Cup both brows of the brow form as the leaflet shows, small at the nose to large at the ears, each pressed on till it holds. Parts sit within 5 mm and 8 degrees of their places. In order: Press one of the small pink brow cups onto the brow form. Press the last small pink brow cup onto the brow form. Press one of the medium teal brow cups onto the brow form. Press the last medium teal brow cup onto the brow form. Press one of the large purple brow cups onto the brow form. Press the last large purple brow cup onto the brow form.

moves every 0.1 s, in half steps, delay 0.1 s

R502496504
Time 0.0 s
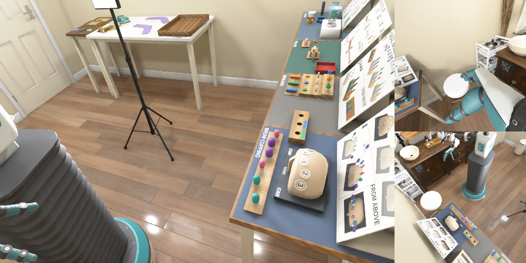C540 R406596304565568533542503409096t515488623i521606624m504606625r487607622l472604602e308588261

B501501500
B503505500
B507510500
B511515500
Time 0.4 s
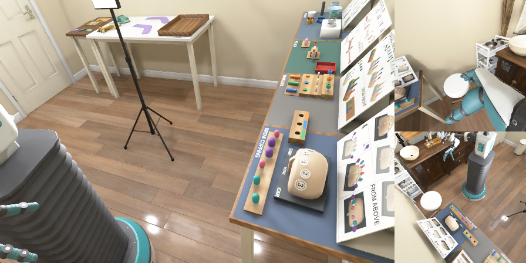C540 R406596304566568533542503409096t515488623i521606624m504606625r487607622l472604602e309588262

B515520500
B518525501
B521530501
B524534501
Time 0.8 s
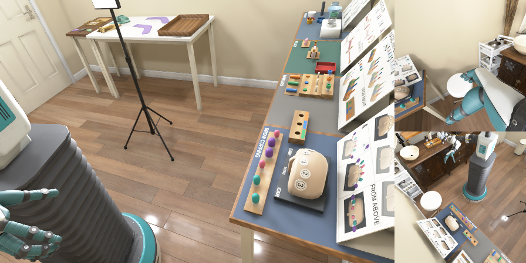C540 R415596313565568533543503410096t515488623i521606624m504606625r487607622l472604602e317589269

B527538500
B530542501
B532546501
B534549501
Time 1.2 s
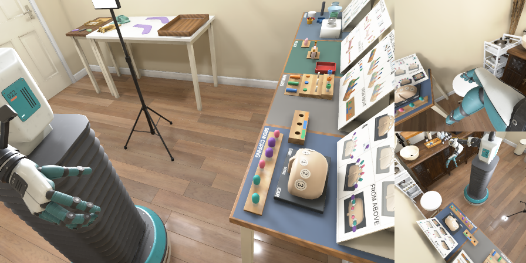C540 R430596327565568533543503410096t515488623i521606624m504606625r487607622l472604602e331588282

R504498506 B537552501
B539554501
B540556501
B541558501
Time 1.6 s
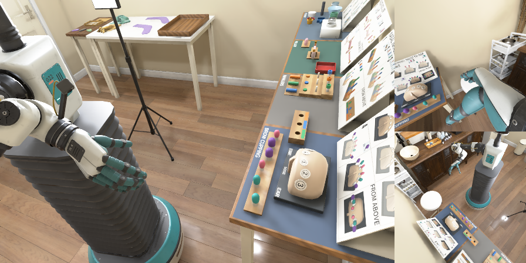C540 R450596347565568533543503410096t515488623i521606624m504606625r487607622l472604602e351588301

B543560501
B543560501
B544561501
B543561501
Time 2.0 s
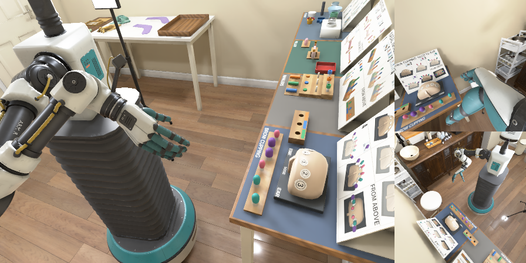C540 R473596368565568533543503410096t515488623i521606624m504606625r487607622l472604602e373588322

B543562501
B543560501
B542558501
B540557501
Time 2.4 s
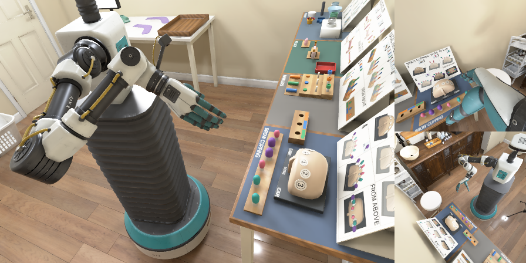C540 R497596391565568534544503410096t515488623i521606624m504606625r487607622l472604602e397588345

B539555501
B537552501
B535549501
B533547501
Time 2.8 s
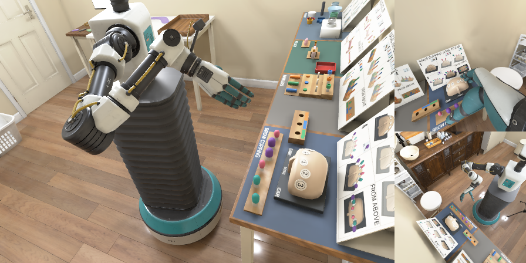C540 R518596411565568534544503410096t515488623i521606624m504606625r487607622l472604602e417588365

B531543501
B528540501
B525535500
B522531500
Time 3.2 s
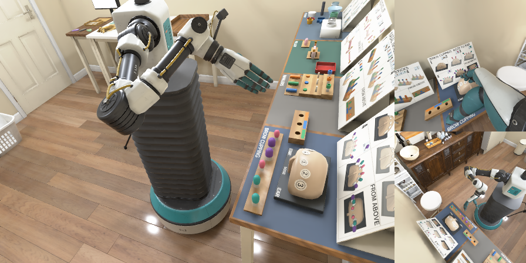C540 R534597427565568534544503410096t515488623i521606624m504606625r487607622l472604602e434588381

B519526500
B515522501
B512517501
B509512500
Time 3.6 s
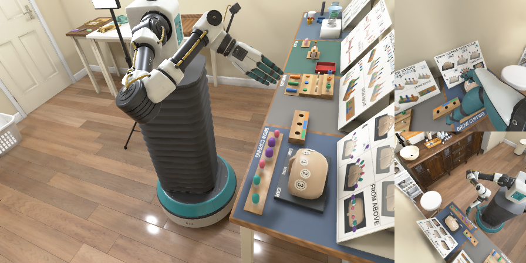C540 R543597436565568534544503410096t515488623i521606624m504606625r487607622l472604602e444587391

B505506500
hold
hold
hold
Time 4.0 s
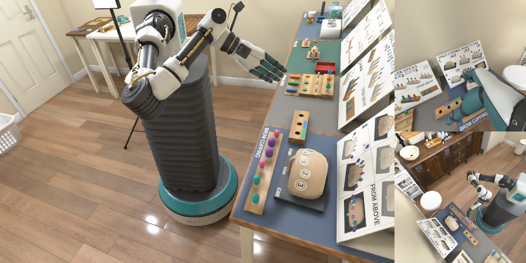C540 R546596438565568534544503410096t515488623i521606624m504606625r487607622l472604602e447587394

hold
hold
hold
hold
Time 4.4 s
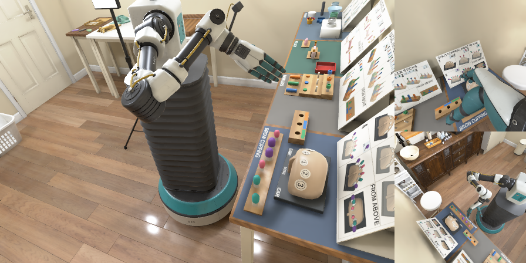C540 R545596438565568534544503410096t515488623i521606624m504606625r487607622l472604602e448588394

hold
hold
E487506
E460519
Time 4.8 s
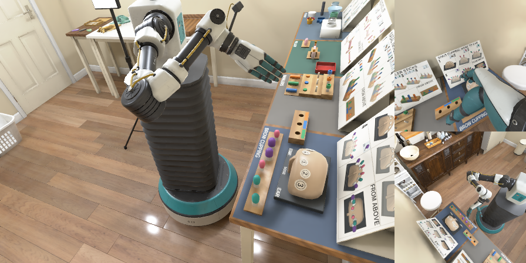C540 R545596438565568534544503410096t515488623i521606624m504606625r487607622l472604602e448588394

E426536
E394552
E373562
E366566
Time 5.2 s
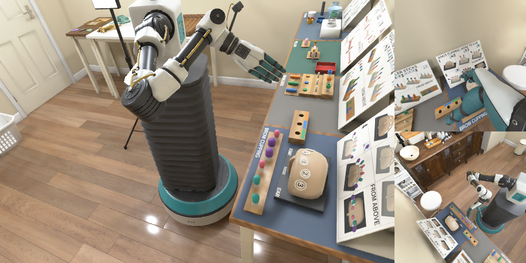C540 R545596438565568534544503410096t515488623i521606624m504606625r487607622l472604602e448588394

E375561
E399549
E435532
hold
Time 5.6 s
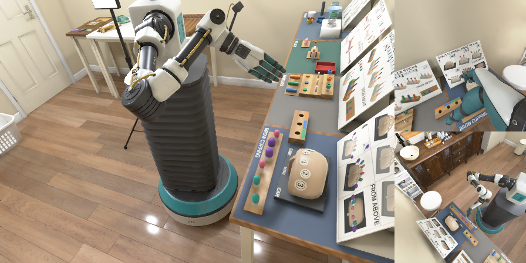C540 R545596438565568534544503410096t515488623i521606624m504606625r487607622l472604602e448588394

hold
hold
hold
hold
hold
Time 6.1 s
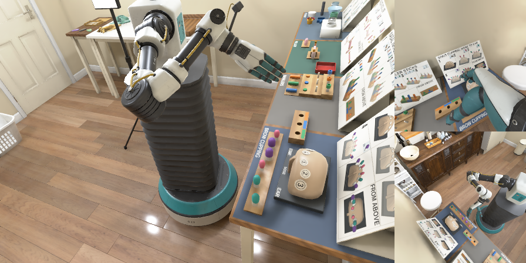C540 R545596438565568534544503410096t515488623i521606624m504606625r487607622l472604602e448588394

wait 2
Ri501500500m501500500r500484501l500495502
Ri502500500r500456492l502471507
Ri502500500m502500500r502439465l506443491
Rr503454448l507443463
Rl504469455
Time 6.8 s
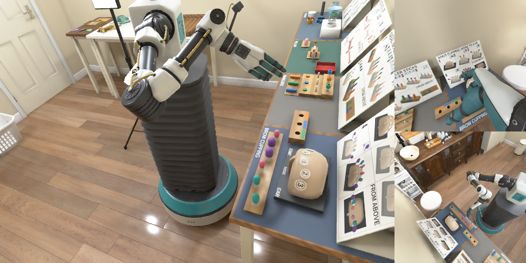C540 R545596438565568534544503410096t515488623i523605624m505606625r488559610l474570608e448588394

Rl500493469
Rl500500490
Rr500501496l501501495
R503498507r500501496
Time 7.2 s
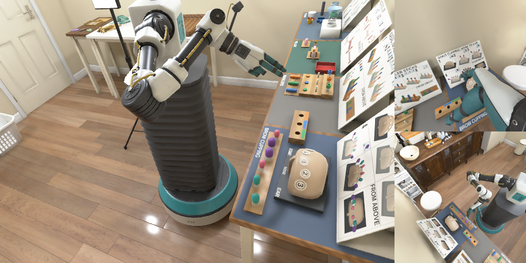C540 R545596438565568534544503410096t515488623i523606624m506606625r490539570l478538562e448588394

R502500511503498500500r500500498l500500498
R500502517506496502500r500500499
R498506523512494504500
R499508533517492504500
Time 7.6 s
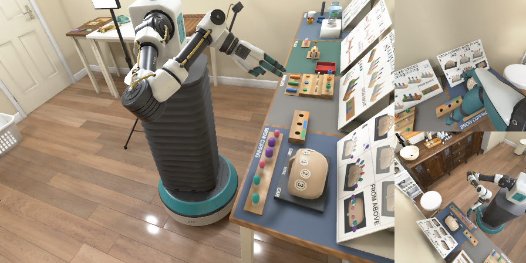C540 R545597439564568536545505411096t515488623i523606624m506606625r490540567l479539560e448588394

R499510540521490505500
R496512548525488506500l501501500
R494512554529488508500
R491508562533486509500
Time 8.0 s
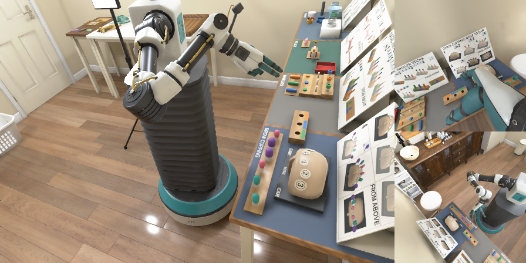C540 R544600447559563550551519416096t515488623i523606624m506606625r490540566l479539560e448590394

R490504566539486508500
R486500568545486509500
R484494572549486510500
R483486573554486511500
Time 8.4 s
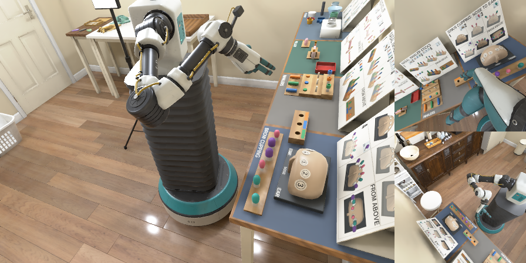C540 R541601460550550571556544430096t515488623i523606624m506606625r490540566l479539559e449595396

R481476572560486512500
R482468568563488515500
R485458560567490515500
R489448551573494517500
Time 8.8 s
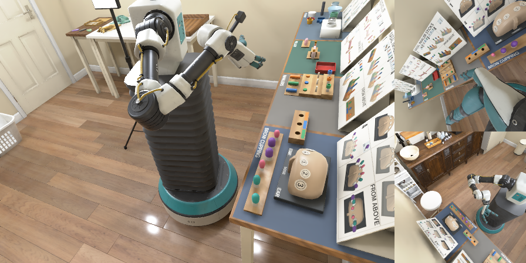C540 R536596475539521590556572459096t515488623i523606624m506606625r490540566l479539559e448600397

R492438539577496520500
R500432524578498521500
R507428507582502523500
R515426489583506524500
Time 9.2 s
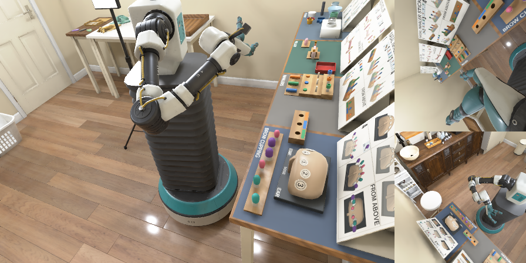C540 R534582482537476590545589505096t515488623i523606624m506606625r490540566l479539559e447607400

R523428470587508526500
R533438452588510528500
R541452434590514531500
R547470418588516535500
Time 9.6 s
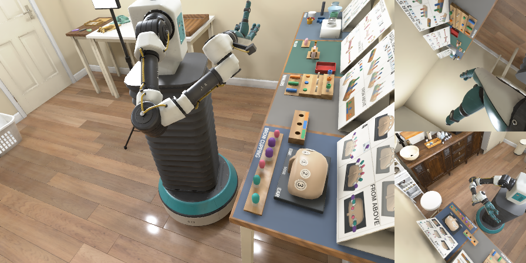C540 R538567475550438561530578555096t515488623i523606624m506606625r490540566l479539559e444614404

R553492407587516539500
R557516398588518542500
R556542395587520544500
R553568396586520548500
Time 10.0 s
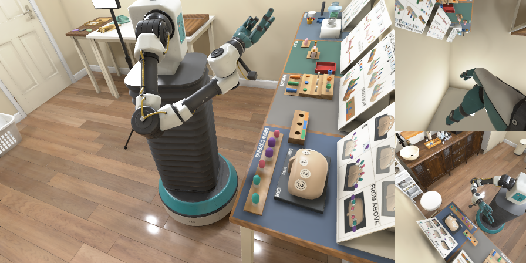C540 R549564454573432511522538590096t515488623i523606624m506606625r490540566l479539559e441620408

R549592402585518550500
R542614412581518552500
R531632424578518552500
R521644439577518554500
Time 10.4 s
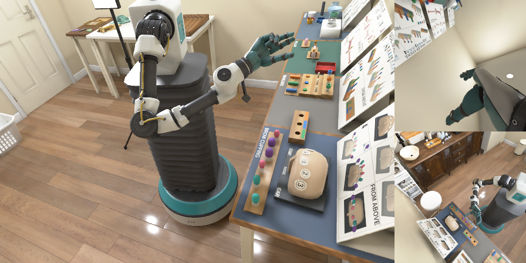C540 R560584431590469470529490595096t515488623i523606624m506606625r490540566l479539559e436626414

R509654455576516556500
R500652476571512555500
R495640489570512554500
R497606500563512549500
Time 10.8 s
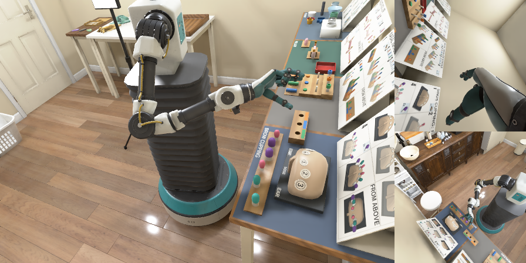C540 R562618420587525458549458576096t515488623i523606624m506606625r490540566l479539559e431631421

R501570508553512542500
R504544512545510537500
R502534518542508534500
R500526522539506532500
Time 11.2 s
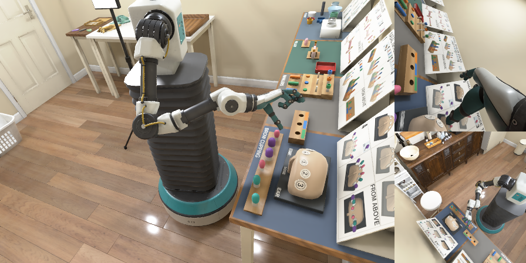C540 R561637421570565471569450552096t515488623i523606624m506606625r490540566l479539559e434635424

R494522525535506530500
R493520527531504529500
R492516529528504527500
R492514526524502524500
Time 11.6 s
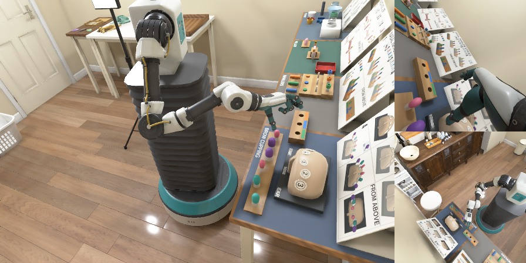C540 R559643426552584487581455537096t515488623i523606624m506606625r490540566l479539559e439636425

R492510526521502522500
R491508523519500518500
R492504521516500516500
R493504517512500514500
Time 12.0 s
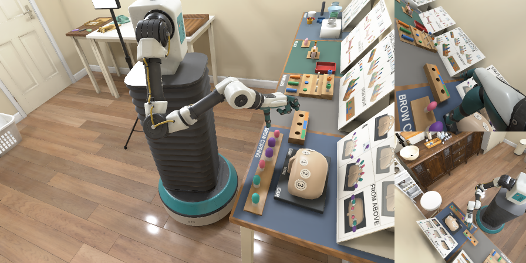C540 R557647432539592501588463529096t515488623i523606624m506606625r490540566l479539559e443637426

R494502515509500511500
R496500512507500507500
R497498508504500505500
R499498504502500504500
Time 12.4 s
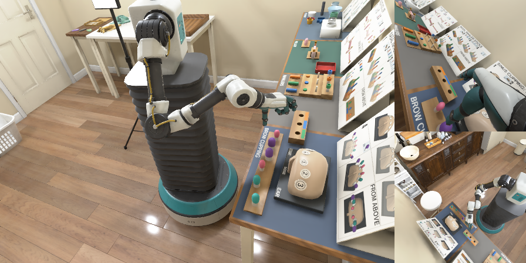C540 R555648434531595508591468527096t515488623i523606624m506606625r490540566l479539559e445638426

hold
R500498503
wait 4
R499496504
hold
R501496506
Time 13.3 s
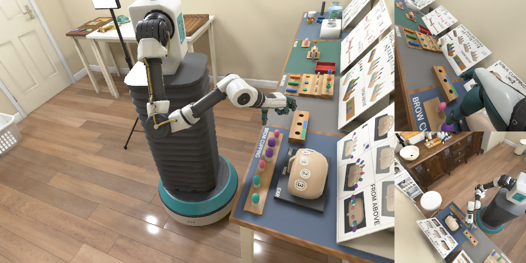C540 R555648435529595509591470526096t515488623i523606624m506606625r490540566l479539559e445638426

hold
R500496503
hold
R500500500t500506501i500490501m500493500
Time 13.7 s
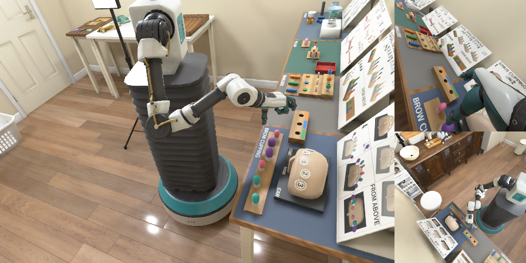C540 R555648435529595509591470526096t515488623i523606624m506606625r490540566l479539559e445638426

R502514501t500512501i500485501m500488500
R502532501t500513501i500487500m500488500
R500548503t500513500i501489500m500488500
R502556501t500513500i501488500m500488500
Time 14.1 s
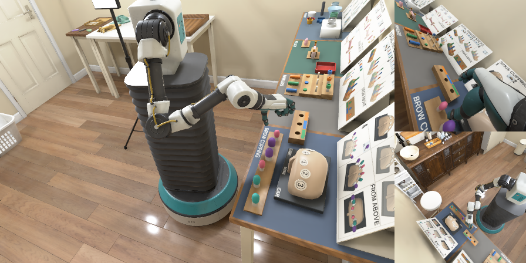C540 R555651435529595509591470527079t515499624i523591625m506595625r490540566l479539559e445639428

R502560501t500513500i500490500m500488500
R499558502t500505500i500495500m500495500
R499550502t500503500i500498500m500495500
R500536503t500499500i500499500m500499500
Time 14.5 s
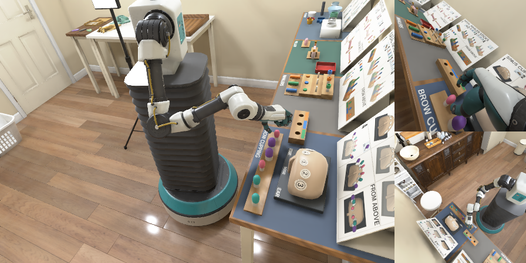C540 R555663435529595509592470527052t515513624i524579625m506582625r490540566l479539559e443643434

R500524503t500505500i500497500m500497500r500500499l500500499
R500514503t500499500i500499500m500499500r499500500l500499500
Rt500505500i500497500m500496500r500500499
Rt500501500i500501500m500499500r500500501l500500501
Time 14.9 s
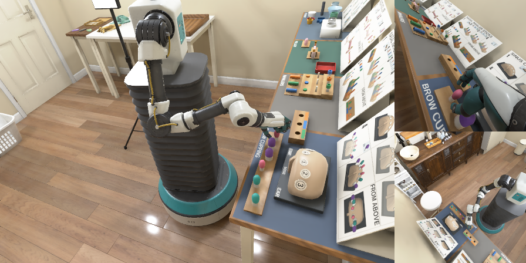C540 R555670435529595509591469527048t515515624i524577625m506579625r490540566l479539559e443644437

Rt500501500
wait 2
Rt500507500i500493500m500493500r500500499
Rt500512500i500488500m500488500
Rt500512500i500488500m500488500
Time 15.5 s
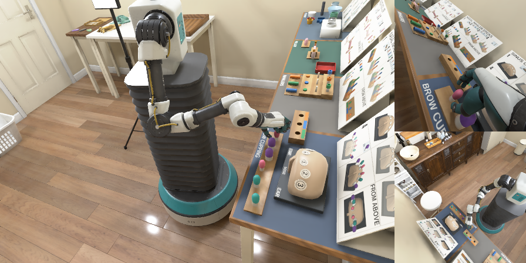C540 R556670435529595509591469526044t515517625i524576625m506576625r490540567l479539560e443645438

R500498500t500511500i500488500m500488500
Rt500504500i500494500m500495500
Rt500504500i500495500m500495500
R500496503t500502499i499498499m500498499
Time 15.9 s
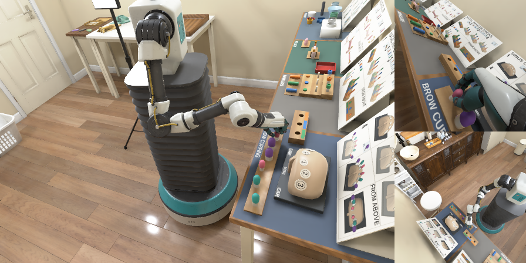C540 R556670435529595509591469526017t515530625i524562626m506562626r490540566l479539560e443644437

R500490503t500508497i499496498m500496498r500500498l500500498
R500478503t501513496i499494498m500494497r500500497l501500497
R499460502t501514496r500500497
R499446502m500494498r500500497l501501497
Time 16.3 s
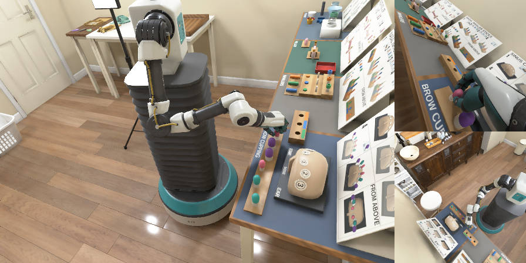C540 R556668435529595509592470526015t515531624i524560625m506561625r490540564l479539558e443644437

R501438498t501514496i499493498m500493498r500500497
R502440497r500500497l500500498
R502462497r500500497l500500498
hold
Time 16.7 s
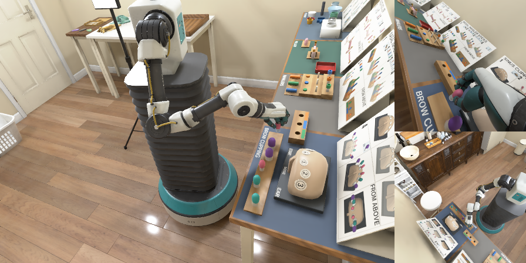C540 R556657434529595508591469526014t515531624i524560625m506560625r490540561l479540555e444641430

R500496503r500501497l500501498
hold
hold
R501494498498502499500t501513496i498495498m499494497r499501499l500501498
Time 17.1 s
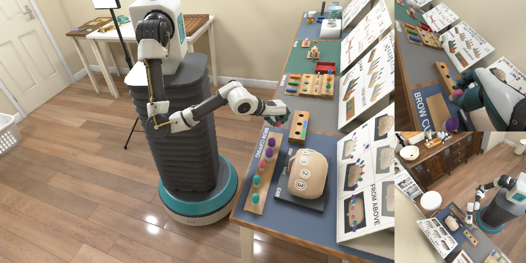C540 R556655434529595509591470526014t515531624i524560625m506560625r490541557l479541553e444640429

R506480485496508499500
R511462466493514503500
R520448448489524505500t501514496r500502499
R526444435484532506500
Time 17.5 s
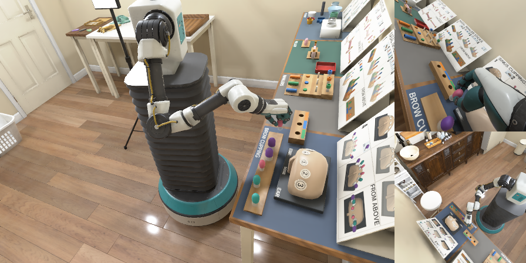C540 R557652430529595505593470523014t515531624i523560625m506560625r490541556l478542551e446639428

R528448432482536505500
R528456432481536506500
R529460430481536506500
R529464427483536507500
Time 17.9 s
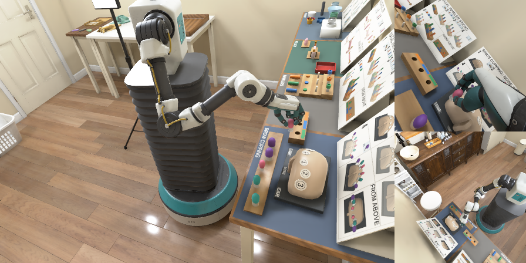C540 R562642415525596488597475503014t515532624i523560625m505560625r490543556l478542551e457639429

R528472429484532506500
R525480432485528504500
R519494445488520504500
R512506462490514503500
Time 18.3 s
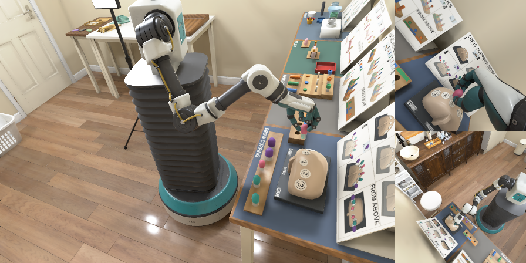C540 R568636400516595473596478483014t515532624i523560625m505560625r490543556l478542551e471638433

R504506481494508501500
hold
hold
hold
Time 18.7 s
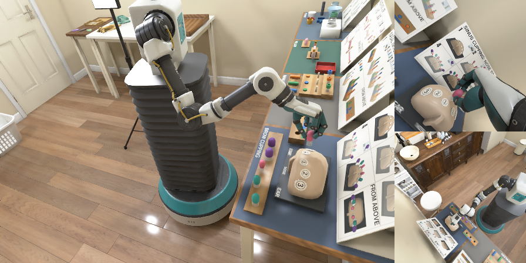C540 R569637394513594468595479478014t515532624i523560625m505560625r490543556l478542551e474637434

hold
R499510502504500505500
R498522499506502509500
R497526498
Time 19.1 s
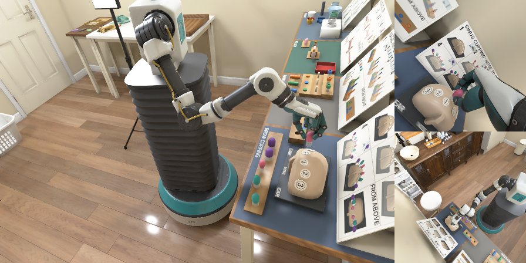C540 R569639394511595470596481477014t515532624i523560625m505560625r490543556l478542551e475637434

R495522497502500501500
R494518498
R496510499
R497506500t500513496i500493499
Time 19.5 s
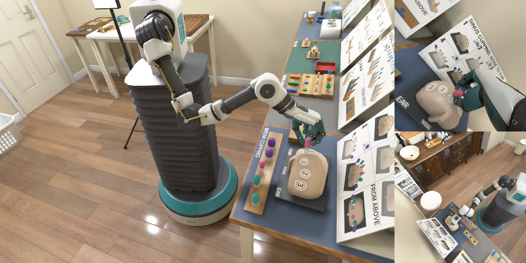C540 R569644393510595471596483477014t515532624i523560625m505560625r490543556l478542551e473638434

R499504502
R499504502
R497504500
Rt500512497i498495498
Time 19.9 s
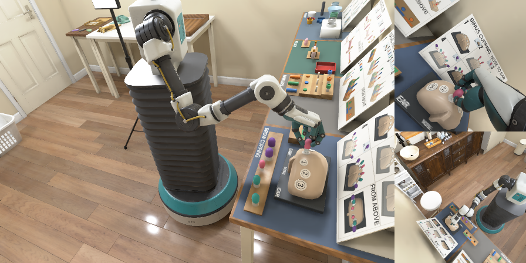C540 R569645393510595471596483477013t515532624i525559626m505560625r490543556l478542551e473638434

Rt500511497m500495498
Rt500510497
Ri499495498
Rt501512496m501494498
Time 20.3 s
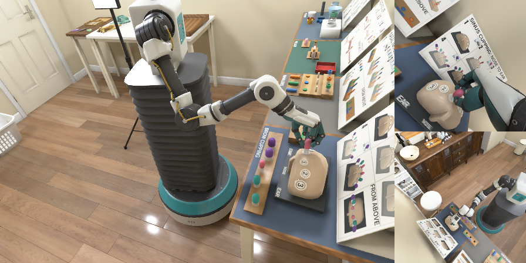C540 R568645393510595471596483477013t514532624i524560625m505561625r490543556l478542551e472638434

Rt501513496i499494498
hold
Rt500509498i499495499m500495499
R499500502t500506499i499497499m500496499
R500500503t500504499m500497499r500500501l500500501
R500500503t500503499i499498499r500499502l501499502
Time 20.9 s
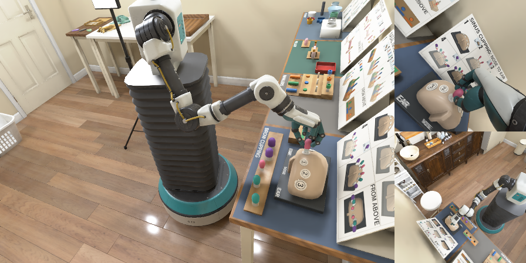C540 R568645393510595471596483477014t515532624i524560626m507561625r490543556l478542551e472638434

R499498502t500503499m500498499r500499503l501499503
R499498502t500502500i500499500m500499500r500499503
R499496502r500499503l500499503
R500494503t500502500r500499503
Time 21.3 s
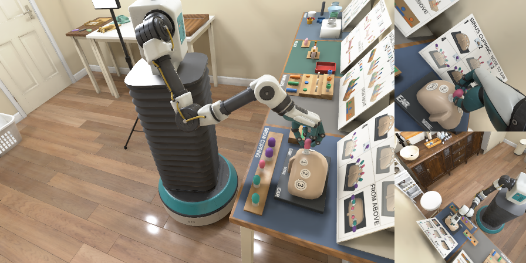C540 R568645393510595471596483477015t515531624i524561625m506561625r490542559l479541553e473638434

R499490504l500499502
R501488506r500500502
R501488506t500502499l501500501
R499490504l501500501
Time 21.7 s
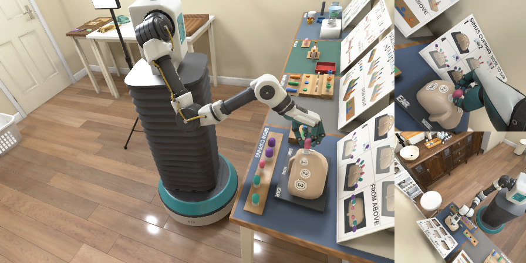C540 R569645393509595471596483476016t515530625i524561626m507561626r490541562l478539556e473638434

R498492503r500500501
Ri500499500l500500501
Rt500502500
hold
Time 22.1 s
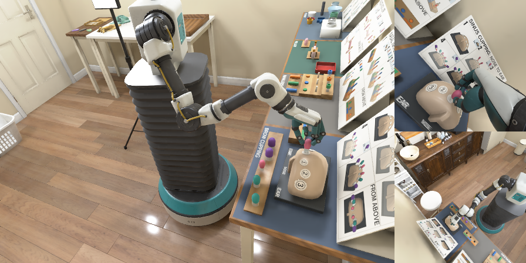C540 R569644393510595471596483477016t515530625i524560626m507561626r490541563l479539557e473638434

hold
hold
hold
Rt501502499
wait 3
R498488503t500501500
R498480506i500499500m500499500
R501472508t500499500i500501500m500501500
R500468510t500496500i500505500m500506500
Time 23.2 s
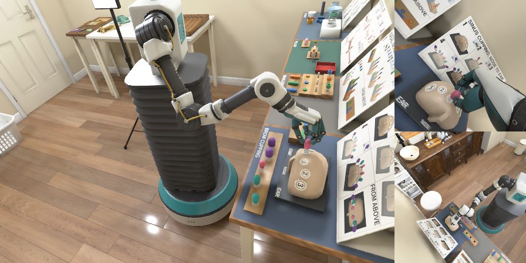C540 R569642393510595471596483477015t515530624i524560626m507560626r490541563l479539557e474637434

R495464511501504498500t500484500i500517500m500517500r500500501l500500501
R485464511502508497500t500487500i500517500m500516500r500500502
R466478513505512493500l500500502
R449496510506514492500r500499501
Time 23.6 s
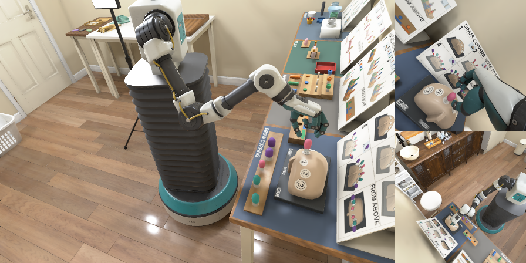C540 R568636395510595471595482474041t515518624i524574626m507575626r490541564l478539558e475637433

R437512510504518491500r500499501
R434524507505520489500
R429536507509524487500
R428542506510526485500
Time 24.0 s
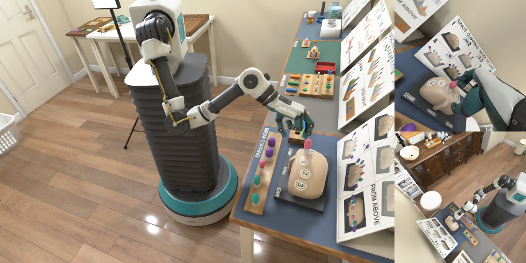C540 R556638397513595473590477462048t515516624i524579626m507578626r490540566l478539560e460639429

R428548506510528485500
R429554504510528485500
R436554504509524487500
R449548503507518490500
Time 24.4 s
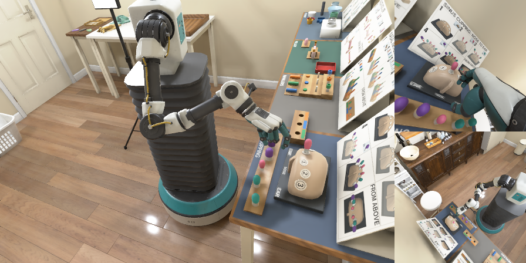C540 R541649397519596477577471444048t515516624i524579626m507578626r490540566l478539560e437636424

R464540502505514493500
R477534501502510497500
R492520501
R499508502500502500500
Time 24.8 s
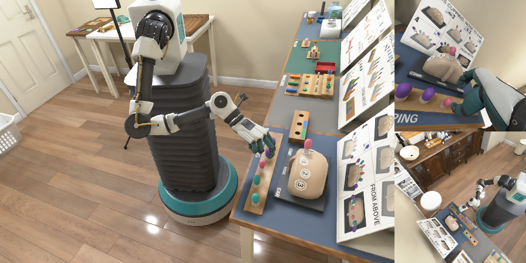C540 R533658397522595479569469435048t515516624i524579626m507578626r490540566l478539560e426634425

hold
hold
R500496503
hold
hold
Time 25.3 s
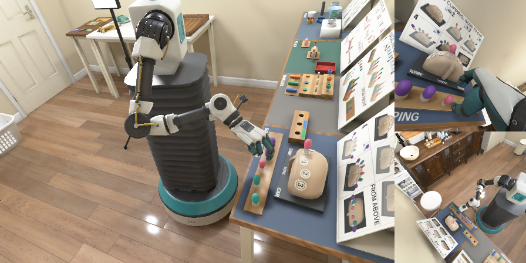C540 R532659397522595479569469434048t515516624i524579626m507578626r490540566l478539560e425634426

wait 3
R504498501
R506498502
hold
hold
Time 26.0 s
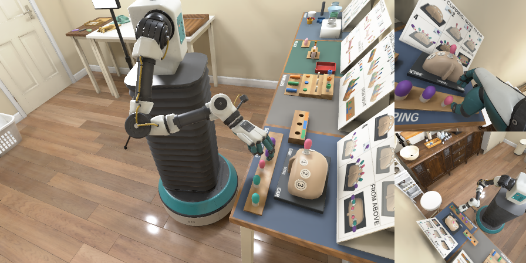C540 R533659397522595479569469434048t515516624i524579626m507578626r490540566l478539560e426635427

hold
R500522503
R500546503
R502550501
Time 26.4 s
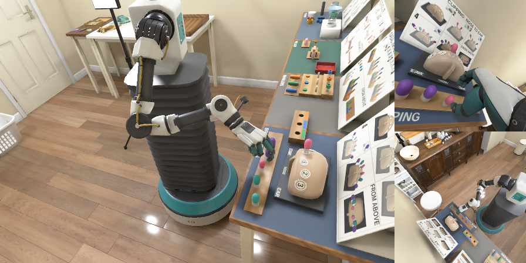C540 R533662397522595479569469434048t515516624i524579626m507578626r490540566l478539560e426636428

R502538501
R502526501
R500516503
hold
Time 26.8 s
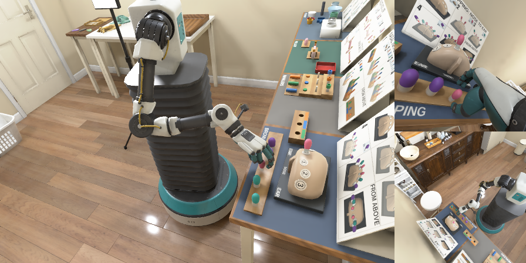C540 R533670397522595479569469434048t515516624i524579626m507578626r490540566l478539560e426640434

hold
hold
R502498501
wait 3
Rt500512500i499487499m500487499
hold
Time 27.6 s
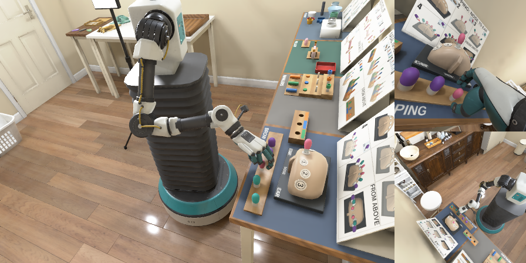C540 R533670397522595479569469434047t515516624i524578626m507578626r490540566l478539560e426640435

Rt500511500i500486500m500487500
Rt500510500i500495500m500495500
Rt500505500i500495500m500495500
Rt499500500i500496500m500496500
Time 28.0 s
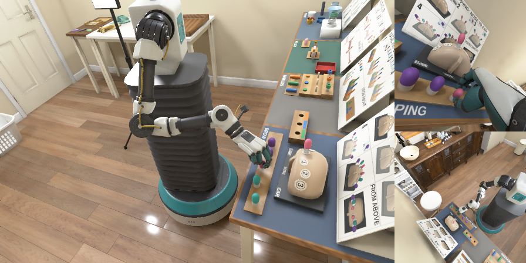C540 R533670397522595479569469434018t515530624i524563626m507564625r490540566l478539560e426640435

R500494503t500502499i500496499m500497499
R500486503t501509497i499496498m499496498r500500497l501500497
R500472503t502515495i499495498m499496497
R502454501t502513496r500500497
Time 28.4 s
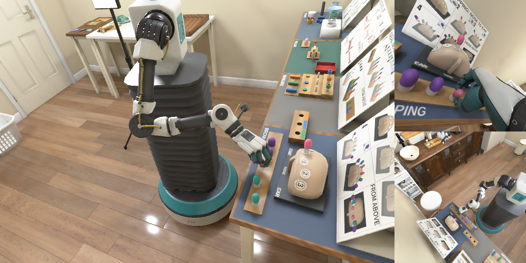C540 R533669397522595479569469434015t515531624i524561625m506561625r490540564l479539558e426640434

R503442500t501512496i499493498m500495498r500500497l501500498
R506436499t501511497r500500497l501500498
R506448499r500500497l500500498
R504472501r500500497l500500498
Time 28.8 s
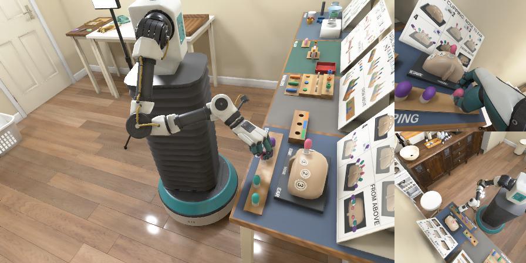C540 R534658397522595479569469434014t515532623i524561625m506561624r490540561l479539555e427635427

hold
Rt502512497r500501498l500501498
hold
R502498501
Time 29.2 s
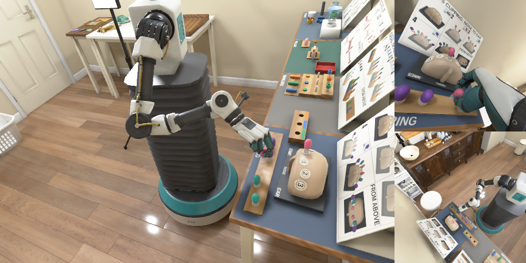C540 R534656397522595479569469434014t515532624i524561625m506561624r491540558l479540553e427634425

Rr499501499l500501499
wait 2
R516480491506502499500r500501499l500501499
R533464477510506500500
R552448461517512500500
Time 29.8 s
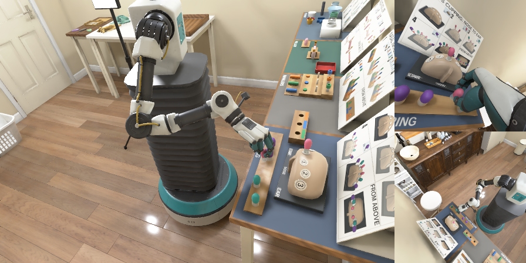C540 R535655396522595480568470433014t515532624i524561625m506561624r490541557l478542552e428633423

R563442452523516499500
R571440444526518498500
R571442444527518500500
R563452452524514500500
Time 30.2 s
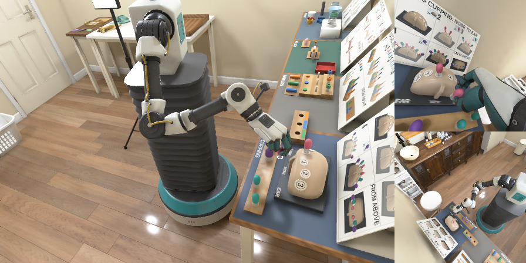C540 R547644386521597492561481423014t515532624i524561625m506561624r490542556l478542551e446630417

R555464460518512498500
R544482472511508498500
R530496485508506499500
R515500493
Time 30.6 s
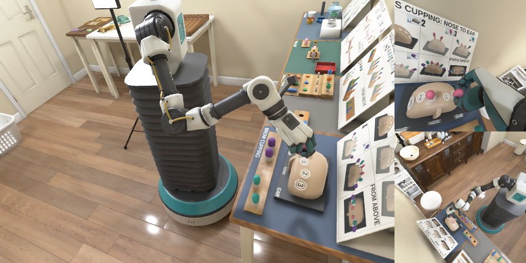C540 R559638378521598505554493416014t515532624i524561625m506561624r490542556l478542551e465628418

hold
R499496502
hold
hold
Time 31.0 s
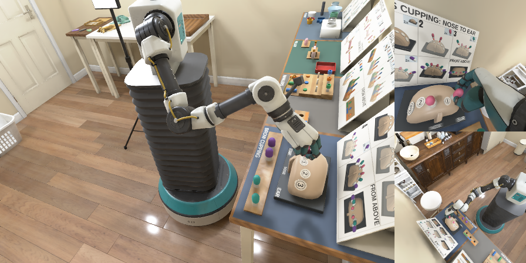C540 R561638377522597507553494415014t515532624i524561625m506561624r490542556l478542551e468628419

hold
hold
R496494502
hold
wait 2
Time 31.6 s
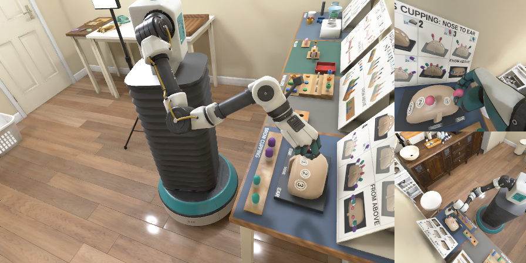C540 R561638377522597507553494415014t515532624i524561625m506561624r490542556l478542551e468628419

R499510504
R501522506503500500500
R500528507
R500522507
R501518508
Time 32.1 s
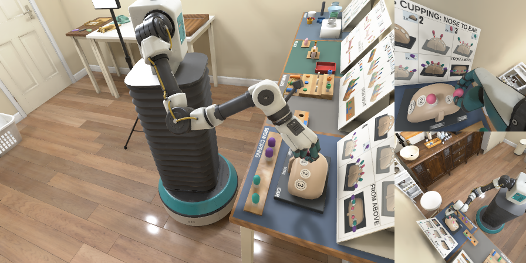C540 R561642377522597508553495415014t515532624i524561625m506561624r490542556l478542551e467629420

R501512506
R499506504t502512496i498492498m500496499r500501500
R499504504
R499502504
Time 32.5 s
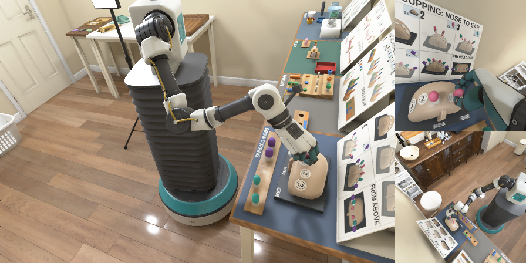C540 R561645378522597508553495415014t515532624i524561625m506561624r490542556l478542551e467631421

R499502504
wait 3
Rt502508498i499494498m500498500
R499498502t502506499i499495498m500499500
Rt501504499i499496499
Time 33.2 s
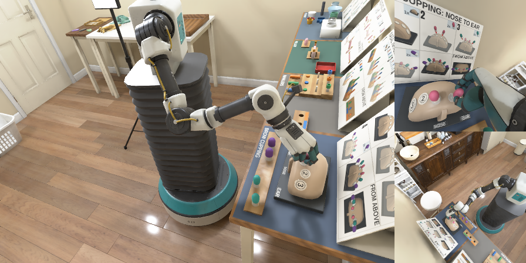C540 R561646378522597508553495415014t515532624i523561625m506561625r490543556l478542551e467631422

Rt501503499i500497499r500500501l501499501
Rt501502500i500498500m501500500r500499503l501499502
R499496502t501501500r500499503l501498503
R499494502r500499503l500499503
R499492502i499498499r500499503l500499503
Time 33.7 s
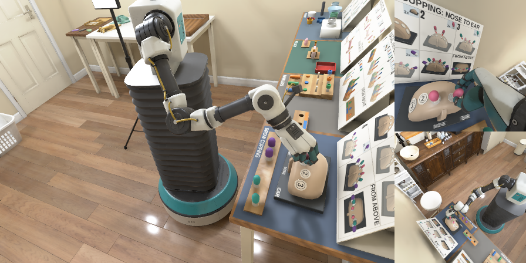C540 R561646378522597508553495415016t515531624i524561626m507562625r490542559l479541553e467631421

R499488502500500500500t500501500
R499486502r500500502l501500502
Ri500499500
Rr500500502l500500501
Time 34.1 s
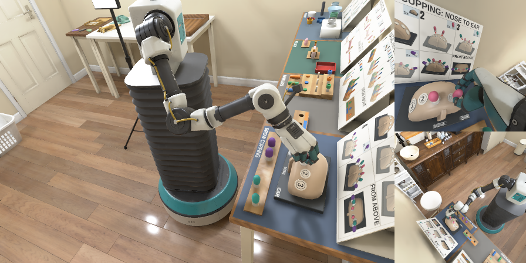C540 R561645378522597508553495415017t515529625i523561625m507562625r490541562l479540556e467630421

Rm499500500
R499494502
hold
Rl501500501
hold
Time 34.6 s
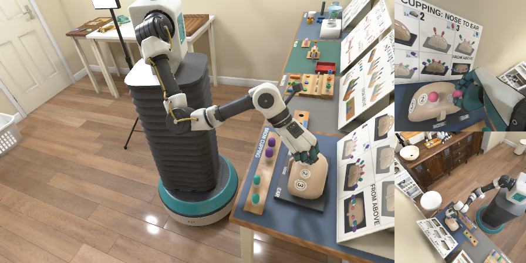C540 R561644378522597508553495415017t515530625i524561626m506562626r490541564l478540557e467630421

R497492500t500501500
R497484500t500499500i500499500l499500499
R496476499t500498500i500502500m500502500
R495470497t500496500i500505500m500505500
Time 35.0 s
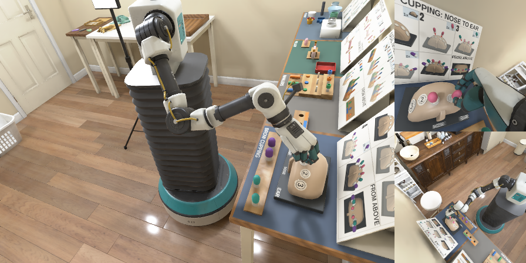C540 R561643378522597508553495415017t515529625i524561626m506562625r490541564l479540558e467630420

R487472494499502502500t500487500i500515500m500514500r500500501l501500501
R477478491496504502500t500487500i500516500m500515500
R462492488492506501500r500500502
R451502483489508502500l500500501
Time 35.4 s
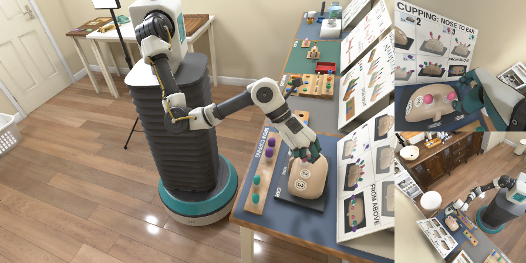C540 R559639376521597506551494414041t515519625i524574626m506575626r490541565l479540558e466627417

R444510483488510504500r500499501
R438518484485512504500l500499501
R435524484482516505500
R431530481479518505500
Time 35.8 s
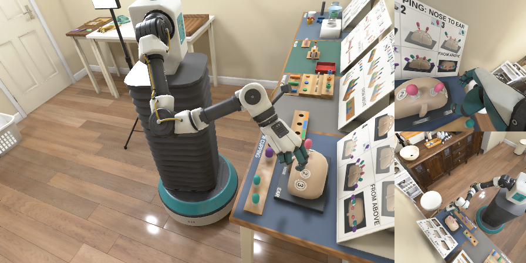C540 R548641371520598496545487412050t515515625i524579626m506579626r490540566l479539559e452625412

R427536478479518505500
R423542478478520507500
R429542480479518505500
R440540485482514505500
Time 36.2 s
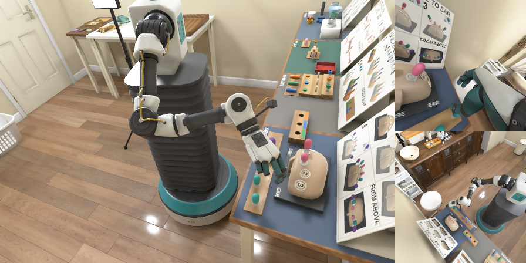C540 R532649366514597479534476409050t515514625i524579626m506579626r490540566l479539559e437620409

R453536487488512504500
R469534493490508503500
R483524496
R494510501499502502500
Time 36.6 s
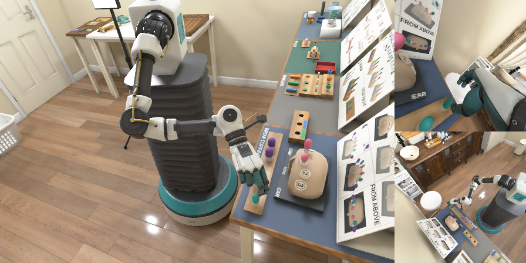C540 R522657362510594469527467410050t515514625i524579626m506579626r490540566l479539559e430621411

R499500502
hold
hold
hold
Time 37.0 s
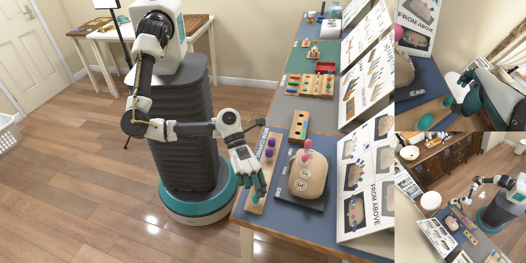C540 R521659362509594468526467409050t515514625i524579626m506579626r490540566l479539559e429622412

hold
hold
R503498502
hold
hold
R502496501
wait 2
R502520501
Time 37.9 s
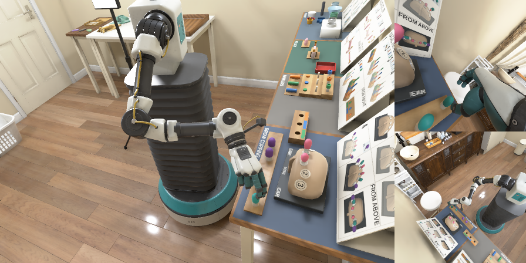C540 R521659362509594468526467409050t515514625i524579626m506579626r490540566l479539559e430622412

R500542503497500500500
R500548503
R500536503
R500526503
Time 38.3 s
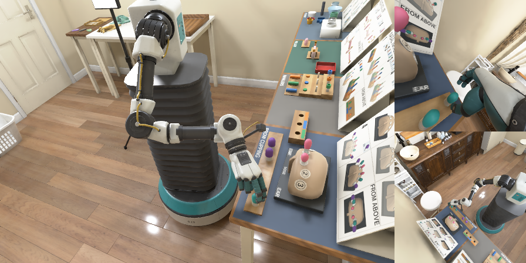C540 R521666362509594467526466410050t515514625i524579626m506579626r490540566l479539559e431629418

R500516503
R502506501
hold
hold
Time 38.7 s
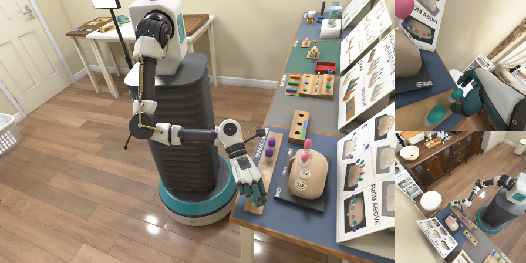C540 R521670362509594467526466410050t515514625i524579626m506579626r490540566l479539559e432632421

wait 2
Rt500512500i500488500m500488500
hold
Rt500512500i500487500m500487500
Rt500510500m500494500
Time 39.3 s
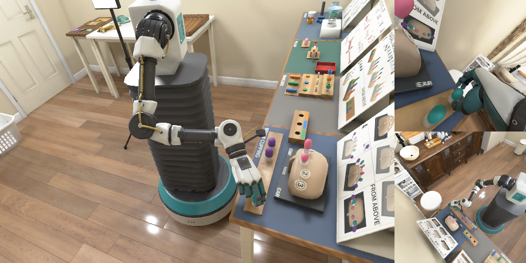C540 R521670362509594467526466410032t515523625i524570626m506570626r490540566l479539559e432632421

Rt500504500i500494500m500494500
Rt500500499i500498499m500499499
Rt500505498i499495498m500497498r500500499
Rt501511497i499494498m500496498r500500497l500501498
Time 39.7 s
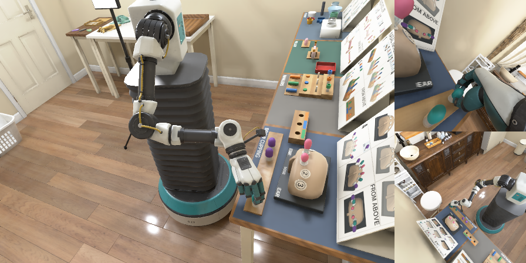C540 R521670362509594467526466410020t515528625i524563626m506564626r490540566l479539559e432632421

Rt502515496i499494498m500494498l501500497
Ri499494498r500500497l501501497
R500492503i499493498m500494498r500500497l501501498
R500484503r500500497l500500498
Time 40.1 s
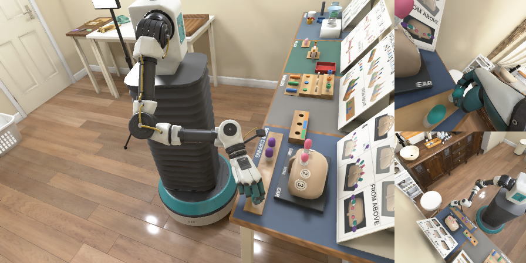C540 R521670362509594467526466410017t515530624i524562625m506562625r490540563l479539557e432632421

R499470502t501514496r500500497l500500498
R499454502r500500497l500500498
R503442502
R508436503r500501498l500501498
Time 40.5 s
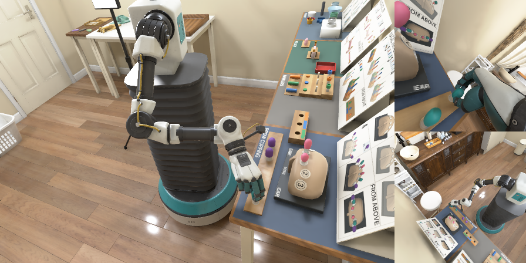C540 R521665362509594467526466410017t515530624i524562625m506562625r491540559l479540554e431628417

R508448503
R505470503
Rr499501499l500501499
hold
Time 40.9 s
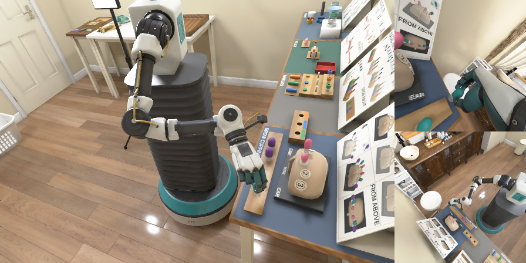C540 R522655362509594467526466410017t515530624i524562625m506562625r491541557l479541552e431621411

hold
Rr500502499
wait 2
R522482500509496494500
R541468497520490489500
R555460495525486486500
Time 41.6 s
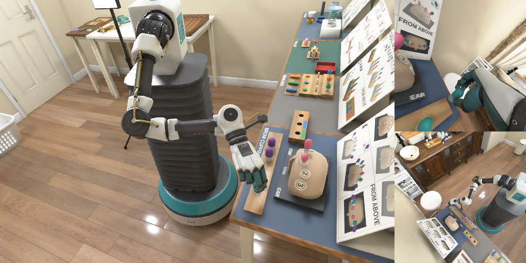C540 R524655362511595469527468409017t515530624i524562625m506562625r490543556l478542551e431621410

R558464494529484483500
R558470494531484483500
R558472494533484481500
R558474494533484481500
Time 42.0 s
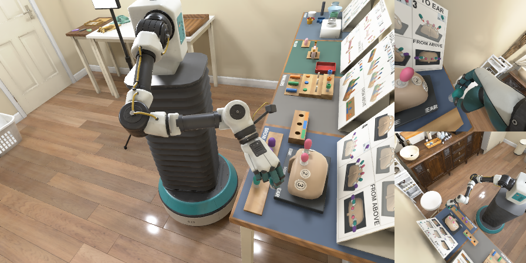C540 R535648361523597490534483407017t515530624i524562625m506562625r490543556l478542551e435610403

R558476494533482481500
R561482496530482482500
R562486499527484482500
R554496506522488486500
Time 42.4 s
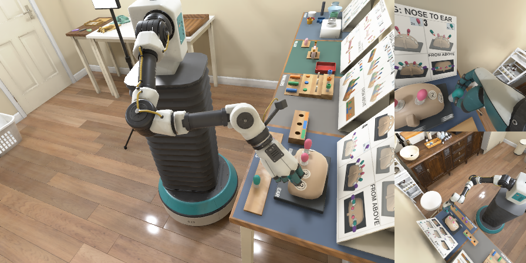C540 R548644361535592516544499410017t515530624i524562625m506562625r490543556l478542551e443610402

R539504510516492491500
R520504509509496494500
R505498506
hold
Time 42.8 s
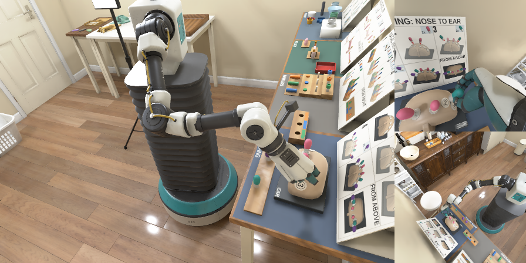C540 R557644363540587530550507414017t515530624i524562625m506562625r490543556l478542551e453615405

hold
R499496502
hold
hold
hold
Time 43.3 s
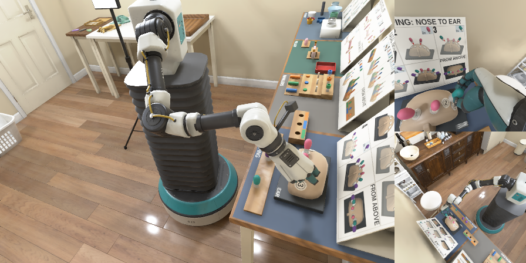C540 R557644363540586530550507414017t515530624i524562625m506562625r490543556l478542551e452615405

hold
R498496503
hold
hold
R498496503
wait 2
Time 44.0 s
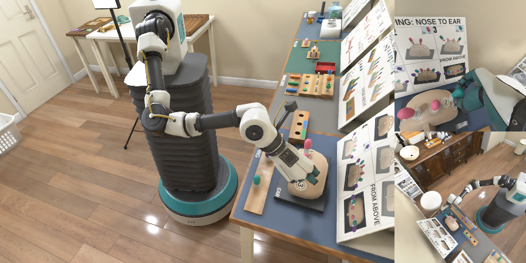C540 R557644363540586530550507414017t515530624i524562625m506562625r490543556l478542551e452615405

R501506508502498501500
R504516515504498501500
R507522517504498501500
R507518517
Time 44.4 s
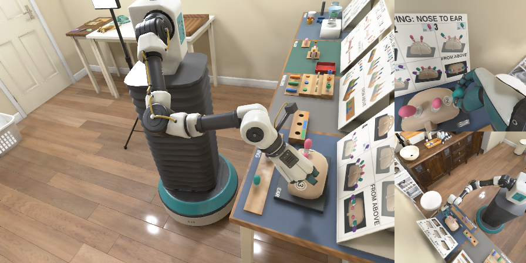C540 R557647364540586532551509414017t515530624i524562625m506562625r490543556l478542551e453616406

R505514513
R503508510
R501506508
R503502507
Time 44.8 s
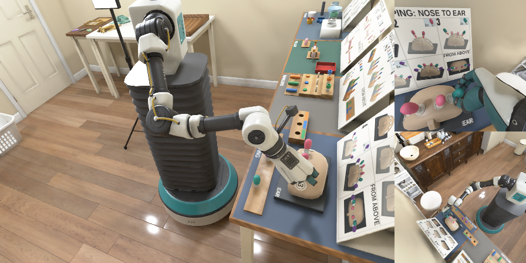C540 R558650366539586533551509415017t515530624i524562625m506562625r490543556l478542551e454619408

R501502506
R501502506
hold
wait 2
R499500504t501510498i499495499m500497500
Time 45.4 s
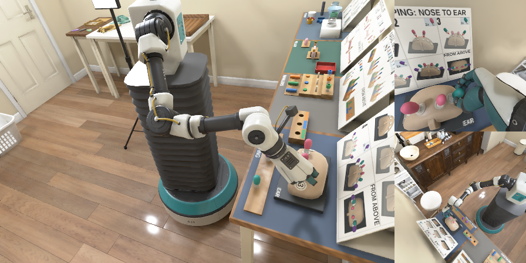C540 R559651367539586532551509414017t515530624i524562625m506562625r490543556l478542551e455620409

R499498504t501507498i499496499m500498500
R500496503t501505499m500499500
Rt501504499i499497499r500499501l500499501
Rt501503499r500499503l501499502
R499496502i500498500m500499500r500499504l501499503
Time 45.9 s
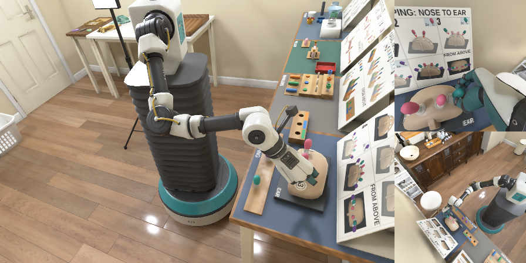C540 R559651367539586533551509414018t515530624i524563625m506563626r490543556l478541551e454620409

R497494500t500502500l501499503
R497492500r500499503
R497490498t500502500l500499502
R497488498m500500499r500499502
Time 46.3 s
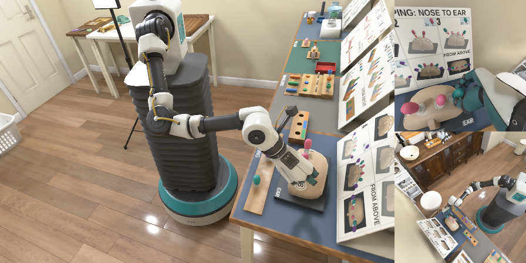C540 R559650367539586533551509415019t515529625i524563626m506563626r490541561l479540555e454620408

R497488498i499499499l500500502
Rt500502499r500500501
Rm500499500r500500501
Ri500499500
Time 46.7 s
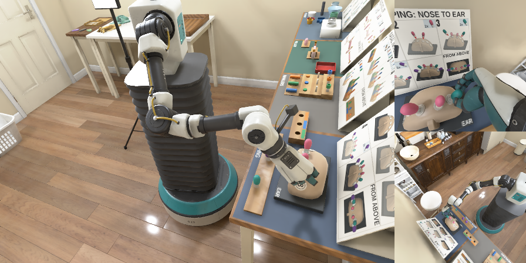C540 R558649366539586533551509414019t515529625i524562625m506564625r490540563l479540557e454619408

Rr500500501
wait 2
R497490498t500501500
R495482494t500499500i499500500m500499500
R491474489t500498500i500503500m500503500
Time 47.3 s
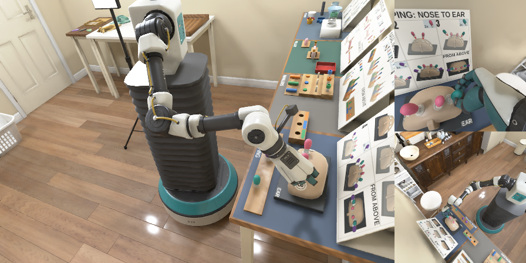C540 R558649366539586533551509414019t515529624i524562625m506563625r490540564l479540557e454618407

R486472488497500500500t500495500i500505500m500505500
R472478498490502503500t500486500i501516500m500516500r500500501l500500501
R458488512483504507500t500488500r500500502
R446500528478506511500i500510500l500500501
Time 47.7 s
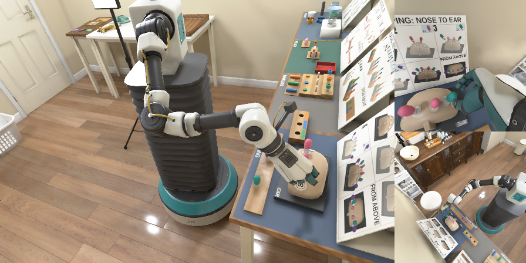C540 R555645363539587530550507414032t515523624i524569626m506570626r490540564l479540558e450614404

R442506538472506515500l500500501
R441514542467506516500
R444518541467508516500
R445524544464508516500
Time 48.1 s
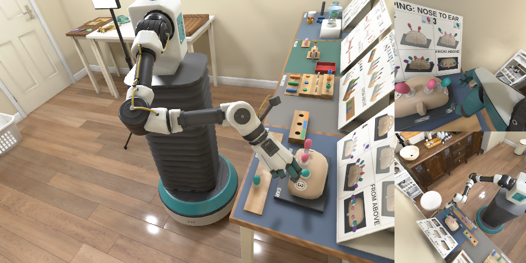C540 R543646368531594510546494412050t515515624i524579626m506579626r490540566l478540559e436604400

R447526544464508516500
R446532543466508518500
R450534540470508515500
R460536533476506513500
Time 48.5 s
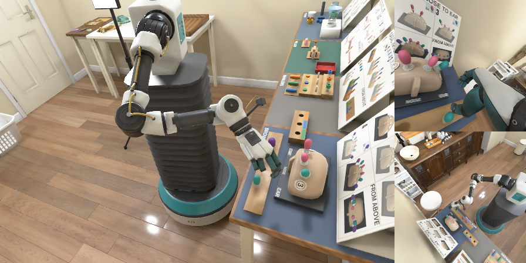C540 R532652376521597485543477413050t515514624i524579626m506579626r490540566l478540559e429615407

R476532524483504510500
R489520512491502506500
hold
R502500501
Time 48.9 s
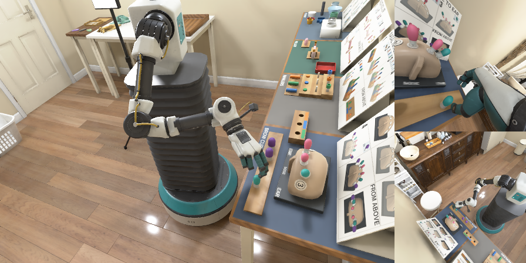C540 R525658380514595472542469415050t515514624i524579626m506579626r490540566l478540559e428630420

hold
hold
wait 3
R503498502
R504498501
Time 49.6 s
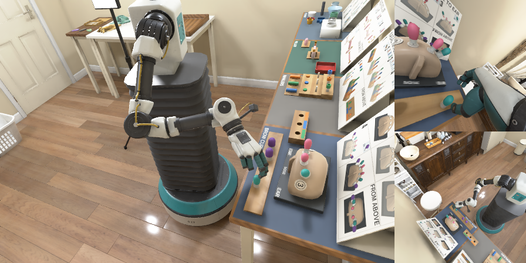C540 R525659380514595472542469415050t515514624i524579626m506579626r490540566l478540559e428630420

hold
hold
hold
R499522502
R499544502
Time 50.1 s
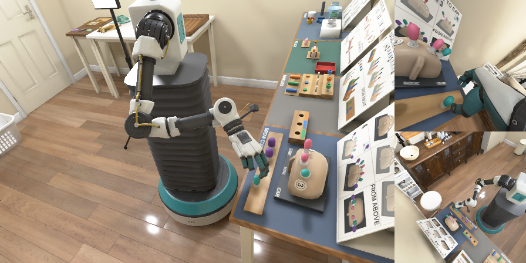C540 R526659380514595472542469415050t515514624i524579626m506579626r490540566l478540559e428631421

R499550502
R500536503498500499500
R500526503
R500516503
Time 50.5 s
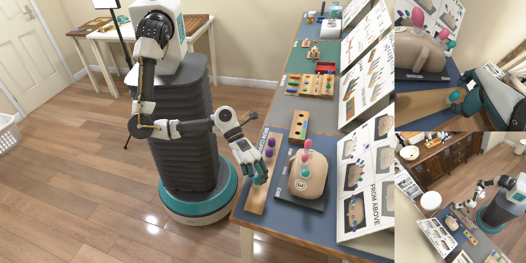C540 R525668380514595471542468415050t515514624i524579626m506579626r490540566l478540559e428636427

hold
R502500501
hold
hold
hold
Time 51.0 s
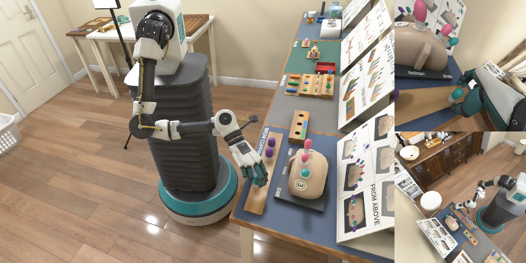C540 R525670380514595471542468415050t515514624i524579626m506579626r490540566l478540559e429637429

Rt500513500i500488500m500488500
hold
Rt500512500i500487500m500487500
Rt500509500m500494500
Rt500503500i500494500m500494500
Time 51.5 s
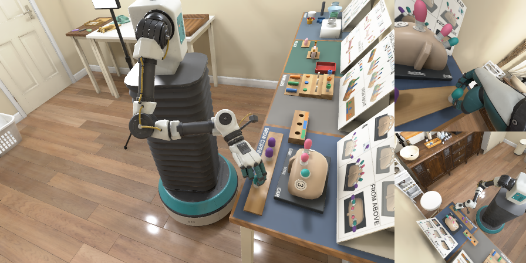C540 R525670380514595471542468415025t515527624i524567626m506567626r490540566l478540559e429637429

Rt500499500i500498500m500499500
Rt501504499i499496499m500497499
R500498503t501511497i499495498m500496498r500500497l501500498
Rt502515495i499493497m500494497
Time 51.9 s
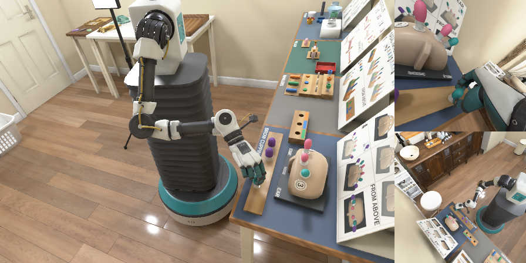C540 R525670380514595471542468415020t515528625i524563626m506563626r490540566l478540559e429637429

Rt501513496r500500497l501500497
R500492503t501514496i499492498m500493498r500500497
R500486503m500494498l500500498
R502472501r500500497l500500498
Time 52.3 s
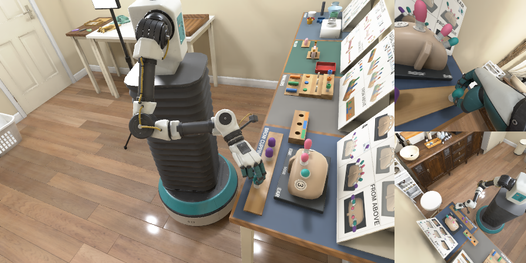C540 R525670380514595471542468415017t515530624i524562625m506562625r490540562l479540556e428637429

R502454501l500501498
R503440502r500501497l500501498
R507436505
R507450505r499501498l500501498
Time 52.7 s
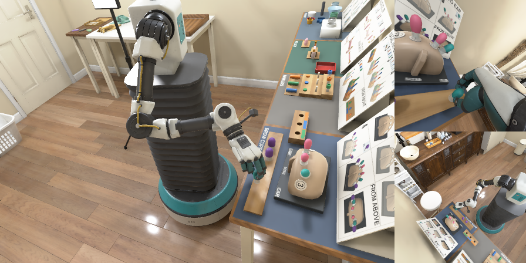C540 R525662380514595471542468415017t515530624i524562625m506562625r491541559l479541553e428633423

R505472503
hold
Rt502514496r500501499
hold
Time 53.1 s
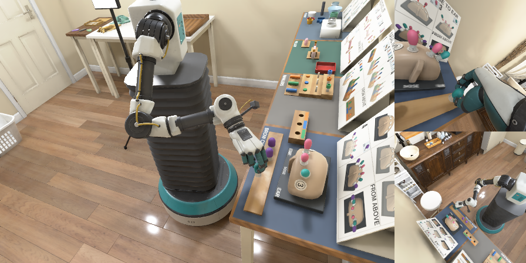C540 R526656380514595471542468415017t515530624i524562625m506562625r490541557l478542552e429630420

hold
R514482515497494505500
R528466529493486510500
R541456546490480515500
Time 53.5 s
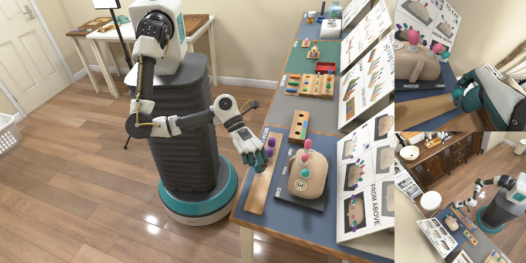C540 R527655381513595471543468416017t515530624i524562625m506562625r490542556l478542551e430631421

R548460558487474518500
R552466561486472520500
R554474555486472520500
R559480549488472521500
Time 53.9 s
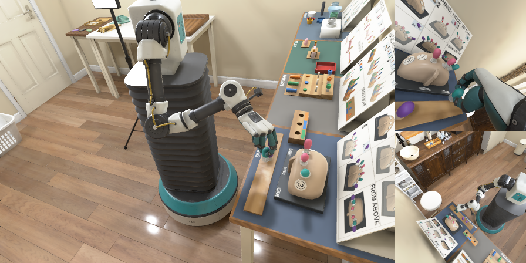C540 R536647391508593465560468427017t515530624i524562625m506562625r490542556l478542551e444643435

R561484542488470521500
R561488538486470520500
R562490534486472520500
R565492529486472520500
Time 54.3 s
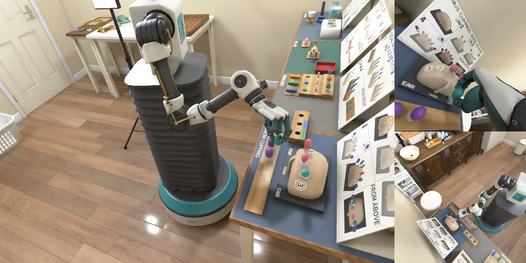C540 R548644400502590458578472444017t515530624i524562625m506562625r490542556l478542551e462648450

R568492525486472520500
R572496523486470520500
R574496520486470520500
R574500513487474518500
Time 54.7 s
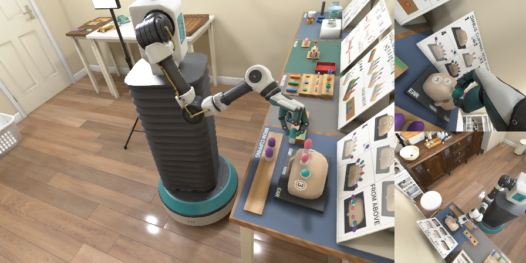C540 R562643405499586449591480464017t515530624i524562625m506562625r490542556l478542551e477646459

R569502509490478515500
R552506502493484510500
R536508498495488507500
R516504499
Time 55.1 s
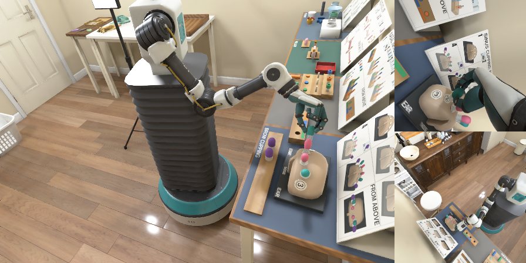C540 R576644406498582442597489480017t515530624i524562625m506562625r490542556l478542551e488642462

hold
R499496502
hold
hold
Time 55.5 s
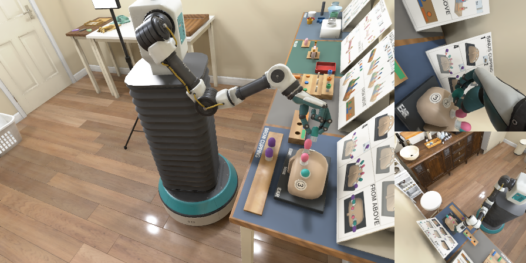C540 R578645405498581442598490483017t515530624i524562625m506562625r490542556l478542551e489641462

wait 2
R495494504
hold
R496496502
hold
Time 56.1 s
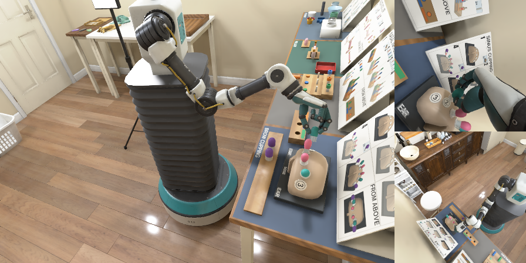C540 R578645406498581442598490483017t515530624i524562625m506562625r490542556l478542551e489641462

hold
R495506497498500499500
R491514489
R489520485497500500500
R490516486
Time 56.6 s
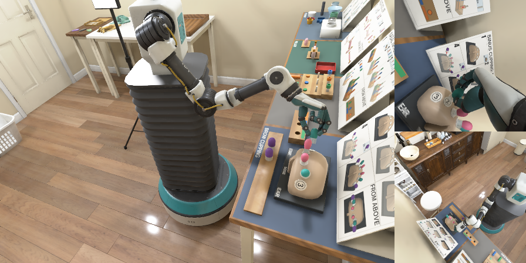C540 R577647404498581441598489483017t515530624i524562625m506562625r490542556l478542551e487642461

R494514491
R496508495
R495504497
R496502499
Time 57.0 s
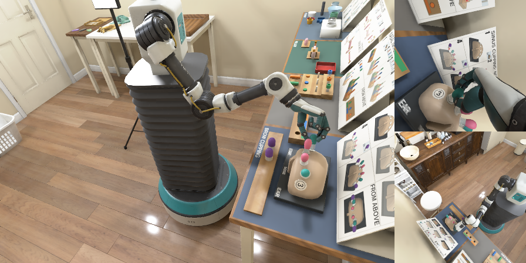C540 R576650402498580441598489483017t515530624i524562625m506562625r490542556l478542551e485643459

R496502499
R497504498
hold
hold
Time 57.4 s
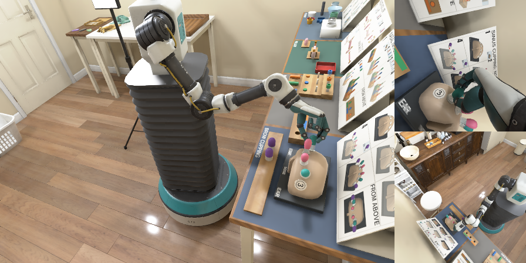C540 R576651401499580440598489483016t515531624i524562625m506562625r490542556l478542551e485643458

hold
R497500500t502510497i499494498m500496499r500501499l500500499
Rt502507499i499495499m500498500
R499498502t501505499i499496499r500501500l501500500
Rt501504499m500499500r500500502l501500502
Rt501503499i499496499r500499503l501499503
R498498503t501502499i499497499r500499503l500499503
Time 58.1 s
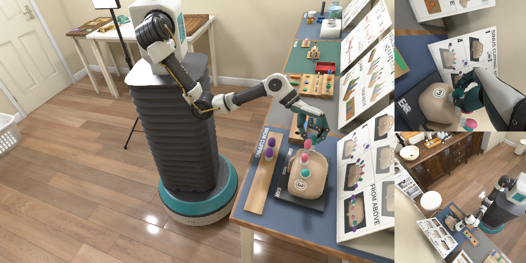C540 R576651401498580440598489483018t516530624i524563626m506563626r490543556l479542551e485643458

R499496504t501502500r500499503l500499503
R499492504r500499503
R500490507t500502500l501499502
R500488507i500498500r500499502
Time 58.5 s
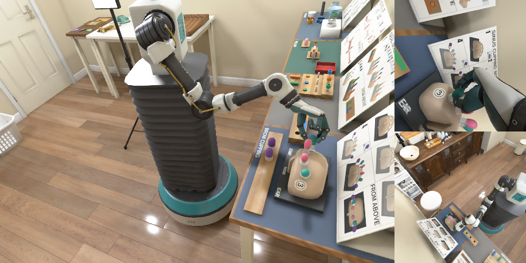C540 R576651401498580441598490483019t516529624i524563625m506563626r490541561l478540555e485643458

R500488507l500500501
Rt500502500r500500501l500500501
Rr500500501
hold
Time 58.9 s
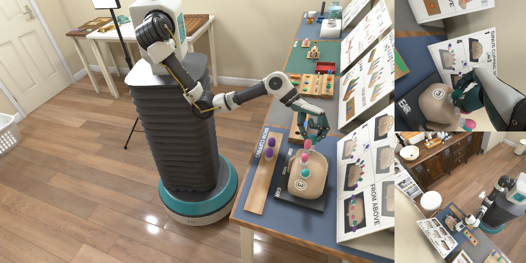C540 R576650402498580441598490483019t515529625i524563626m506563626r490541563l479540557e485642459

Rl500500501
Rr500500501
hold
R501492506t500501500i500499500m500499500
R503486510t500501500i500501500m500501500r500500499
R504478515t500498500i500502500m500502500l500500499
R505472518501498498500t500496500i500505500m500505500
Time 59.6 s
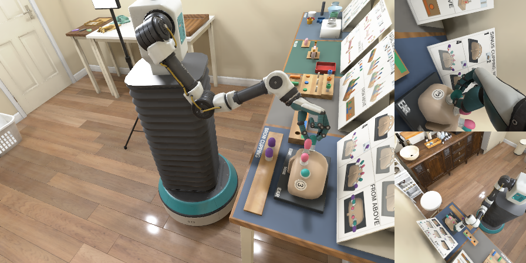C540 R577649403498580440598489483020t515528625i524562626m506563626r490541564l478539558e486642460

R496472524505498496500t500490500i500511500m500510500r500500501l501500500
R479476529511498495500t500485499i500518499m500517499r500500502l500500501
R460484533517498493500l500500502
R446490535524498487500i499508500r500500502
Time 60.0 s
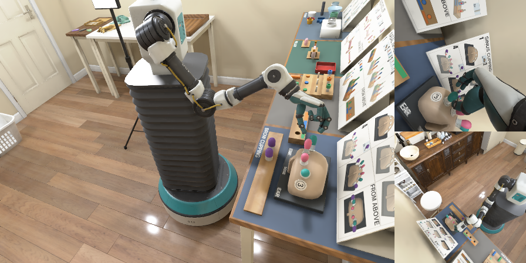C540 R576644407501582443598488483041t515518625i524574626m506574626r490541564l479539558e487642462

R437500534529498483500t500498500m500502500
R430506534531498483500
R428514533533496481500
R428522533534496480500
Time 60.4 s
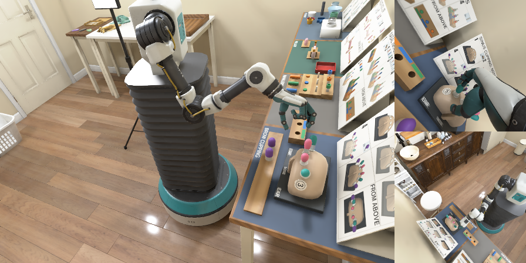C540 R564644414511591460596481482055t515512624i523582626m506582625r490540566l478539559e473648458

R432532531535496481500i500499500
R439544528534496482500
R453548521528496485500
R474546513520498489500
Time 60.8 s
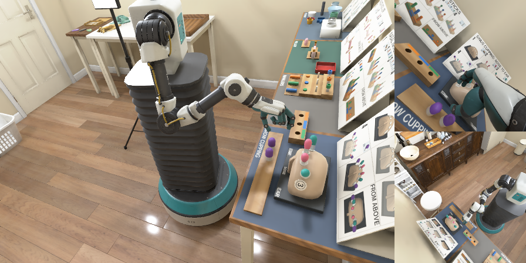C540 R551651421524595482594472479055t515512624i523582626m506582625r490540566l478539559e447648446

R491532506512498494500
R498516503
hold
hold
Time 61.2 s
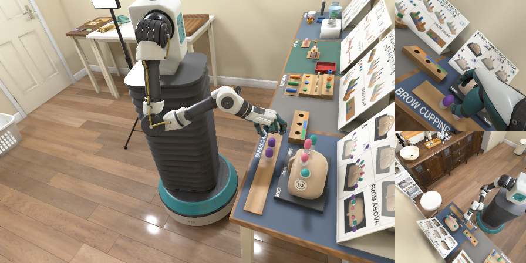C540 R547659423530595492593469478055t515512624i523581626m506582625r490540566l478539559e435646441

hold
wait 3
R503498502
hold
R503498502
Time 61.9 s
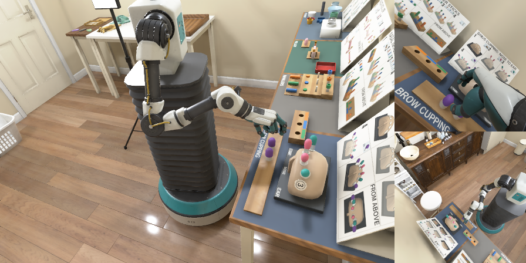C540 R547659423530595492593469478055t515512624i523581626m506582625r490540566l478539559e435646441

hold
hold
hold
R500520503500502500500
R500542503502502501500
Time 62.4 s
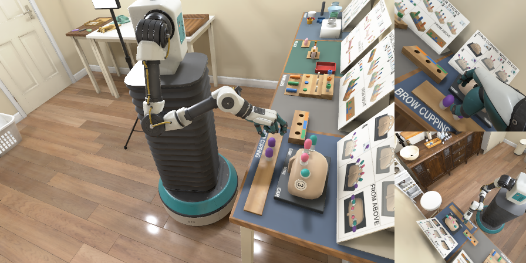C540 R548659423530595492593469478055t515512624i523581626m506582625r490540566l478539559e436646441

R500548503
R500536503
R500526503
R500518503
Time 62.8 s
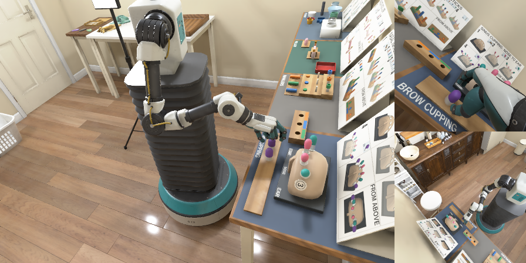C540 R548667423529595493593470477055t515512624i523581626m506582625r490540566l478539559e435647446

hold
hold
hold
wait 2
Rt500512500i500488500m500488500
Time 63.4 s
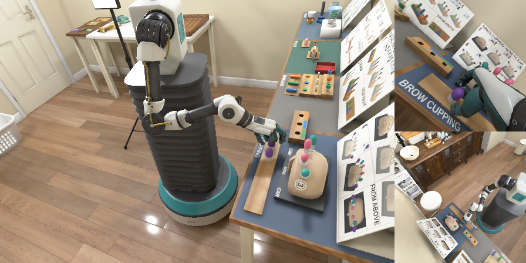C540 R548670423529595493593470477055t515512624i523581626m506582625r490540566l478539559e435648447

hold
Rt500511500i500487499m500488500
Rt500510500m500495500
Rt500503500i500494500m500495500
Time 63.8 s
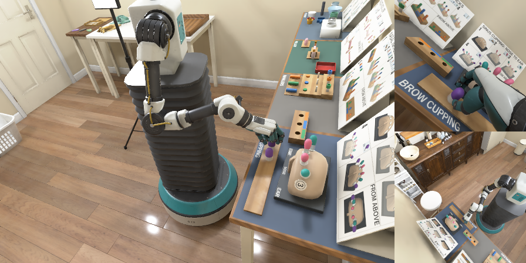C540 R548670423529595493593470477029t515524625i523568625m506569625r490540566l478539559e435648447

Rt500504500m500496500
Rt500503499i500499500m500498500
Rt501509498i500498499m500497499r500500498l501500498
Rt501514496i499495498m500495498r500500497
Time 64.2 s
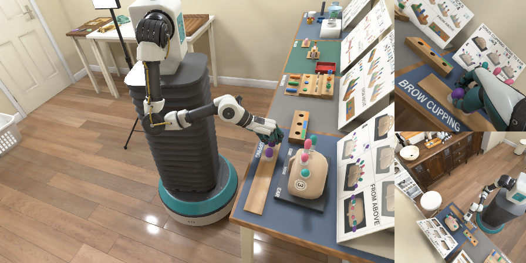C540 R548670423529595493593470477024t515526625i524565626m507566626r490540566l478539559e435648447

Ri499494498m499494497l501500497
R500494503t501514496i499492498m499492497r500500497
R500486503r500500497l500500498
R502472501l500500498
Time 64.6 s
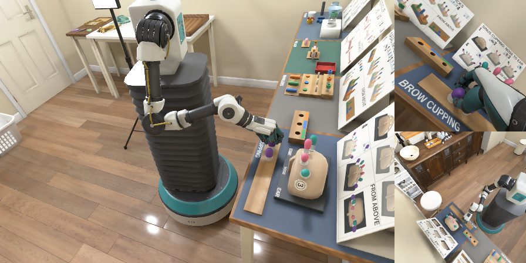C540 R548669423529595493593470477022t515528624i524564625m506565625r491540562l479540556e435648447

R502454501t501514496r499500497l500500498
R502442501
R504438501i499494498r500501497l500501498
R507448500
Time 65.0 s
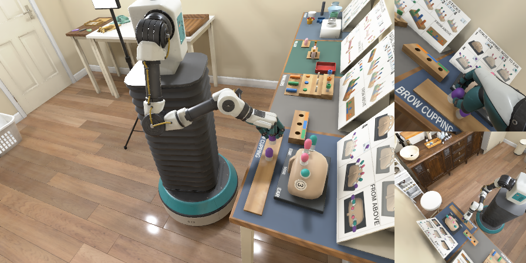C540 R548660423529595493593470477021t515528624i524564625m506565625r490540559l479540554e436647444

R504470501
Rm500494498r500501498l500501499
hold
hold
Rr499501499l500501499
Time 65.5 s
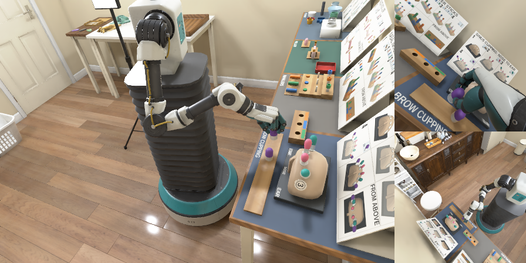C540 R548655423529595493593470477021t515528624i524564625m506565625r490542556l478541551e438645440

R502498501
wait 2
R516476499491498506500
R532454496482496512500
R545440495476494517500
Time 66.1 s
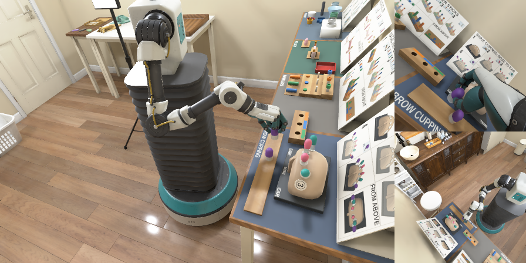C540 R550653422527596489593471479021t515528624i524564625m506565625r490543556l478542551e440646441

R548442494471492521500
R548440497468490524500
R546446501468490524500
R548450502470492523500
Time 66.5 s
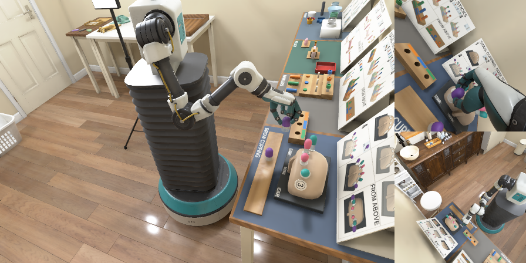C540 R559641420514595471598483489021t515528624i524564625m506565625r490543556l478542551e466648450

R548460502470492523500
R555474502467492523500
R557492503467490523500
R554514506468490521500
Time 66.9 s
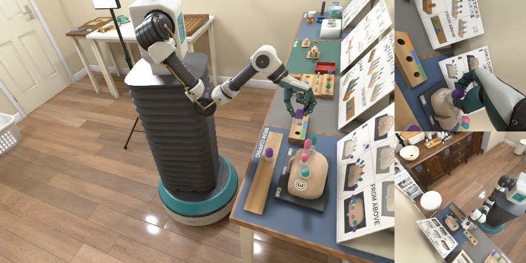C540 R570635419501587451600498497021t515528624i524564625m506565625r490543555l478542551e488642463

R547534506468490521500
R538550505468492521500
R530560502468492521500
R523566502471490521500
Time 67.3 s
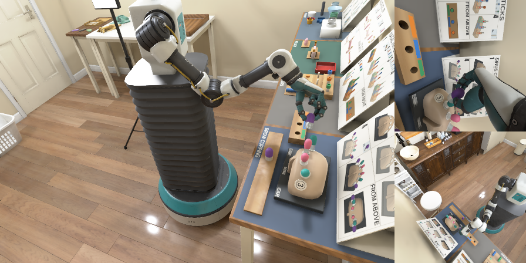C540 R579642419491574433599514503021t515528624i524564625m506565625r490543555l478542551e495638472

R516568499472490519500
R508558496477494516500
R503542492483496510500
R499520494
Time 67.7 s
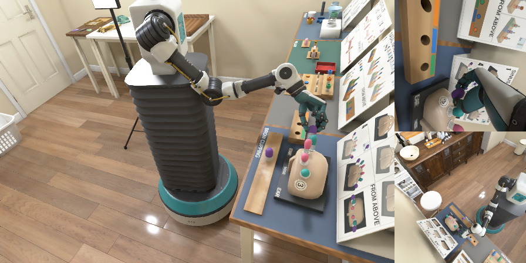C540 R582655417486559420596528504021t515528624i524564625m506565625r490543555l478542551e495639476

R498506499497498500500
hold
hold
hold
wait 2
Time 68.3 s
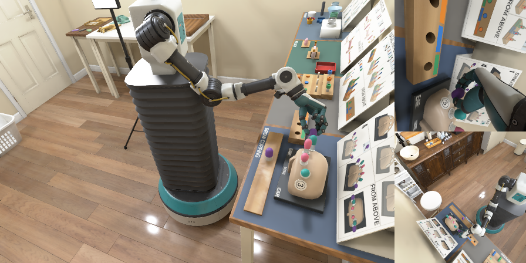C540 R582657417487557419596529504021t515528624i524564625m506565625r490543555l478542551e494639476

R496494502t500514496i499493498r500501500
hold
R496494502
hold
hold
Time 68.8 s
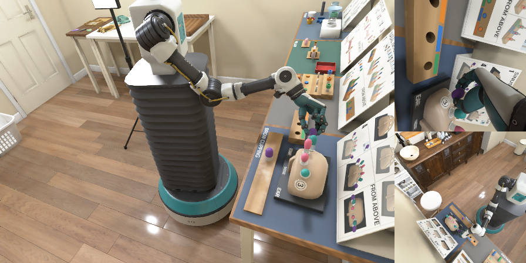C540 R582657417487557419596529504021t515528624i524564625m506565625r490543556l478542551e494639476

hold
R493506493499500502500
R489514485
R485516480500502503500
R488510482
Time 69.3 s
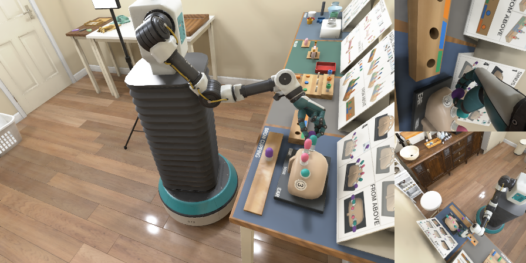C540 R580659414486556419595530504021t515528624i524564625m506565625r490543556l478542551e493640474

R490506486
R491504491
R493500495
R495500497
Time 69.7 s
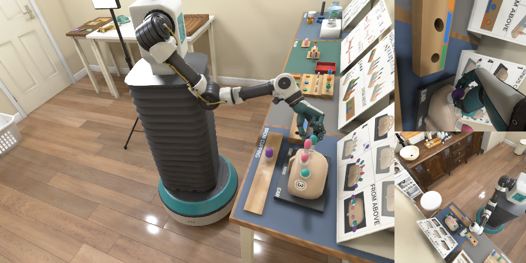C540 R579661411485557419595530504021t515528624i524564625m506565625r490543556l478542551e491641472

R498500496
R496500495
hold
hold
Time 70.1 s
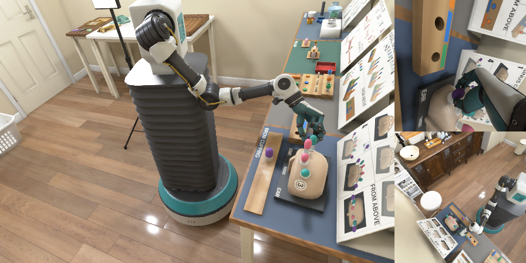C540 R579661411485557419595530504021t514528624i524564625m506566625r490543556l478542551e491641471

hold
R498498499t501510498i499495499m500495499
R497498500t501507499i499496499m501496499
R497498500t501505499i499497499m501497499r500500501l501499501
R497498500t501504499i500498499m500497499r500499502l501499502
Ri500499500m500498500r500499503l501499502
R499496502t500503499r500499503l501499503
R499496504t500503500r500499503
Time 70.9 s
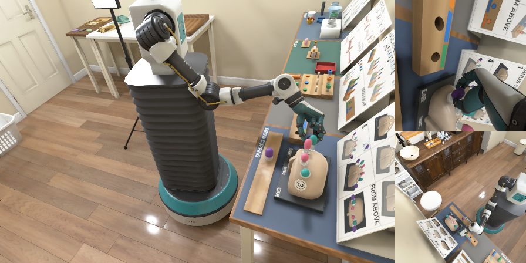C540 R579661411485557419595530504023t515527624i524564625m507566625r490542558l478541552e491641471

R501494506t500502500r500499503l500499502
R501492508t501502500i500499500l500499502
R501490508m500498499r500499502
R501492508l501500502
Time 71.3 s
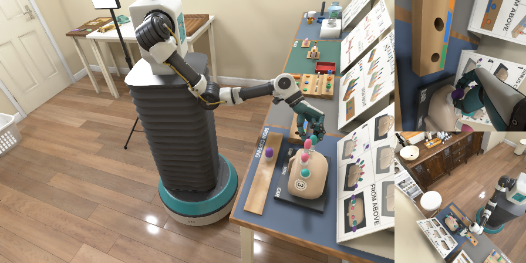C540 R579661411485557419595530503024t515526625i524565625m507566626r490541561l478540555e491641472

hold
Rm499499499r500500501
hold
Rr500500501
hold
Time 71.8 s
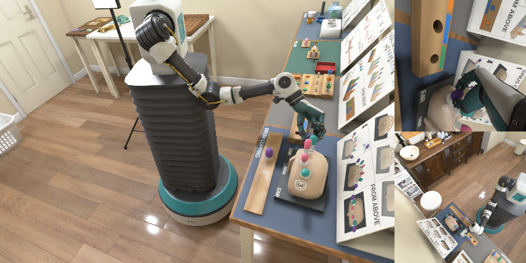C540 R579660412485557419595530504024t515526625i524564625m506566625r490540563l479540557e492640472

hold
R501492508t500501500
R506486516t500499500i500501500m501500500
R508482523t500498500i500502500m500503500
R509480526502500497500t500495500i500505500m500505500
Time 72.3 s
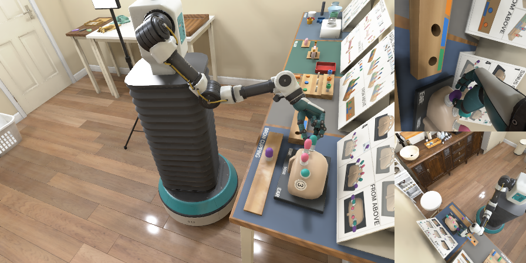C540 R580659414485557419595530504024t515526625i524565625m506566625r490540564l479540557e492640473

R499476529509504491500t500488500i500513500m500513500l500500501
R487470530516508484500t500487500i500515500m500513500r500500501
R467472519522512479500t500491500r500500502l500500501
R452478506526514477500m500504500l500499501
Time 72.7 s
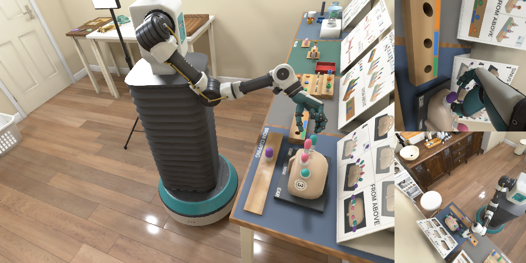C540 R579655419487564424597522502050t515514625i524579625m506579625r490540564l479540558e493640477

R446484494526514477500
R448488490526514477500
R449492489529514476500
R452494488529514476500
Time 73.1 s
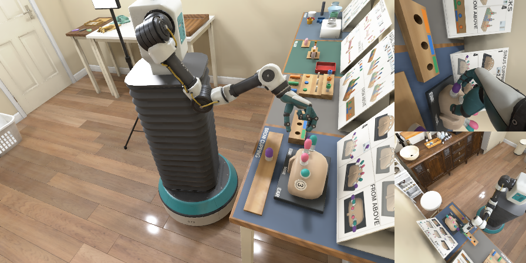C540 R569653419493579439600505495055t515512625i524581625m506581625r490540566l479539559e484645474

R453496487527514475500
R453496484527514475500
R453498484527514475500
R451500483527514475500
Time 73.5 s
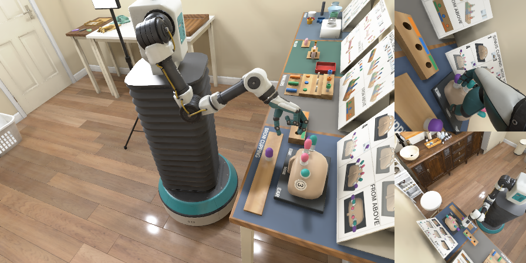C540 R560653416503590457598489485055t515512625i524581625m506581625r490540566l479539559e472649464

R450502484527514475500
R448502483527514475500
R447506482527512475500
R448510480527512475500
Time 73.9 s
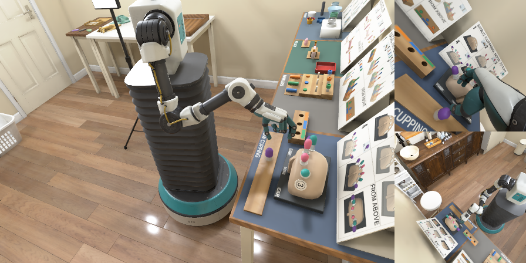C540 R550654413516595474593476472055t515512625i524581625m506581625r490540566l479539559e452649448

R455516483524512480500
R466520489520508485500
R482512497511504491500
R496504502
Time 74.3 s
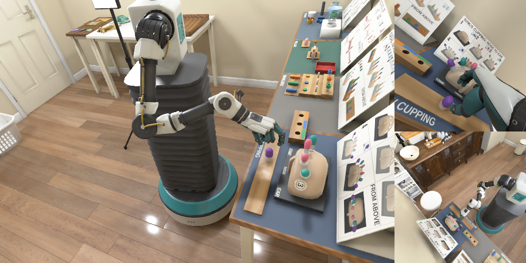C540 R542658410527595488588470462055t515512625i524581625m506581625r490540566l479539559e431639430

hold
hold
hold
hold
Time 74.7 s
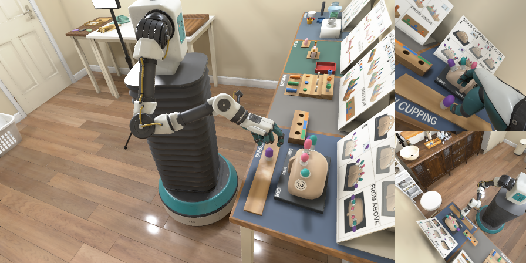C540 R542658410528595488587469462055t515512625i524581625m506581625r490540566l479539559e429637429

hold
hold
R503498502
hold
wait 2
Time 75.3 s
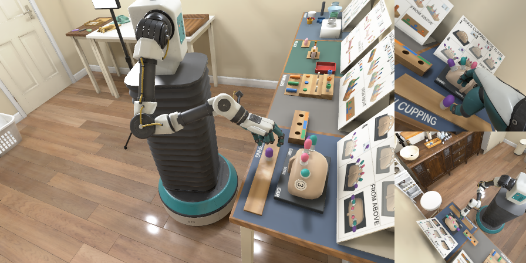C540 R542659410528595488587469462055t515512625i524581625m506581625r490540566l479539559e429638430

R502522501
R502544501
R502548501
R500536503
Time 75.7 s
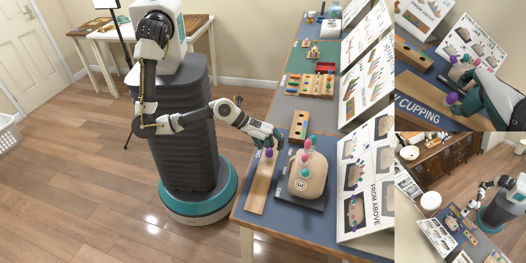C540 R542664410528595488587470462055t515512625i524581625m506581625r490540566l479539559e429640433

R500526503
R500518503
R502506501
hold
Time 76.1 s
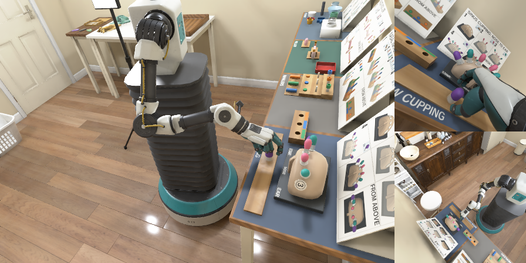C540 R542670410528595488587469462055t515512625i524581625m506581625r490540566l479539559e429642437

hold
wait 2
Rt500513500i500488500m500488500
hold
Rt500513500i500488500m500488500
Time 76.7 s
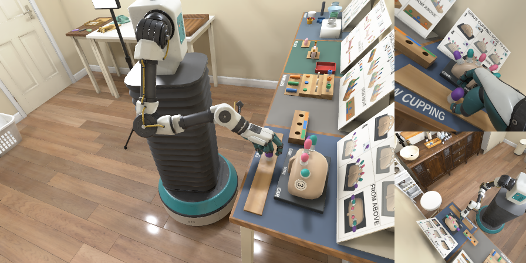C540 R542670410528595488587469462042t515518625i524575626m506575625r490540566l479539559e429642437

Rt500502499i500499500m500499500
Rt500506498i500496499m500497499r500500499
Rt500504500i500495500m500495500r500500501
Rt500503500i500495500m500495500r500500501
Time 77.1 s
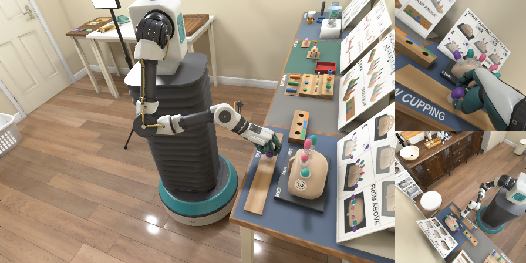C540 R542670410528595488587469462026t515527624i524568625m506568625r490540565l479539559e429642437

Rt500499500i500501500m500501500
Rt500505498i499499499m500499499r500500499
Rt501511497i499497499m500496498r500500497l501500498
Rt501513497i499494499m500494498
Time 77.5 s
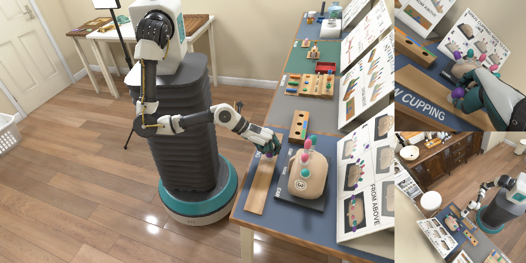C540 R542670410528595488587469462024t515528624i524567625m506567625r490540566l479539559e429642437

Rt501511497r500500497l501501497
R500494503t501511497i499493498m499493498r500500497
R500486503t501512497r500500497l500500498
R502472501r500500497l500500498
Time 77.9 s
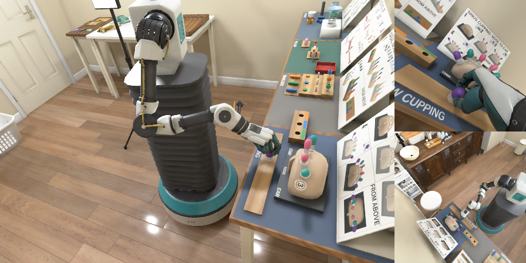C540 R542669410528595488587470462022t515529624i523565625m506566625r490540562l479540556e429642437

R502454501m500494498r500500497l500500498
R503440500
R502436497r500501497l500501498
R502448497
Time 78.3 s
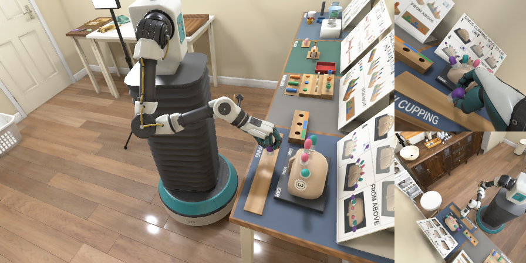C540 R542660409528595488587469462022t515528624i523565625m506566625r490540559l479540553e429639432

R501472498
Rt500513497r499501499l500501499
hold
hold
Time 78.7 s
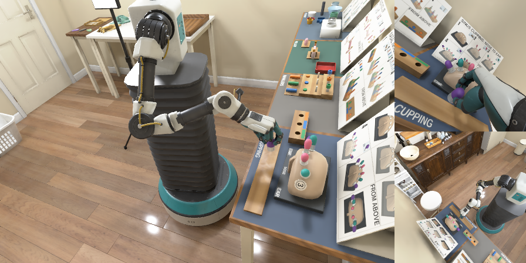C540 R542655409528595488587470462022t515528624i523565625m506566625r490541557l478541552e429635426

Rr500502499
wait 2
R503480482490500503500
R506462460482498505500
R510446436475498507500
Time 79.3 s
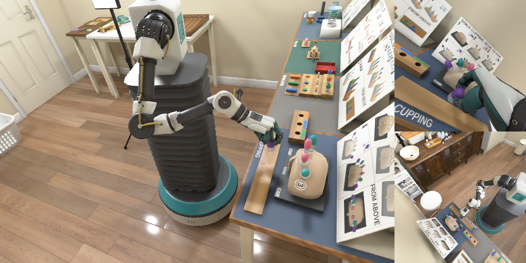C540 R542654407527595486587469462022t515529624i523565625m506566625r490543556l478541551e430634425

R513442422475500507500
R515438413479502509500
R515438408481506509500
R511440408485512507500
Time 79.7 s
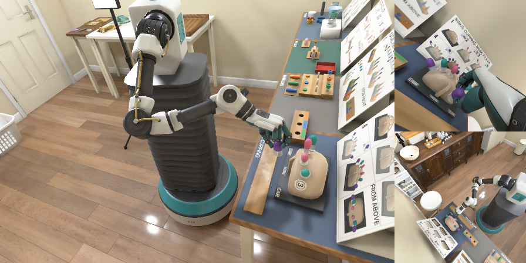C540 R545643391522593471589468468022t515529624i523565625m506566625r490543556l478541551e433620410

R508440405489516505500
R502438403495518504500
R498438406498520503500
R492438404500522500500
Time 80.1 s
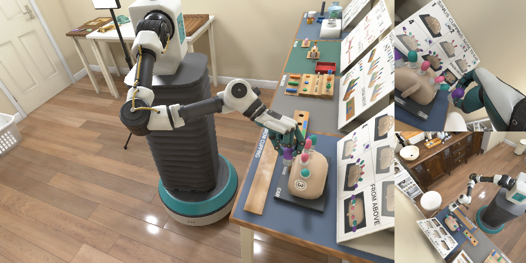C540 R546632371515591462587470461022t515529624i523565625m506566625r490543556l478541551e437605400

R486440405504524498500
R481438406507526497500
R475438407511528495500
R467442411514530490500e501430484
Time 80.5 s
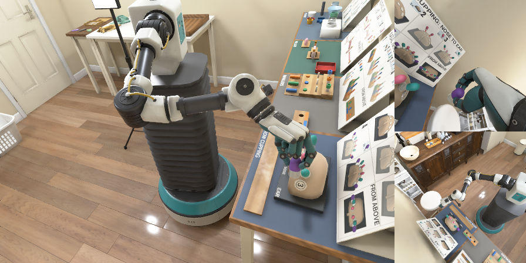C540 R543619350509593463579471446022t515529624i523565625m506566625r490543556l478541551e440593395

R460446414518530488500e493408483
R459452422519530487500t502513496i500495499e497448493
R459464432523528484500e507498500
R463476445526524484500e510502500
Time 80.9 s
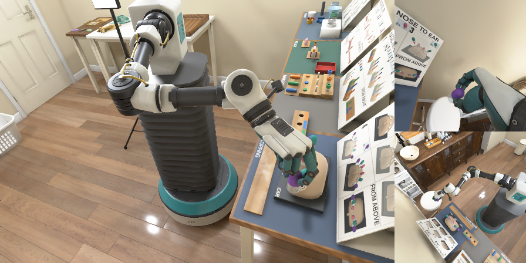C540 R536609332509596473563474427022t515529624i523565625m506566625r490543556l478541551e440579393

R464484453527522482500e510506500
R469494464527520482500e512514501
R474504474530518482500
R480516483530516482500
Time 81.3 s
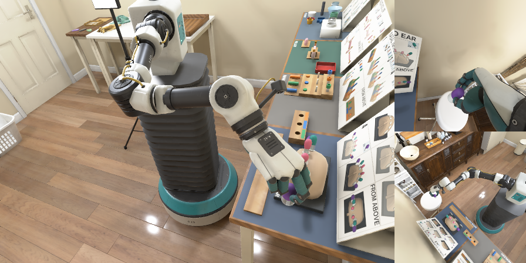C540 R530606322519598491548483414021t515529624i524565625m506566625r490543556l478541551e442581393

R487524491531514480500
R494532498530512482500
R504542508533510481500
R516554519533508481500
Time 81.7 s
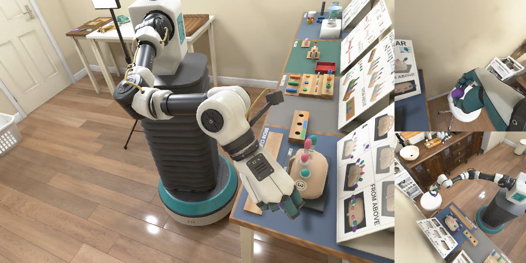C540 R528611319531594510537497407021t515529624i524565625m506566625r490543556l478541551e445584393

R524562529533504481500
R533572540534502482500
R538580551535500485500
R544582560531498487500
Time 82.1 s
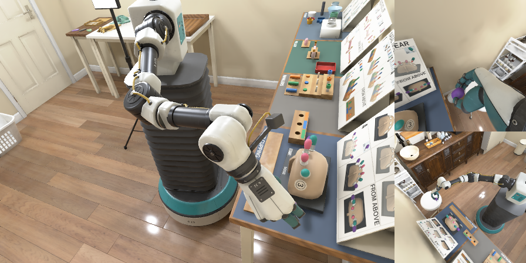C540 R533624325544584531535516408021t515529624i524565625m506566625r490543556l478541551e450592395

R544580563527498490500
R542578569523496492500
R541574570522496493500
R535566566518496495500
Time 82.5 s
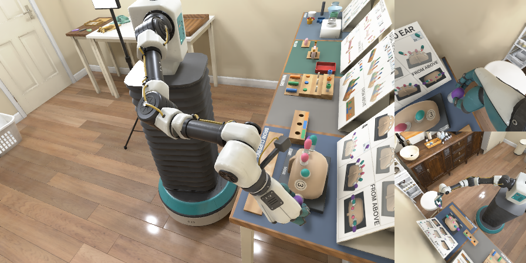C540 R543641338549573548538531413021t515529624i524565625m506566625r490543556l478541551e455602398

R528556558515496496500
R520544551511496498500
R515534542508496499500t500513496
R509518526506498499500
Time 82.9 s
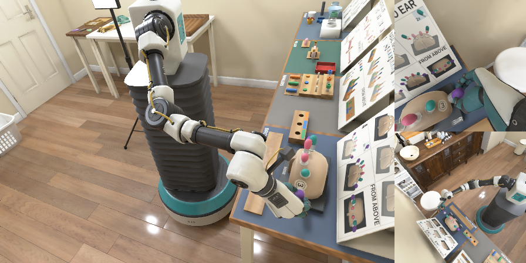C540 R549654350550565557542540418021t515529624i524565625m506566625r490543556l478541551e458610402

hold
hold
hold
hold
hold
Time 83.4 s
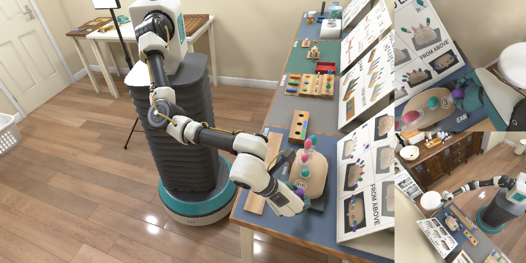C540 R550657353549563559542542420021t515529624i524565625m506566625r490543556l478541551e458612403

hold
R495494504
hold
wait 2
R504502515500498500500
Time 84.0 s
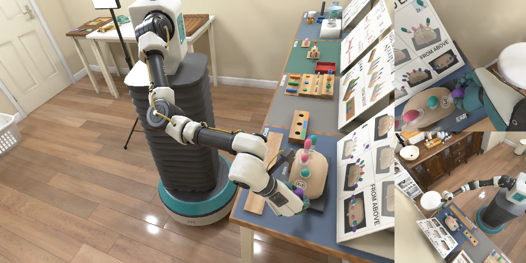C540 R550657353549563559542542420021t515529624i524565625m506566625r490543556l478541551e458611403

R510508524501496498500
R512512528501496498500
R510510524
R506506519
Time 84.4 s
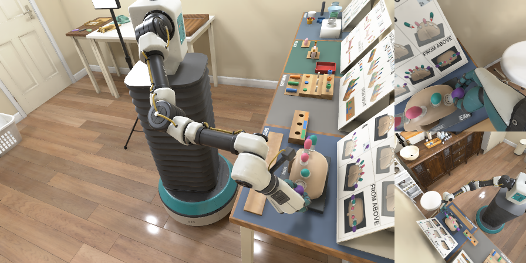C540 R552659357548563561545542421021t515529624i524565625m506566625r490543556l478541551e458613404

R504502515
R502502511
R500502510
R501500508
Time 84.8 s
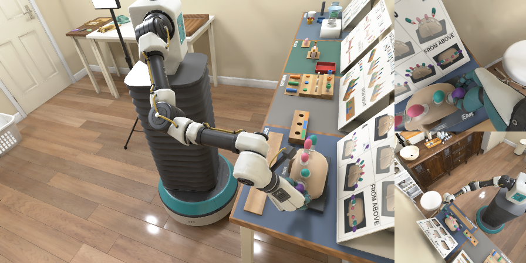C540 R553660359549563561544542421021t515529624i524565625m506566625r490543556l478541551e458615405

R501500508
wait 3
R500498507t501508498i499497499m500495498
R499496504t501506499i499498500m500496499
Rt501504499i499499500m500497499r500500501
Rt501502500i500499500r500499502l500500501
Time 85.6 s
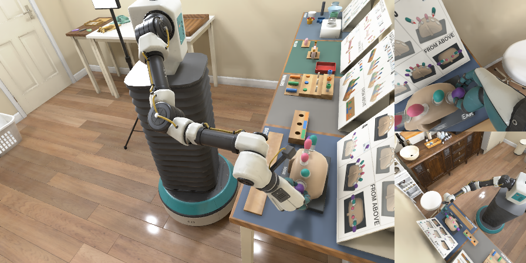C540 R553660359549563561544542421022t515529624i524566625m506567625r490543556l478541551e458615405

R499496504m500498500r500499503l501499502
Rt500501500i500499500r500499503l501499503
R499494502r500499503l501499503
R497494500t500501500r500499503
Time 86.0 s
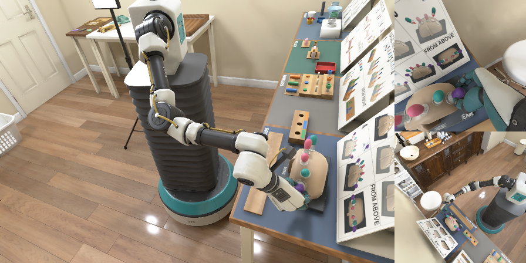C540 R553660359549563561545542421023t515528624i524566625m506567625r490542559l479540553e458615405

R497492498l500500502
R495492497t500501500r500499502
R495492497m500499500
Rt500501500r500500501l500499501
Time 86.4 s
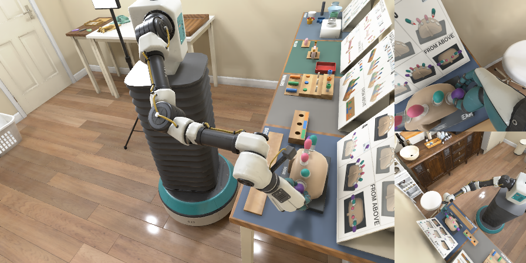C540 R553660358548563561545542421024t515527624i524566626m506567625r490541562l479540556e458614405

Rr500500501
hold
Rm500499499l501500501
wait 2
R495490497t500501500
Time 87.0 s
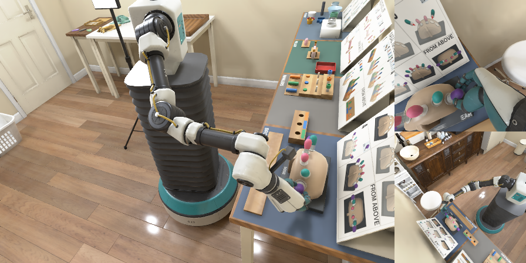C540 R552660358549563561545542421024t515527625i524566626m506567625r490540563l479539558e458614405

R491486489t500501500m500500501l499500500
R488482482t500498500i500502500m500503501
R487478481499500502500t500495500i500505500m500505500
R487466481496500502500t500487500i500513500m500512500r500500501l501500500
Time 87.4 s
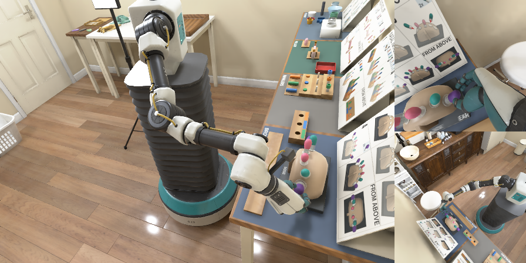C540 R551658355548563561544542421026t515526625i524566625m506568626r490540564l478539558e458613404

R487454481492500504500t500486500i500514500m500513500r500500502l501500501
R489442485490500508500t500490500m500509500
R490432486488500511500l500500501
R491422489486500512500r500500501l500500501
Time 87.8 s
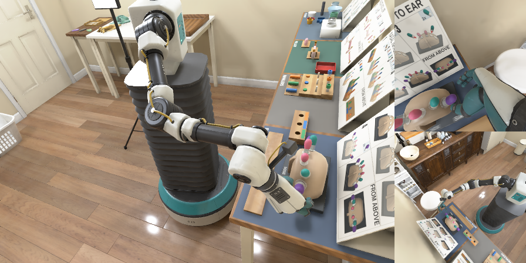C540 R549649350546568557543540419054t515512625i524581625m506581626r490540565l479539559e457608401

R492414490484500513500
R493412493484500513500
R493418495485500511500
R495432497490500508500
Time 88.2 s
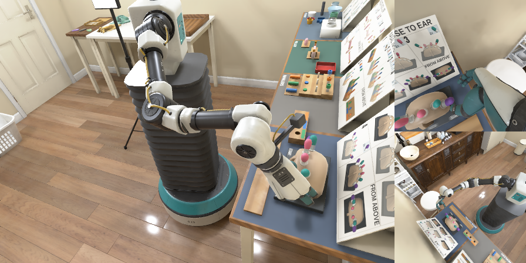C540 R547633347539578549539534415055t515512625i524581625m506582626r490540566l479539559e457603399

R496450499494500505500
R497472500
R499486502
hold
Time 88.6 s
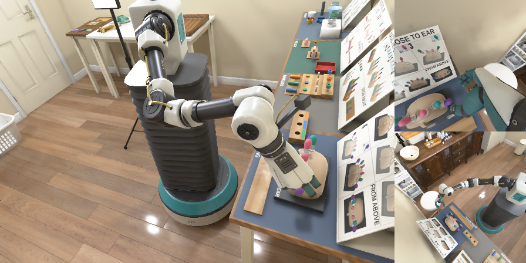C540 R546624346537581546538532413055t515512625i524581625m506582626r490540566l479539559e459600398

hold
hold
hold
hold
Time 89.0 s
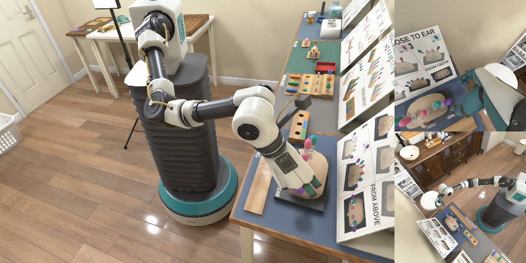C540 R547624346537581546538532413055t515512625i524581625m506582626r490540566l479539559e460600398

hold
hold
hold
hold
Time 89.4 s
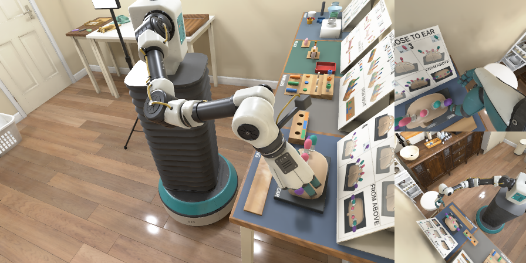C540 R547624346537581546538532413055t515512625i524581625m506582626r490540566l479539559e460600398

done
